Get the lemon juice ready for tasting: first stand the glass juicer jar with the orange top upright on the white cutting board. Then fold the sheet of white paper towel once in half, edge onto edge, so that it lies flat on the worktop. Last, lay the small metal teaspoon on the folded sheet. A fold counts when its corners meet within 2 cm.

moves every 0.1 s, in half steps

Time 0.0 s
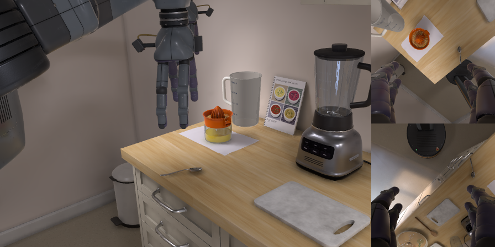C521 R493564442500600500514500599151t522413676i522587676m478587676r478413676e446513345 L498558561500600500486500401151t522588676i522412676m478412676r478588676e392496569

hold
hold
L500502504500502500500
L501504510500504500500
L504508517499506497500e500522512
L507512523499508497500e500532519
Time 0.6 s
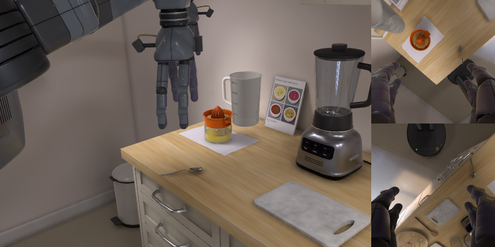C521 R493565442500600500514500599151t522413676i522587676m478587676r478413676e446513345 L499560564501600500483500402151t522588676i522412676m478412676r478588676e392498570

L505518529499510497500e504536519
L507522533501514498500e504540519
L509528534501516498500e506548520
L514532535501516498500e506552520
L515538536501518498500e510560521
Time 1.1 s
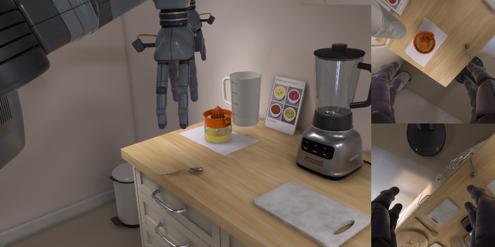C521 R493564442500600500514500599151t522413676i522587676m478587676r478413676e446513345 L502567573503600499469500405151t522588676i522412676m478412676r478588676e394510576

L516542534501520498500e514562519
L518548531501522498500e521564516
L522552526501522498500e520568513
L525552520503522499500e525568509
L526554514502524501500e533566504
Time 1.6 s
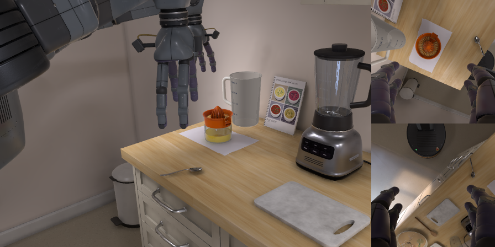C521 R493564442500600500514500599151t522413676i522587676m478587676r478413676e446513345 L508581581504600499449501414151t522588676i522412676m478412676r478588676e399529580

L528554508502524501500e532564501
L529554502502524501500
L530550498502522501500
L529548492503522502500e531550491
L529542488503520502500e531540489
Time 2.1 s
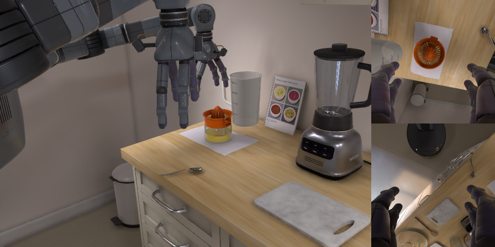C521 R494564442500600500514500599151t522413676i522587676m478587676r478413676e446513345 L516595581502600499431500427151t522588676i522412676m478412676r478588676e409546579

L527536484502520501500e531532489
R499500497 L524532484502518501500e526532488
L520526487502514501500
L516522489502510501500
L512514489502508501500
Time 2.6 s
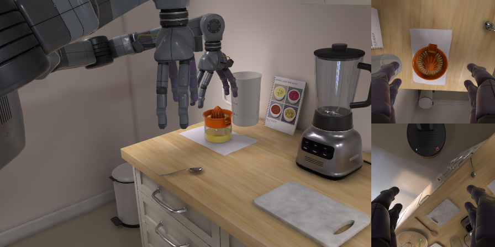C521 R494565442500600500514500599151t522413676i522587676m478587676r478413676e446513345 L521603577500600499422500437151t522588676i522412676m478412676r478588676e416554575

L507508493503506499500
L503504495
hold
hold
hold
R496500488 L501508503t500492500i500509500m500509500r500491500
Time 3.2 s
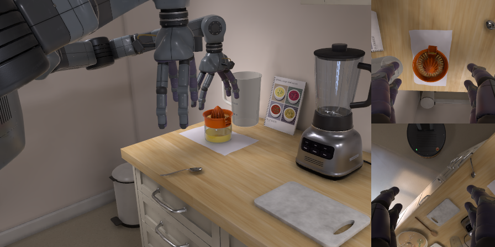C521 R493564442500600500514500599151t522413676i522587676m478587676r478413676e446513345 L522603576500600500421500439151t522588676i522412676m478412676r478588676e417555575

R491500473 L502518504t500488500i500512500m500512500r500488500
R486500451 L504534505t500489500i500512500m500512500r500488500
R484498431 L507548507t500498501i500503501m500503501r500497501
R480498419e461504430 L506560506499500502500t500491502i500517503m500517503r500483503
R478500415e457504430 L505568503t500499500i500506500m500506500r500494500
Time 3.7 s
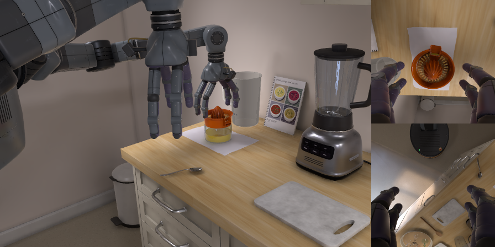C521 R490564427501600500514500599151t522413676i522587676m478587676r478413676e439515332 L524614578499600500421499439131t522576677i522426677m478426677r478574677e418557574

R477500412e455510433 L501570503t500492499i500508499m500508499r500492499
R476500414e451512436 L499564502t500494499i500498498m500498498r500502498
R478500420e451512443 L498554499t500493499i500501499m500501499r500499499
R482498427e456512451 L499542497t500497500i500509500m500509500r500491500
R488498445e468512465 L500530500t500500499i500501500m500501500r500499500
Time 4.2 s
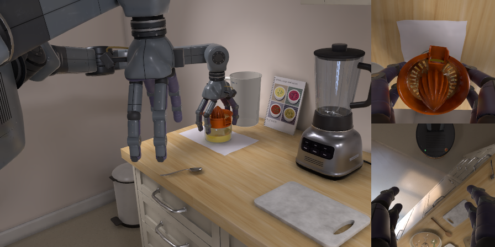C521 R484564405501600501514499599151t522413676i522587676m478587676r478413676e426518315 L523631578499600500421499439111t522565676i522435676m478435676r478565676e418562573

R491500466e480506480 L500518500t500494500i500510500m500510500r500490500
R495502485e491502492 L500510500t500500499i500496500m500496500r500504500
Re498498499 Lt500501500i500497499m500497499r500503499
Lt500503500
Lt500495500i500503499m500503499r500497499
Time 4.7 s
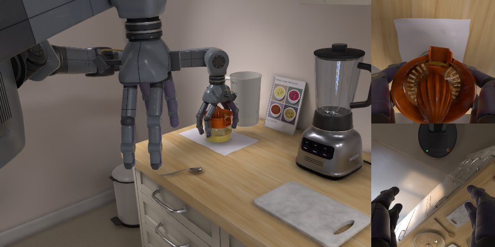C521 R483565400500600500514500599151t522413676i522587676m478587676r478413676e423519312 L524633578499600500421499439111t522566676i522436676m478436676r478564676e418562573

Lt500493500i500505500m500505500r500495500
Lt500493500i500506500m500506500r500494500
Li500506500m500506500r500494500
Lt500499500i500505500m500505500r500495500
Li500506500m500506500r500494500
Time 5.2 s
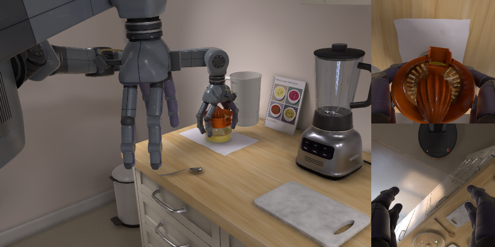C521 R483565400500600500514500599151t522413676i522587676m478587676r478413676e423519312 L524633578499600500421499439097t522559676i522443676m478443676r478557676e418562573

Lt500504500i500501500m500506500r500499500
Lt500501500i500502500m500502500r500498500
Lt500489500i500518499m500517499r500482499
Lt500475498i500535495m500534495r500465495
Lt500468496i500545491m500545491r500453491
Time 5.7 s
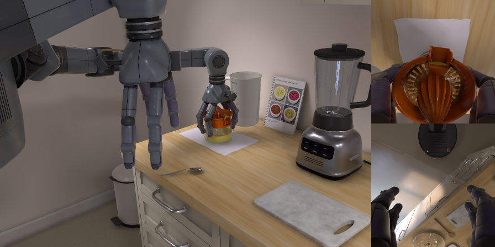C521 R483565400500600500514500599151t522413676i522587676m478587676r478413676e423519312 L524633578499600500421499439092t522557676i522445676m478446676r478556676e418562573

Li500545491
hold
hold
L500492500
L500482500
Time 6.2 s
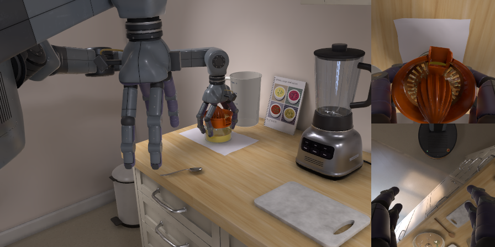C521 R483565400500600500514500599151t522413676i522587676m478587676r478413676e423519312 L524633578499600500421499439091t523556676i522446676m478447676r478555676e418562573

L501470498
L501460491
L505454477500496500500
L514456464500492500500
L521468445500490500500
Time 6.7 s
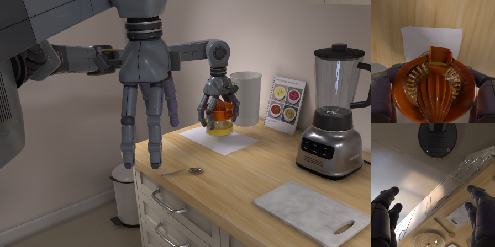C521 R483564401500600500514500599151t522413676i522587676m478587676r478413676e423519312 L525624574499600500423499436091t523556676i522446676m478447676r478555676e420561572

L526478429500488500500
L532488416500486500500e533532474
L533492410500484500500e541532469
L534494405500484500500
L535492406501484498500
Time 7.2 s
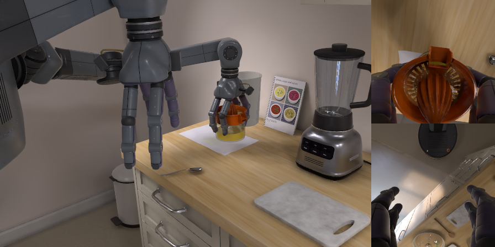C521 R483565401500600500514500599151t522413676i522587676m478587676r478413676e423519312 L534621552499600500432499426091t523556676i522446676m478447676r478555676e430567565

L534494405500484500500
L534494408498484499500
L534494408499482497500
L533494407500482500500
L533494407500484500500
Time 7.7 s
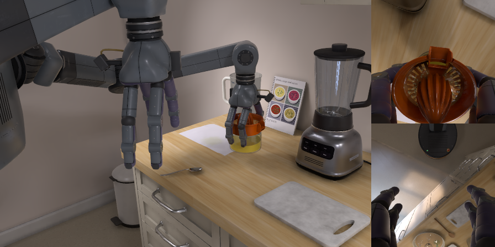C521 R483565401500600500514500599151t522413676i522587676m478587676r478413676e423519312 L544621526499600500446499416091t523556676i522446676m478447676r478555676e443572553

L534494408499484497500
L533494407499484497500e545512441
L533494407500484500500
L533496407500484500500
L535494406501484498500
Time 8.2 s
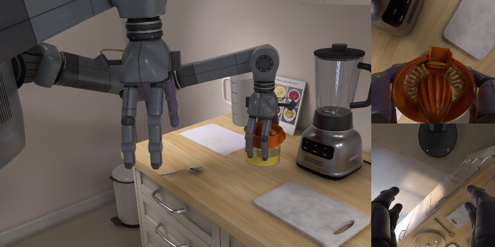C521 R483565400500600500514500599151t522413676i522587676m478587676r478413676e423519312 L553621501499600499460499408091t523556676i522446676m478447676r478555676e455574537

L534492408501484498500
L534492408499482497500
L533494407499482497500
L533494407499484497500
L533494410501484498500
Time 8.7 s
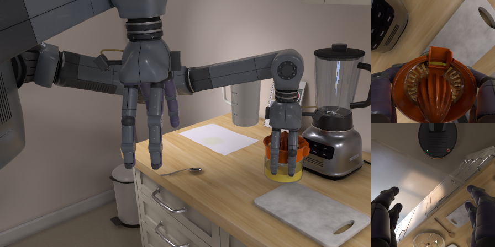C521 R483565400500600500514500599151t522413676i522587676m478587676r478413676e423519312 L563620476500600500475499403091t523556676i522446676m478447676r478555676e466569516

L531498413500486500500
L528504423498488499500
L525510435499490497500
L518514450499494497500
L512514465
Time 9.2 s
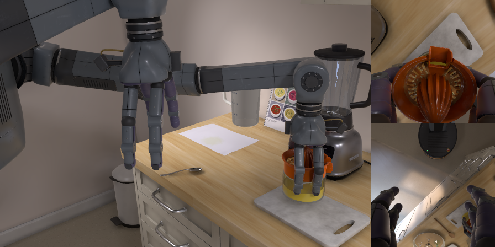C521 R483565400500600500514500599151t522413676i522587676m478587676r478413676e423519312 L570623456499600499486499401091t523556676i522446676m478447676r478555676e471559495

L507512481501498498500
L505508489
L503502495
hold
hold
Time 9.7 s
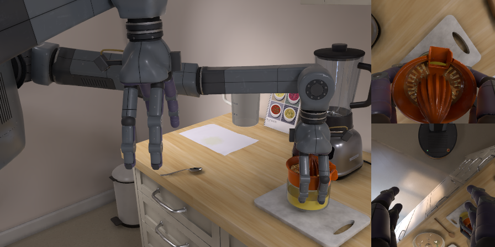C521 R483565400500600500514500599151t522413676i522587676m478587676r478413676e423519312 L572625453500600500487500401091t523556676i522446676m478447676r478555676e472557489

hold
L497498501
L498502499
L500506500
L500508500
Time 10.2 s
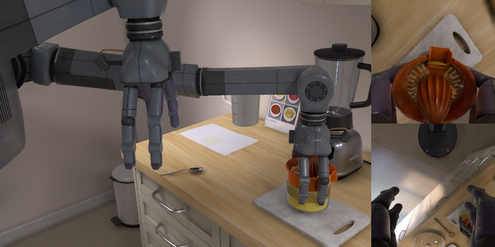C521 R483565400500600500514500599151t522413676i522587676m478587676r478413676e423519312 L572627453500600500487500401091t523556676i522446676m478447676r478555676e472557489

L497510501
L497512501
L500508500
L500504500t499478498i501534495m501533495r501465495
L500500500t500493500i500512500m500512500r500488500
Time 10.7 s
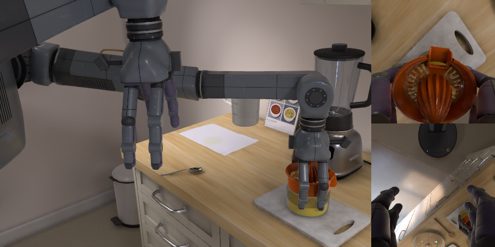C521 R483565400500600500514500599151t522413676i522587676m478587676r478413676e423519312 L572630453500600500487500401091t522556676i522446676m478447676r478555676e472558489

Lt500501500i500499500m500499500r500501500
Lt500502500i500498500m500498500r500502500
Lt500503500i500497500m500497500r500503500
Lt500504500i500497500m500497500r500504500
Lt500512500i500487500m500486500r500512500
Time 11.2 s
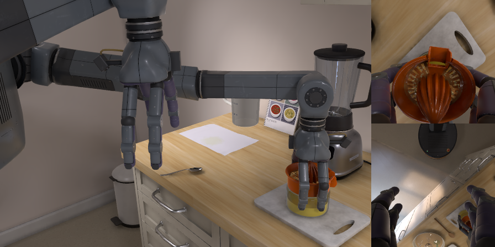C521 R483565400500600500514500599151t522413676i522587676m478587676r478413676e423519312 L572630453500600500487500401099t523560676i522442676m478443676r478559676e472558489

Li500487500m500485500r500512500
Lm500489500
hold
hold
hold
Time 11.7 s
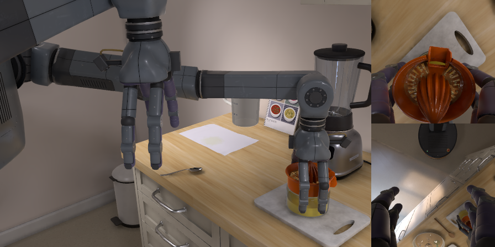C521 R483565400500600500514500599151t522413676i522587676m478587676r478413676e423519312 L572630453500600500487500401122t523571676i522430676m478430676r478570676e472558489

hold
hold
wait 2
L500488500
L500472500
L500452500
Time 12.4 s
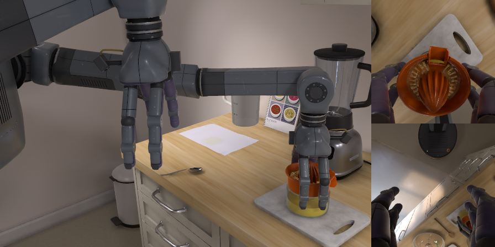C521 R483565400500600500514500599151t522413676i522587676m478587676r478413676e423519312 L572626453500600500487500401122t523571676i522429676m478430676r478570676e472557489

L497436501
L497420501
L497412505e505474508
L494418517500498500500
L484434533499494502500t499493500i500504500m500503500r500496500
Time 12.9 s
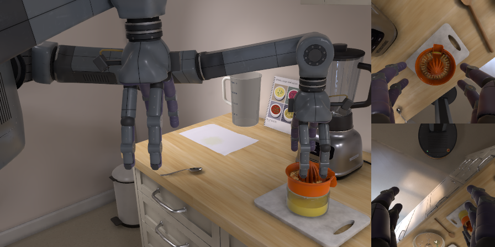C521 R483565400500600500514500599151t522413676i522587676m478587676r478413676e423519312 L571605455501600500488500401122t523571676i522429676m478430676r478570676e473553494

L475456555501492503500t499485500i500512500m500511500r500488500
L467476574501490503500r500488500
L462494590502488501500t500492500i500512500m500511500r500488500
L458502596502486501500i500512500m500511500r500488500
L455506597502484504500t500499500i500512500m500511500r500488500e467522593
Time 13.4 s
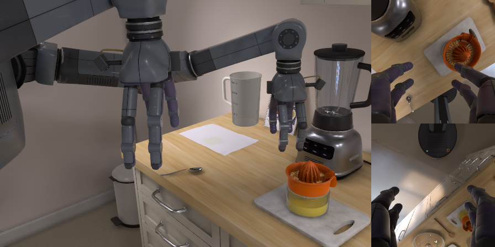C521 R483565400500600500514500599151t522413676i522587676m478587676r478413676e423519312 L561600477501600501499501400091t522556676i522446676m478445676r478553676e468562517

L455510597502484504500t500496500i500512500m500511500r500488500e465508594
L455516597501486503500t500493500i500512500m500512500r500488500
L457518598501486503500t500491500i500512500m500512500r500488500
L457520598501484503500t500489500i500512500m500512500r500488500
L457520598501484503500t500488500i500512500m500512500r500488500
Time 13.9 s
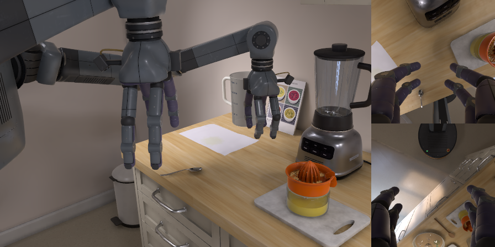C521 R483565400500600500514500599151t522413676i522587676m478587676r478413676e423519312 L549604504500600502514502401062t522545676i522464676m478462676r478536676e456565540

L455520597502486504500t500488500i500511500m500513500r500489500
L456518595502486504500t500488500i500505500m500506500r500495500
L456518595501484503500t500488500i500505500m500506500r500496500
L458518596501484503500t500496499i500507498m500507498r500494498
L458518596502486501500t500489497i500520494m500521494r500480494
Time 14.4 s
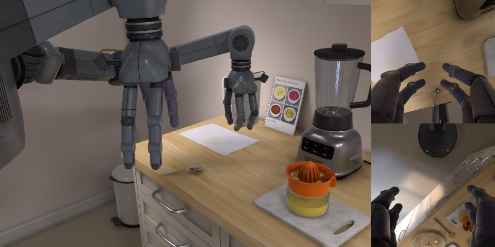C521 R483565400500600500514500599151t522413676i522587676m478587676r478413676e423519312 L537609530498600504527504404035t522530675i522475675m478475675r478526675e441566558

L456518595502486501500t500497499i500504499m500504499r500497499e442494546
L456518595502486501500t500488497i500512496m500512496r500489497
L458518596502486501500t500502502i500489503m500489503r500510503
L456516595502484501500r500508503
L456516595502484501500
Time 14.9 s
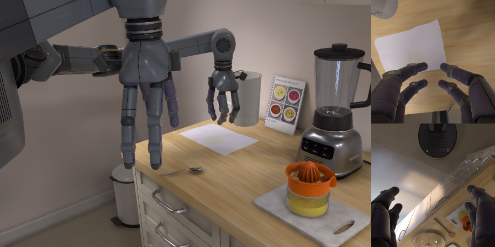C521 R483565400500600500514500599151t522413676i522587676m478587676r478413676e423519312 L526614554497600505539505408027t522524675i522478674m478478675r478522675e424561570

L456518595502486501500
L458518596502486501500
L458516596502484501500
L456516595502484501500
L456518595502486501500
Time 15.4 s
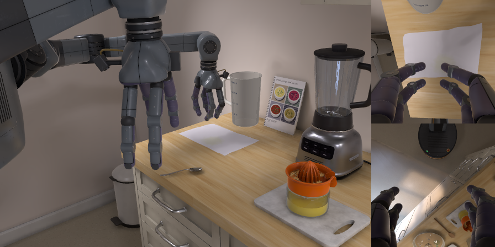C521 R483565400500600500514500599151t522413676i522587676m478587676r478413676e423519312 L513619583496600506553507416034t522526676i522473675m478473676r478526676e411550577

L458520592502486501500
L463524585502488501500
L466530576502492501500
L473532561500494500500
L479530544500496500500
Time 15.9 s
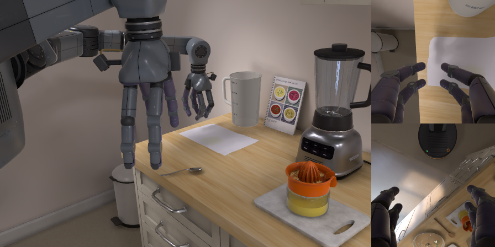C521 R483565400500600500514500599151t522413676i522587676m478587676r478413676e423519312 L504627604494600506560508421034t522526676i522473675m478473676r478526676e406543579

L487524527
L493516515
L498508503
hold
L498500499
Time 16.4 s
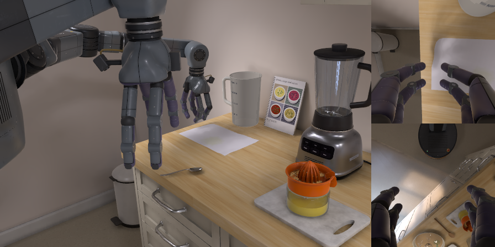C521 R483565400500600500514500599151t522413676i522587676m478587676r478413676e423519312 L503630607494600506561508421034t522526676i522473675m478473676r478526676e405543580

hold
L500502500
L501508498
L499518497
L499530497503500499500
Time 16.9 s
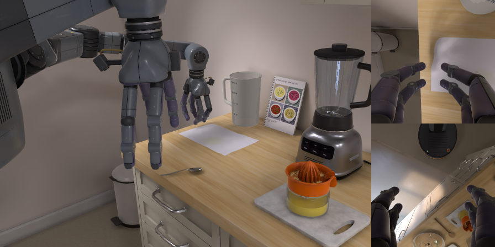C521 R483565400500600500514500599151t522413676i522587676m478587676r478413676e423519312 L503633606494600506561509421034t522526676i522473675m478473676r478526676e406544579

L499536497
L499532497
L501526498
L500520500
L500512500
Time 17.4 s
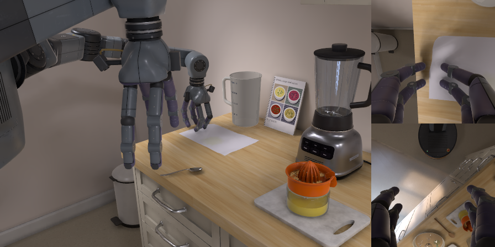C521 R483565400500600500514500599151t522413676i522587676m478587676r478413676e423519312 L503640606495600507561509421033t522526676i522473675m478473676r478526676e406547579

L497510501
hold
hold
L494508501t501502501r500502501
L489506502500500500500r500503501
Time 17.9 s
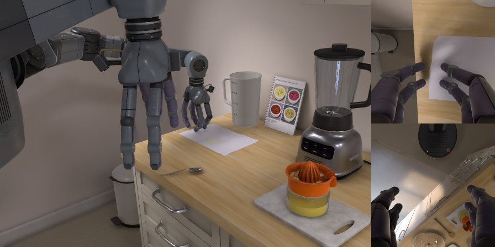C521 R483565400500600500514500599151t522413676i522587676m478587676r478413676e423519312 L503640606496600507561508421033t522526676i522473675m478473676r478525676e406546579

L478506505
L467506507497500501500t500502500
L460508508493502496500
L456510510490502494500
L455510512486500491500
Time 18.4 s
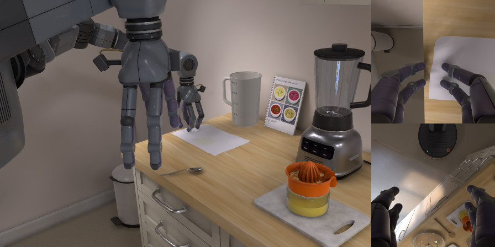C521 R483565400500600500514500599151t522413676i522587676m478587676r478413676e423519312 L494640608500600501561501420035t522528676i522473675m478473676r478527676e401534580

L458512511481500488500i500501500m500501500r500499500
L456514513479500484500t500495499i500506499m500507499r500493499
L456514513476500482500t500491498i500512497m500512497r500488497
L456514513474500481500t500489497i500514496m500514496r500485496
L459514512473500478500i500509497m500509497r500490497
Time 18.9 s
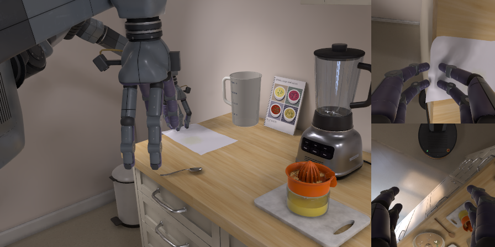C521 R483565400500600500514500599151t522413676i522587676m478587676r478413676e423519312 L484642610516597479559474423015t522519674i522485673m478485673r478517673e394525580

L468512510473500478500t500497500i500502500m500502500r500496500
L480510506473500478500t500501501i500498502m500498502r500500502
L491508504472500477500i500496502m500496502r500503502
L496508502470500476500t500500501i500499501m500499501r500500501
L500508500472500477500t500496500i500505499m500505499r500495499
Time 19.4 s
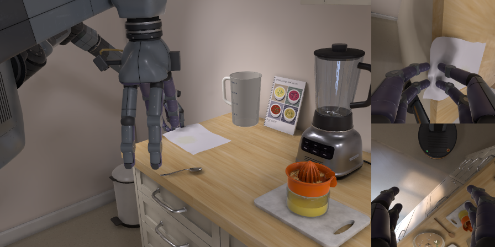C521 R483565401500600500514500599151t522413676i522587676m478587676r478413676e423519312 L480644611534582455550443435015t523518675i522484674m478484674r478515673e390530581

L502506497473500478500t500495499i500506498m500507498
L502502497478500482500i500505499m500505499
L502502497486500489500t500499500i500501501m500501500r500500501
L502500497493500496500i500498502m500498502r500502502
L501500498t500502501i500497502m500497502r500504502
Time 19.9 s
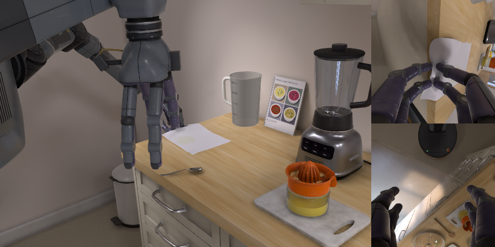C521 R483565401500600500514500599151t522413676i522587676m478587676r478413676e423519312 L481644610543571444543430443008t523515674i522488674m478488674r478510673e393536581

L501500498
Lt500501501i500498501m500498501r500505502
Li500498501
Lm500498501
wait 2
L501500498t500504500i500496500m500496500r500508502
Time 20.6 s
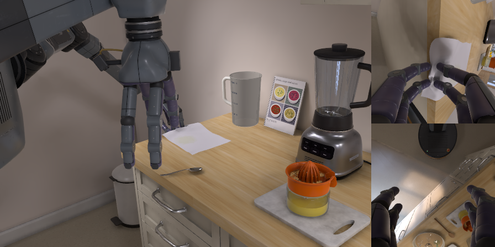C521 R483565400500600500514500599151t522413676i522587676m478587676r478413676e423519312 L481644610543571444543430443011t523516675i522485675m478485676r478511673e393536581

L500500500t500509501i500490501m500490501r500514503
L499498502502500501500t500513501i500486501m500486501r500518503
L499498502503500502500i500489500m500488500r500518502
L498496503507500504500r500510501
L497494505510500506500r500504501
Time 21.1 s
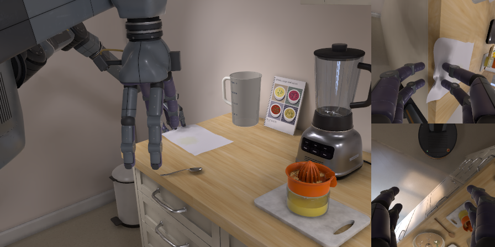C521 R483565400500600500514500599151t522413676i522587676m478587676r478413676e423519312 L481644611541574447545433441038t523529676i522471676m478471676r478530676e392535581

L496490502514500511500r500501500
L499488497521502516500
L502484497524504518500r500499500
L504482498526504519500
L505484496526502519500
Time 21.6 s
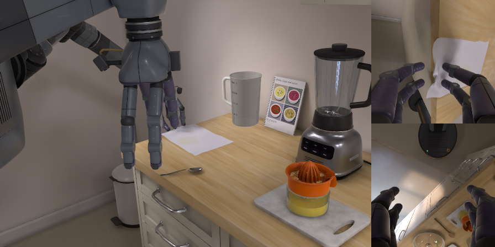C521 R483565400500600500514500599151t522413676i522587676m478587676r478413676e423519312 L480641611527589463552454428039t523529676i522471676m478470676r478530676e389527581

L503484495526502519500
L505484492527504522500
L508484491528504520500
L509486486528504520500
L510484485529504521500
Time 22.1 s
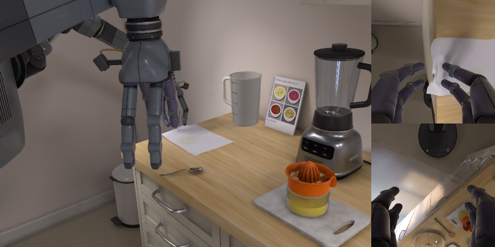C521 R483565400500600500514500599151t522413676i522587676m478587676r478413676e423519312 L482637609509599488555485418039t523529676i522471676m478470676r478529676e391519579

L510484485529504521500
L509486486526504519500
L509490489522502514500
L506494494515502510500
L502496497
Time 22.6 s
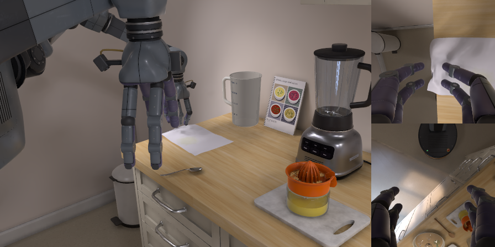C521 R483565400500600500514500599151t522413676i522587676m478587676r478413676e423519312 L483634607496600507554508416039t523529676i522471676m478470676r478529676e397515577

L498498499502500501500
hold
hold
L499500497t500495500i500504500m500504500r500495500
L500502496498500499500t500487500i500511500m500512500r500487500
L499504494i500511500
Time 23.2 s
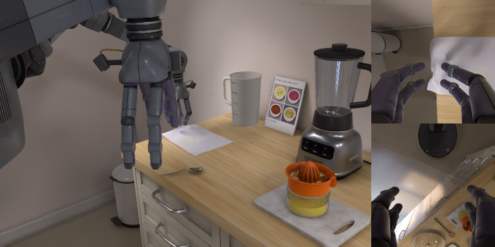C521 R483565400500600500514500599151t522413676i522587676m478587676r478413676e423519312 L483635607496600508554508416031t523524676i522474676m478474676r478525676e397515577

L494506494497500498500t500497499i500504499m500504499r500495498
L494506494497498498500t500488495i500517494m500517494r500482493
L495506492497498498500t500498499i500502499m500502499r500497499
L496506491497500498500t500489497i500513496m500514496r500486496
L495506492497500498500t500485494i500520491m500520491r500480491
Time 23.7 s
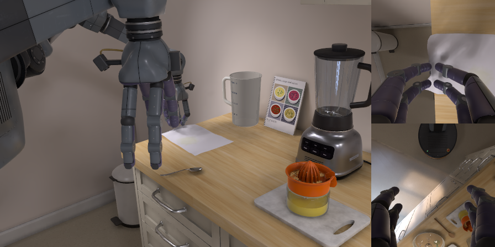C521 R483565400500600500514500599151t522413676i522587676m478587676r478413676e423519312 L482636605498600505555505417006t523513674i522487673m478487673r478511673e396515577

L494506494497500498500t500501501i500500501m500500501r500500501
L494508494497500498500t500509504i500491505m500492504r500510504
L496512495m500491504r500511504
L498514496498500499500m500494503
L499514497m500498501r500503501
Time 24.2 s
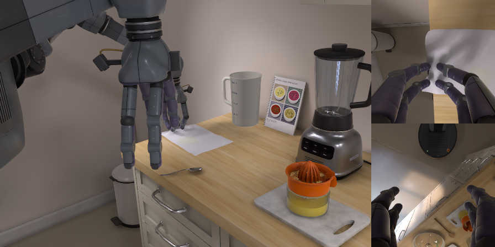C521 R483565400500600500514500599151t522413676i522587676m478587676r478413676e423519312 L481639603499600502555502416013t523516676i522484676m478484676r478516676e396515577

L501512498
L503508495500498500500
L505504492
L511504486498496499500
L513504482t499501500r500502501
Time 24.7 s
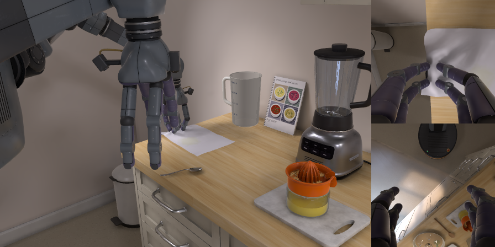C521 R483565400500600500514500599151t522413676i522587676m478587676r478413676e423519312 L482640601500600502557501418013t522516676i522484676m478483676r478515675e396517578

L513504480498496499500
L514506478496496500500t499501500
L516506475496496500500t500501500
L517508473497496498500m500510497
R503500499 L513508475497496498500t501500500m500515496
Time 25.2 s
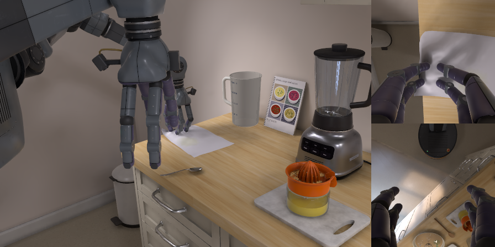C521 R482564401500600500514500599151t522413676i522587676m478587676r478413676e423519312 L485640598500600501559501419014t522517676i522483676m478468679r478517676e397518578

L511510479497496498500m500521495
L510510480m500527493
Lm500531492
L508506484m500535490
L508502484m500538488
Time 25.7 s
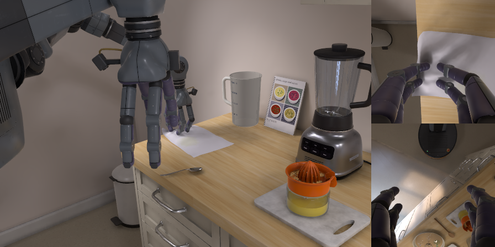C521 R482564401500600500514500599151t522413676i522587676m478587676r478413676e423519312 L486640597499600501560502420014t522517676i522483676m478465680r478517676e398519578

L508494484497498498500m500541486
L509484486499498497500t500505500i500495500m500538486r500505500
L509476494501496498500t500510500i500490500m500535485r500510500
L508472503503496502500m500530485
L499482521506498506500m500486504
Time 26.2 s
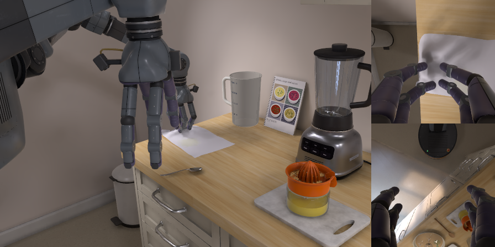C521 R483564400500600500514500599151t522413676i522587676m478587676r478413676e423519312 L487636597498600503560504420030t522525676i522476676m478500666r478524676e398517577

R499500502 L498488525506500506500m500476510
R498500506 L496492526505500503500m500476510
L495494518503500502500m500486504
L498494506
R500500496 L501496498
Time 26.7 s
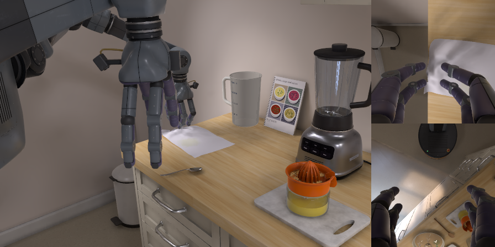C521 R483564401500600500514500599151t522413676i522587676m478587676r478413676e423519312 L486634602495600507560509421034t522527676i522473676m478475676r478527676e399517577

L504498498
R500500500
L500502500
Lt500504500i500496499m500495500r500504499
L497502501502502501500t500506500i500494499m500494500r500506499
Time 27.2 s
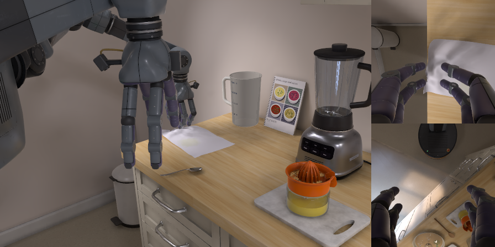C521 R483565401500600500514500599151t522413676i522587676m478587676r478413676e423519312 L487634602495600507560509420035t522527676i522473676m478473676r478527676e399517577

L497504505502504501500i500494500m500494500r500505500
L495508508500508500500
L494512513500512500500
L493514515500512500500
L494514510500510500500
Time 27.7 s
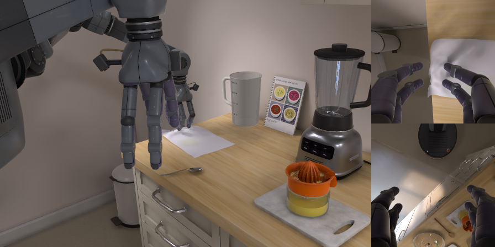C521 R483565400500600500514500599151t522413676i522587676m478587676r478413676e423519312 L486636604495600508554509416046t522533676i522467676m478467676r478532676e399518578

L497516505
L499516502
L499514502
L497508501
L492504505500494500500
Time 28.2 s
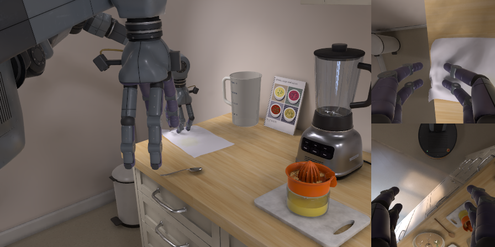C521 R483565400500600500514500599151t522413676i522587676m478587676r478413676e423519312 L485640605495600508551509415046t522532676i522467676m478467676r478532676e399520578

L490504508500490500500r500501500
L489504510500490500500
L489504510500490500500
L489504510502490501500t499500500
L491500506500492500500
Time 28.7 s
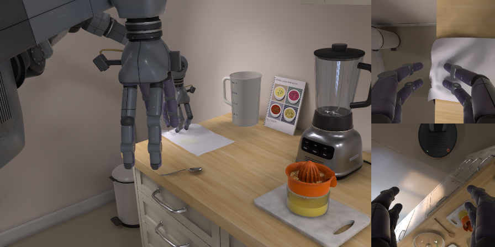C521 R483565400500600500514500599151t522413676i522587676m478587676r478413676e423519312 L483640607495600507558508419046t522533676i522467676m478467676r478533676e399519578

L495494504498496499500
L498488503498500496500
L495486504491500492500
L494490506484500488500t501500500
L491500511479500484500
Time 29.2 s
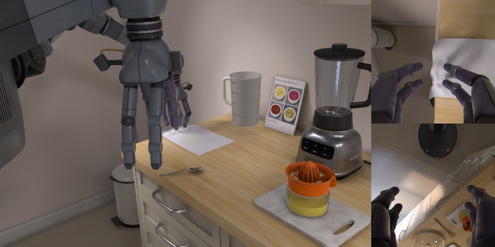C521 R483565400500600500514500599151t522413676i522587676m478587676r478413676e423519312 L481637608501600500561500420046t522533676i522467676m478467676r478533676e395516578

L489508514476500482500
L488510516476500482500
L489510514476500482500
L490510512475500480500
L492512509475500480500
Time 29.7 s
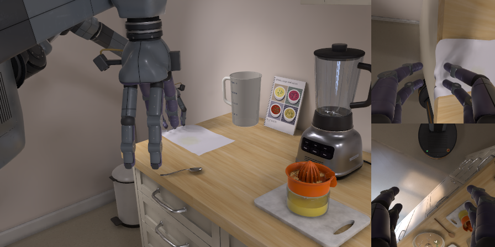C521 R483565400500600500514500599151t522413676i522587676m478587676r478413676e423519312 L479640611517596477558471424046t522533676i522467676m478467676r478533676e389521579

L496512507476500482500
L498514503476500482500
L499514502477500481500
L500514500475500480500
L499514497474500481500
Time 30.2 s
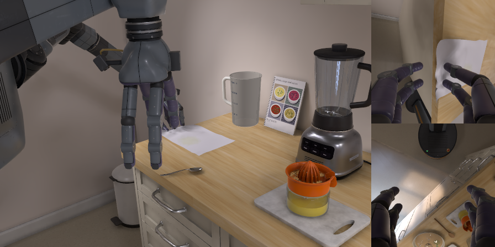C521 R483565400500600500514500599151t522413676i522587676m478587676r478413676e423519312 L479643612534583456550444434046t522533676i522467676m478467676r478533676e389530581

L498514499476500482500
L500510500481498485500
L500508500488498490500
L501504498494500494500
hold
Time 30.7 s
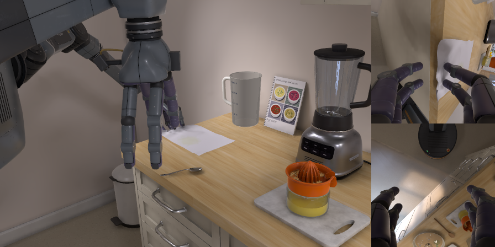C521 R483565401500600500514500599151t522413676i522587676m478587676r478413676e423519312 L480645611543571444543429444046t522533676i522467676m478467676r478533676e393537581

L498500499
hold
hold
hold
L505498496t500492500i500509500m500508500r500492500
L508498491t500488500i500512500m500512500r500488500
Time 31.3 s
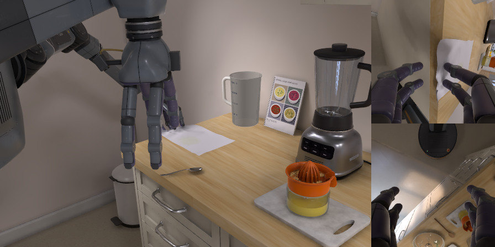C521 R483565400500600500514500599151t522413676i522587676m478587676r478413676e423519312 L480645611543571444543429444044t522531676i522468676m478468676r478532676e393537581

L513496487t500488500i500512500m500512500r500488500
L517494485500502500500t500488500i500513500m500512500r500488500
L519494486t500499499i500503499m500502499r500498499
L516496486t500495499i500508498m500507498r500493498
L510494492t500492497i500512495m500512496r500488496
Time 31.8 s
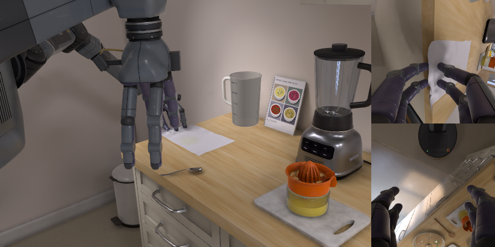C521 R483565400500600500514500599151t522413676i522587676m478587676r478413676e423519312 L484644607542571443542429443016t522518675i522483675m478482675r478519675e393537581

L502490497i500513496m500513496r500487496
L501488498t500497499i500507498m500505499r500495499
L502490497t500500501i500505499m500503499
Lm500502500r500501501
R501500498
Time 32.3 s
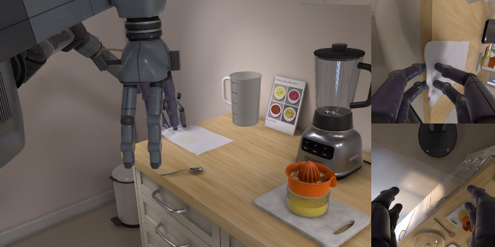C521 R483564401500600500514500599151t522413676i522587676m478587676r478413676e423519312 L484642608542571444543430443004t522511674i522488674m478488674r478509673e392536581

Lt500498500i500505499m500503500r500499500
L500500500500500500500i500506498m500504499
R499500497 Lr500498500
Lt500499500i500506498m500504499r500498500
L502498497t500499500
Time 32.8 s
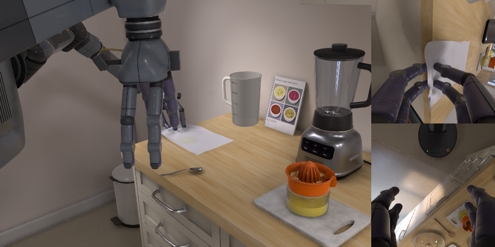C521 R483564400500600500514500599151t522413676i522587676m478587676r478413676e423519312 L483642608542572444543430443001t522509674i522489674m478490674r478509674e392536581

hold
Lt500499500m500504499r500497500
Li500505499r500498500
Lt499500500i500503500m500502500r500499500
Li500502500m500501500r500501500
Lt500501501
Li500501500m500500501r500501501
Lt500502501r500502501
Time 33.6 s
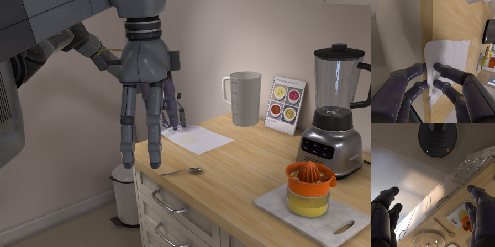C521 R482564401500600500514500599151t522413676i522587676m478587676r478413676e423519312 L483642608542572444543430443001t522510675i522489675m478490675r478510674e392536581

Lt500501500r500501501
hold
Lt500503501i500497501m500497501r500503501
Lt500503501
Li500496501m500496500
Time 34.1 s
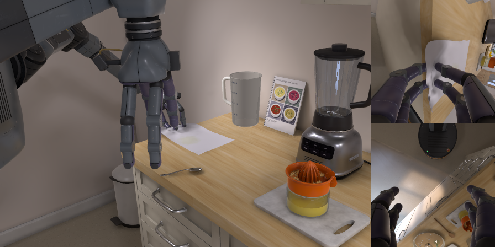C521 R482564400500600500514500599151t522413676i522587676m478587676r478413676e423519312 L484642608542571444543430443006t522513676i522487676m478487676r478512676e392536581

Lt500501500
hold
Lm500500501
Lm500501500
hold
L499498502
L497496505498502499500i500501500
L496496507m500501500
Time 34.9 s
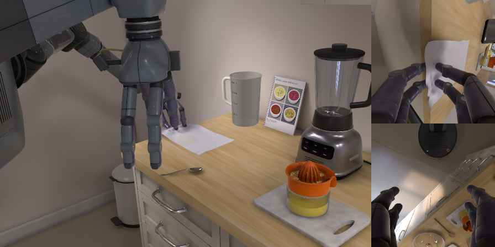C521 R483564400500600500514500599151t522413676i522587676m478587676r478413676e423519312 L484642608542571443542429443009t522513676i522485676m478486676r478513676e392536581

L494498506
hold
hold
Lt500498500i500502500m500502500r500498500
Lt500495500i500506500m500505500r500495500
Lt500495500m500505500
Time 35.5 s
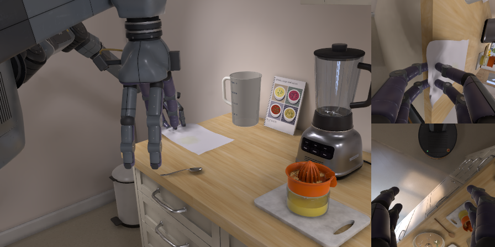C521 R483564400500600500514500599151t522413676i522587676m478587676r478413676e423519312 L483641609542571443542429443005t522512676i522487676m478488676r478512676e392536581

Lt500495500i500506500m500505500r500495500
Lt500495500i500506500m500506500r500495500
Lt500494499i500507499r500494499
Lt500493499i500508499m500507499r500493499
Lt500494497i500507497m500506497r500494497
Lt500490496i500513495m500512495r500488495
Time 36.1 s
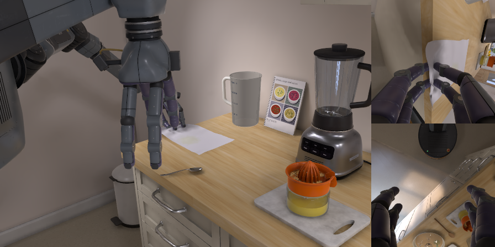C521 R483564400500600500514500599151t522413676i522587676m478587676r478413676e423519312 L483641609542571443542429443000t522509678i522491678m478491678r478509678e392536581

Lt500487494i500518492m500517492r500483492
Lt500486494i500518492m500518492r500482492
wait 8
L502490497505500503500
L505478492511498509500
L510462485519498515500m500517492r500483492
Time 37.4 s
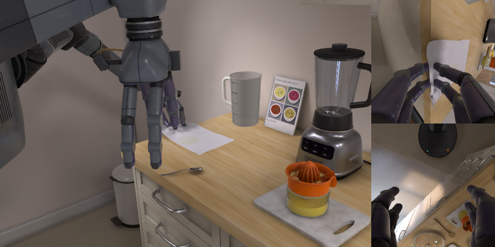C521 R483564401500600500514500599151t522413676i522587676m478587676r478413676e423519312 L483640609540574446545433441000t522509678i522491678m478491677r478509677e391533581

R499500497 L513454475526498519500t500490496i500514495m500513495r500487495
L518454471529498521500t500489495i500515493m500514494r500486494
L522458469528500523500t500488495i500516493m500515494r500485494
L526458469527500522500t500487494i500518492m500517493r500483493
L526460469527500522500t500486494m500518492r500482492
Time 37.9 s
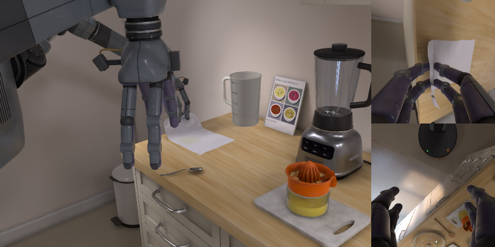C521 R483564400500600500514500599151t522413676i522587676m478587676r478413676e423519312 L488628602525592468556460427000t522509678i522491678m478491678r478509678e387519579

L527460465528500523500
L529460462528500523500
L531460458528500523500
L534462458528500523500
L533466459527498522500
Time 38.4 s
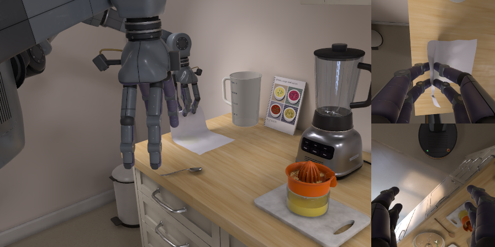C521 R483564400500600500514500599151t522413676i522587676m478587676r478413676e423519312 L496618592505600495561493421000t522508678i522491678m478491678r478509678e396512576

L531472458525498520500e550512496
L528480463523500517500e546522498
L524486470519500515500
L522490473516500512500i500519491
L523492472514500511500
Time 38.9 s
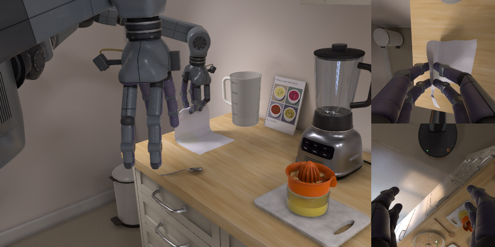C521 R483564400500600500514500599151t522413676i522587676m478587676r478413676e423519312 L502613584489598515561519423000t522508677i522490678m478491678r478509677e409515574

L524496470514500511500e554490478
L524500470514500511500e558486473
L524504470516500512500e563480464
L527510465517500511500e573476452
L529520462518498513500e581482443
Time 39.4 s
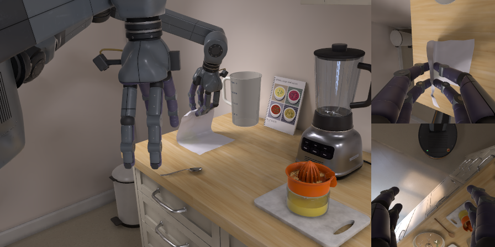C521 R483565400500600500514500599151t522413676i522587676m478587676r478413676e423519312 L509614576477593529558537427000t522508677i522490678m478491678r478509678e427510565

L530528460518500513500
L530536460516500512500
L528542463514500509500
L525542468512500507500
L523542472508500505500
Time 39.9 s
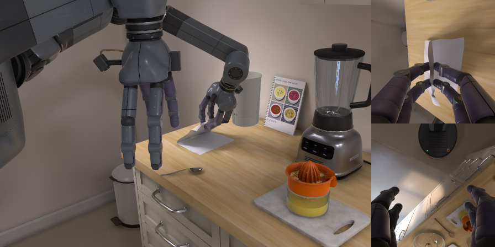C521 R483565400500600500514500599151t522413676i522587676m478587676r478413676e423519312 L516624566466584542553554434000t522508677i522490678m478491678r478509678e448512548

L520544475507500504500
L517542477
L516538479
L513530482500500500500
L509522489
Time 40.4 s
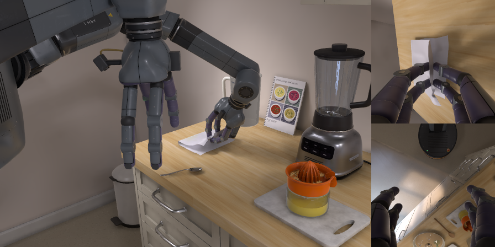C521 R483565400500600500514500599151t522413676i522587676m478587676r478413676e423519312 L521634560464582544552557436000t522508677i522490678m478491678r478509678e458520540

L504512493
L502504497
hold
hold
hold
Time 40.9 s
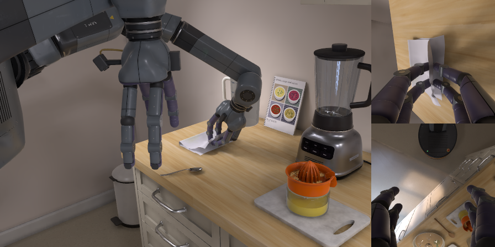C521 R483564400500600500514500599151t522413676i522587676m478587676r478413676e423519312 L522636559464582544552557436000t522508677i522490678m478491678r478509678e458522539

hold
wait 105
Lt500488495i500518492m500516493r500484493
Lt500495496i500510494m500508495r500492495
Lt500505498i500498497m500497497r500503498
Lt500510498i500493497m500492498r500509498
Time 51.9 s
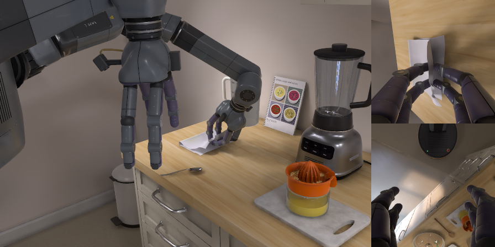C521 R483564400500600500514500599151t522413676i522587676m478587676r478413676e423519312 L522636559464582544552557436000t522510676i522490676m478490676r478510676e458522539

Lt500510500i500491499m500491499r500510499
Li500492500r500508500
Lt500502500i500497500r500503500
Lm500499500
L501498498t500503500i500496500m500496500r500503500
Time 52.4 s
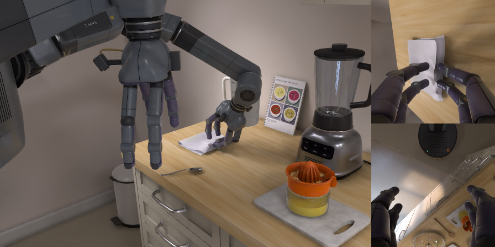C521 R483564400500600500514500599151t522413676i522587676m478587676r478413676e423519312 L522636559464582544552557436017t522518676i522482675m478482676r478518675e458522539

L503494495
L507488488
L513480482
L516474479t500501500
L518472476499500497500
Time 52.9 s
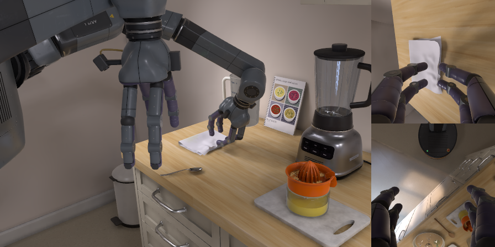C521 R483565400500600500514500599151t522413676i522587676m478587676r478413676e423519312 L525631555464582544552557436024t522521676i522478676m478478676r478521676e459520537

L517472473496500495500
L512472470490500494500
L509474470486500491500
L506480475488500490500
L502488485491500492500
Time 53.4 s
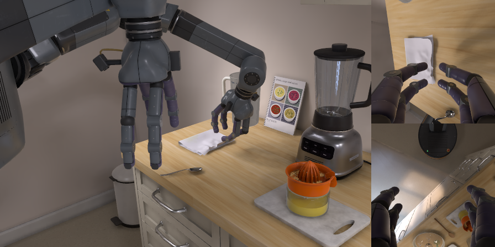C521 R483564400500600500514500599151t522413676i522587676m478587676r478413676e423519312 L528625548471588536556547431024t522522676i522478676m478478676r478521676e456515539

L500494493495500497500
hold
hold
hold
L499502513495500497500
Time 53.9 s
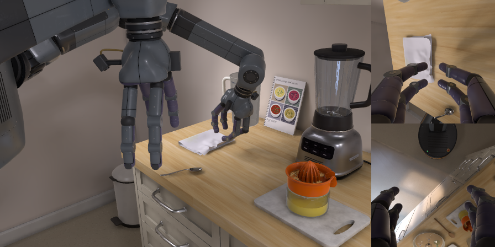C521 R483565400500600500514500599151t522413676i522587676m478587676r478413676e423519312 L528625547472589535556545430024t522522676i522478676m478478676r478521676e455515540

L496504526489500491500
L492506542482500484500
L489508555475500480500
L488510564472500477500
L488512564470500476500
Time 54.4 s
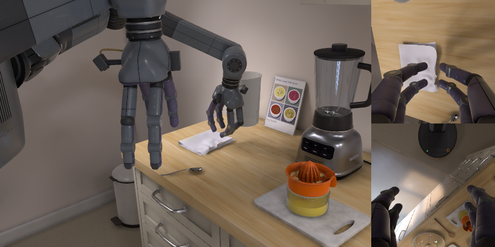C521 R483564400500600500514500599151t522413676i522587676m478587676r478413676e423519312 L526627560488598515562520424024t522522676i522478676m478478676r478521676e442516557

L489516559473500478500
L490518553477500481500
L494526536484500488500
L495532523493500493500
L500532512
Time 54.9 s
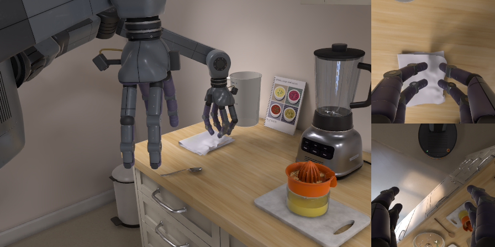C521 R483564400500600500514500599151t522413676i522587676m478587676r478413676e423519312 L525634570500600500563500422024t522522676i522478676m478478676r478521676e428525569

L501530506
L504526500500500500500
L503522499
L503514499
L501508498
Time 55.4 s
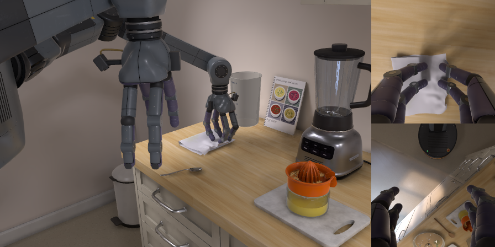C521 R483564400500600500514500599151t522413676i522587676m478587676r478413676e423519312 L526640570500600500563500422024t522522676i522478676m478478676r478521676e431526568

L501504498
hold
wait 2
Li500501501r500501501
Lm500500501
L498500499
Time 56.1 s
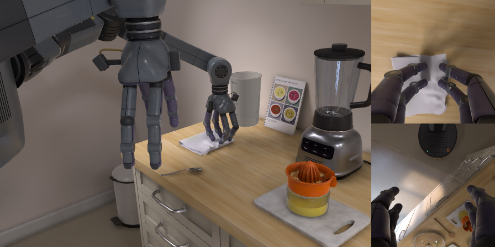C521 R482564400500600500514500599151t522413676i522587676m478587676r478413676e423519312 L526640570500600500563500422024t522522676i522479676m478478676r478521676e431526568

L498496499
L500484500
L501474498
L502468485i500500499
L503468469m500500499
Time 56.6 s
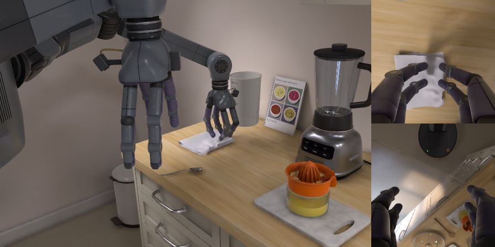C521 R483564400500600500514500599151t522413676i522587676m478587676r478413676e423519312 L526635568501600500563499422023t522522676i522479676m478478676r478522676e429525568

L509468449
L511472434i500499500
L514474426
L513474430
L511480445
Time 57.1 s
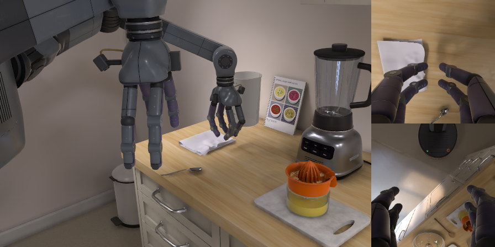C521 R483565400500600500514500599151t522413676i522587676m478587676r478413676e423519312 L529628552500600500563500422024t522522676i522479676m478478676r478522676e432519565

L506488464
L502494482
hold
hold
hold
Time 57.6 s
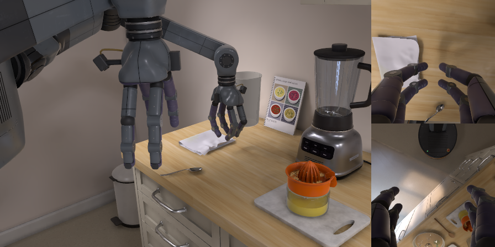C521 R483564400500600500514500599151t522413676i522587676m478587676r478413676e423519312 L530626547500600500563500422024t522522676i522479676m478478676r478522676e434517563

L491500492500504500500
L480500483500508500500
L464500470500512500500
L450500459500518500500e464504522
L437502450500522500500
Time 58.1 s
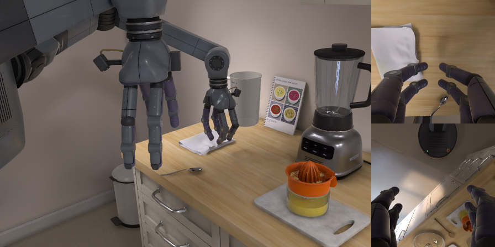C521 R483565400500600500514500599151t522413676i522587676m478587676r478413676e423519312 L521626540501600500553499415024t522522676i522479676m478478676r478522676e429517567

L428502442499526502500
L425502439499528502500
L425502439501528503500
L425502439501528503500
L425504439499526502500
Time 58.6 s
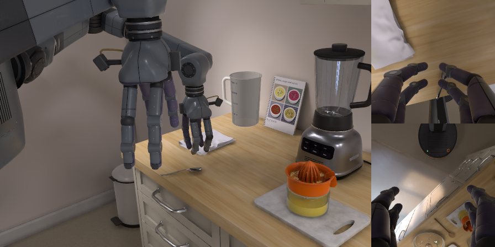C521 R483565400500600500514500599151t522413676i522587676m478587676r478413676e423519312 L501627523501600500529500404024t522522676i522479676m478478676r478522676e417520573

L428508442499524502500
L436512448500522500500e481520512
L448518458502516501500e490516508
L461522468501510503500e502508501
L477520481e507500497
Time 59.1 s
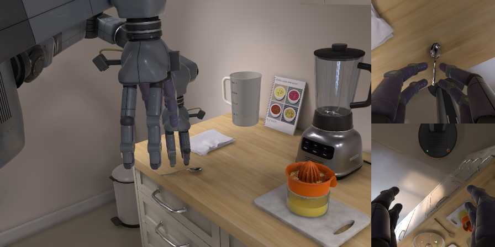C521 R482565400500600500514500599151t522413676i522587676m478587676r478413676e423519312 L487631512500600500515500401024t522522676i522479676m478478676r478522676e413525576

L489514491e503498499
L495508497
hold
hold
hold
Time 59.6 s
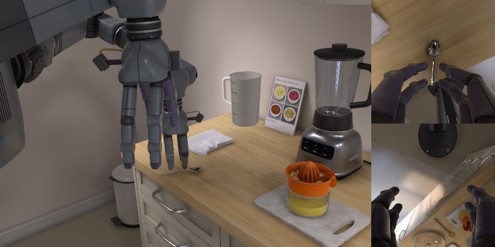C521 R483564400500600500514500599151t522413676i522587676m478587676r478413676e423519312 L485633510500600500515500401024t522522676i522479676m478478676r478522676e413525576

L500504500500502500500
L502510501
L501518503498502499500
L502522501498504499500
L500522500
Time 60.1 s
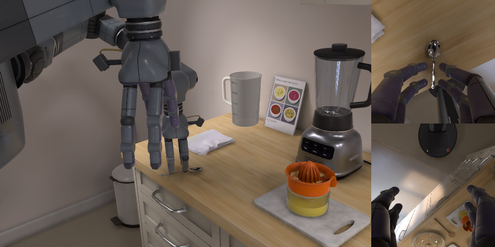C521 R483564400500600500514500599151t522413676i522587676m478587676r478413676e423519312 L486637511500600500512500401024t522522676i522479676m478478676r478522676e414525575

L500520500
L502514501
L502508501
L500504500
hold
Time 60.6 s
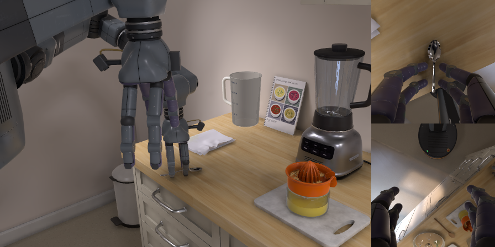C521 R483564400500600500514500599151t522413676i522587676m478587676r478413676e423519312 L486640511500600499512499401024t522522676i522479676m478478676r478522676e417524574

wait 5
L500502500
Lt500495500i500504500m500504500r500494499
Lr500494500
Lt500495500i500505500
Lt500495500i500505500m500504500r500495500
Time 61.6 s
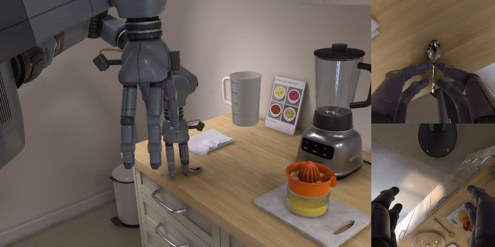C521 R483564400500600500514500599151t522413676i522587676m478587676r478413676e423519312 L486640511500600499512499401016t522517676i522482676m478482676r478517676e417525574

R500500500 Lt500495500i500505500m500504500r500495500
Lt500495500i500505500m500504500r500495500
Lt500495500i500505500m500504500r500495500
Lt500495500i500505500m500504500r500495500
Lt500495500i500505500m500504500r500495500
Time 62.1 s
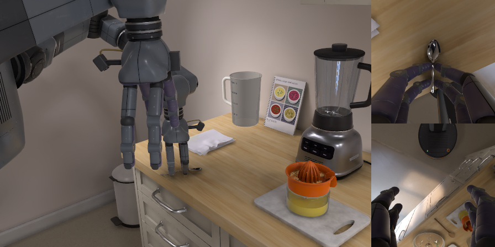C521 R483565400500600500514500599151t522413676i522587676m478587676r478413676e423519312 L486640511500600499512499401003t522510676i522488676m478487676r478511676e417525574

Lt500501500i500500499m500504500r500495500
Li500500499m500504500
Lt500497499i500503499m500501500r500498499
Lt500493498i500508498m500505498r500494497
Lt500491497i500510497m500507496r500492496
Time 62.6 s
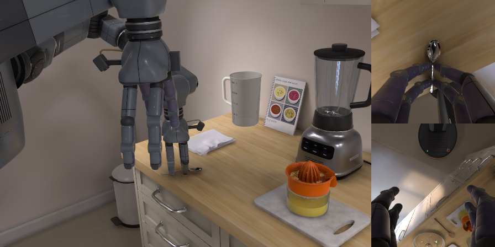C521 R483565400500600500514500599151t522413676i522587676m478587676r478413676e423519312 L486640511500600499512499401002t522509676i522488676m478489676r478508676e417525574

L500500500t500493497i500510496r500492496
hold
Lm500504499r500494498
Lm500505499r500494498
hold
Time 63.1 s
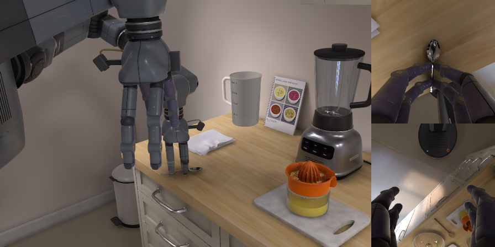C521 R483565400500600500514500599151t522413676i522587676m478587676r478413676e423519312 L486640511500600499512499401001t522509676i522489676m478491675r478506675e417524574

L500498500
L500496500
L501488503
L502474504
L506464513
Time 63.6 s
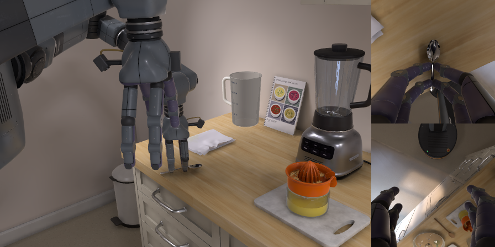C521 R483565400500600500514500599151t522413676i522587676m478587676r478413676e423519312 L486637511500600499512499401001t522509676i522489676m478491675r478506675e414525575

L514460526
L524464544
L534472562502498501500
L540484575
L545494583502498501500
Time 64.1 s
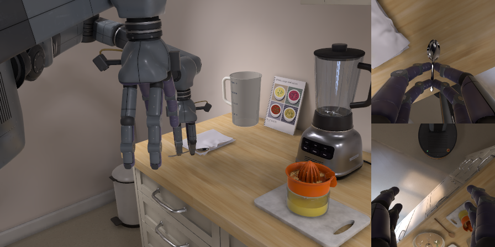C521 R483564400500600500514500599151t522413676i522587676m478587676r478413676e423519312 L494629525500600499513499401001t522509676i522489676m478491675r478506675e408529578

L547498587
L548498589
L548498589500498500500
L549498588
L548500585503498499500
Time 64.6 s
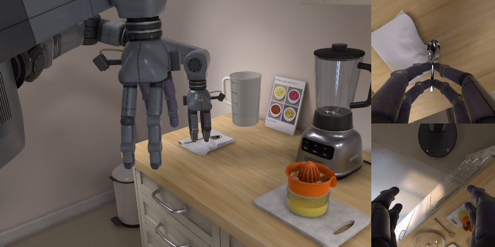C521 R483564400500600500514500599151t522413676i522587676m478587676r478413676e423519312 L505628547499600499514499401001t522509676i522489676m478491675r478506675e410531578

L546504581
L542508569501498498500
L533514556
L522518540
L512516522
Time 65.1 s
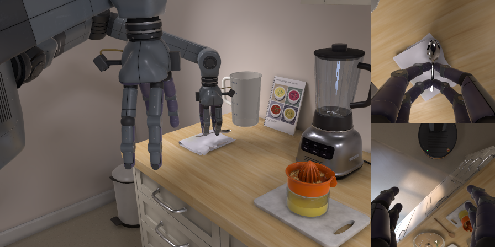C521 R483565400500600500514500599151t522413676i522587676m478587676r478413676e423519312 L516632566499600499515499401001t522509676i522489676m478491675r478506675e419526574

L504510509
L501504503
hold
L500500500501498498500
hold
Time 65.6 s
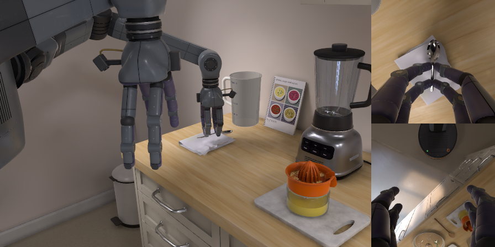C521 R483565400500600500514500599151t522413676i522587676m478587676r478413676e423519312 L517633568500600500516500401001t522509676i522489676m478491675r478506675e419526573

hold
L498502499
L499506497
L501514498
L500518500
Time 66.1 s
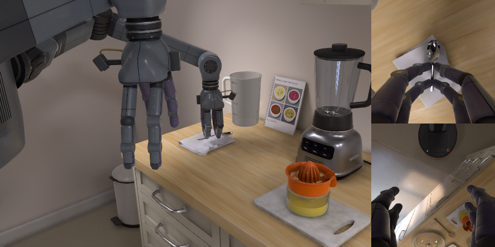C521 R483565400500600500514500599151t522413676i522587676m478587676r478413676e423519312 L517635568500600500516500401001t522509676i522489676m478491675r478506675e420526573

L500520500
L501520498
L501514498
L498508499
L498504499
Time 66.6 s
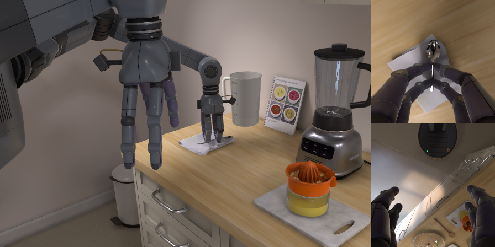C521 R483565400500600500514500599151t522413676i522587676m478587676r478413676e423519312 L517639567500600500516500401001t522509676i522489676m478491675r478506675e422526572

hold
hold
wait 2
Lt500498498i500504497m500501498r500499498
Lt500507499i500496499m500493500r500508500
Lt500512500i500490500m500488501r500515501
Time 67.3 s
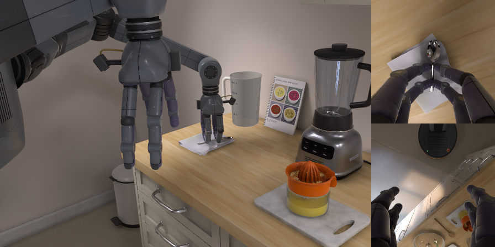C521 R483565400500600500514500599151t522413676i522587676m478587676r478413676e423519312 L517639567500600500516500401003t522510676i522488675m478490674r478507675e422526572

Lt500512500i500489500
Li500492501
Lt500503500m500497500r500504500
hold
L500498500
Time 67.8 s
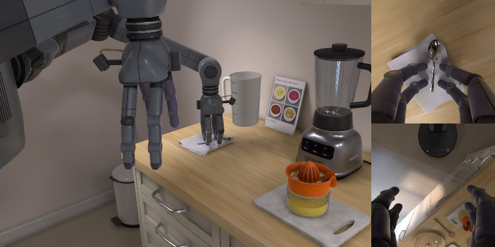C521 R483565400500600500514500599151t522413676i522587676m478587676r478413676e423519312 L517640567500600500516500401025t522522676i522478676m478479676r478521676e422527573

L500492500t500499500
L500484500
L498472499
L495460497
L489446491
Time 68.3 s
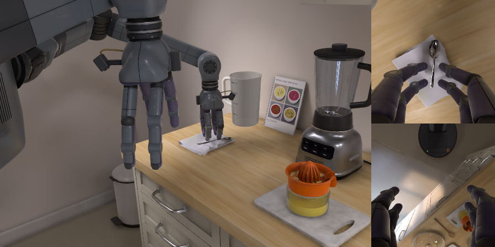C521 R483565400500600500514500599151t522413676i522587676m478587676r478413676e423519312 L517634567501600500516500401024t522521676i522478676m478479676r478521676e419526574

L482436484e460512518
L475428480e452544524
L472426477e449574525
L471428479e460582515
L471434482e475564510
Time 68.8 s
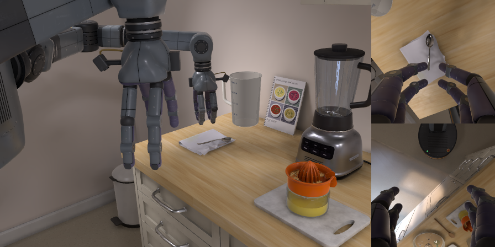C521 R483565400500600500514500599151t522413676i522587676m478587676r478413676e423519312 L511615562502600500516499401024t522521676i522478676m478479676r478521676e406541580

L479450484e487534501
L486470489e497510501
L493484493
hold
hold
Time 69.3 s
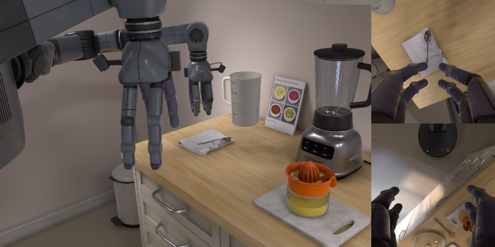C521 R483565400500600500514500599151t522413676i522587676m478587676r478413676e423519312 L508607559501600500516500401024t522521676i522478676m478479676r478521676e403547580

hold
hold
hold
L500500500
hold
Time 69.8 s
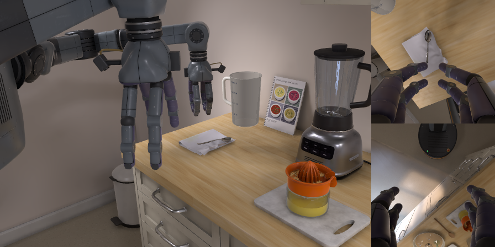C521 R483565400500600500514500599151t522413676i522587676m478587676r478413676e423519312 L508607559500600500516500401024t522521676i522478676m478479676r478521676e403547580

hold
hold
hold
hold
hold
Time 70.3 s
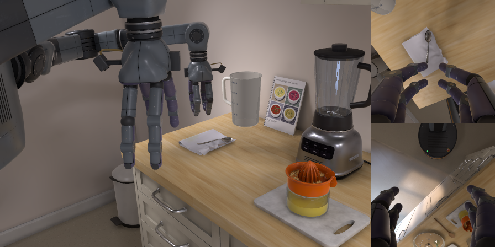C521 R483565400500600500514500599151t522413676i522587676m478587676r478413676e423519312 L508607560500600500516500401024t522521676i522478676m478479676r478521676e403547580

done
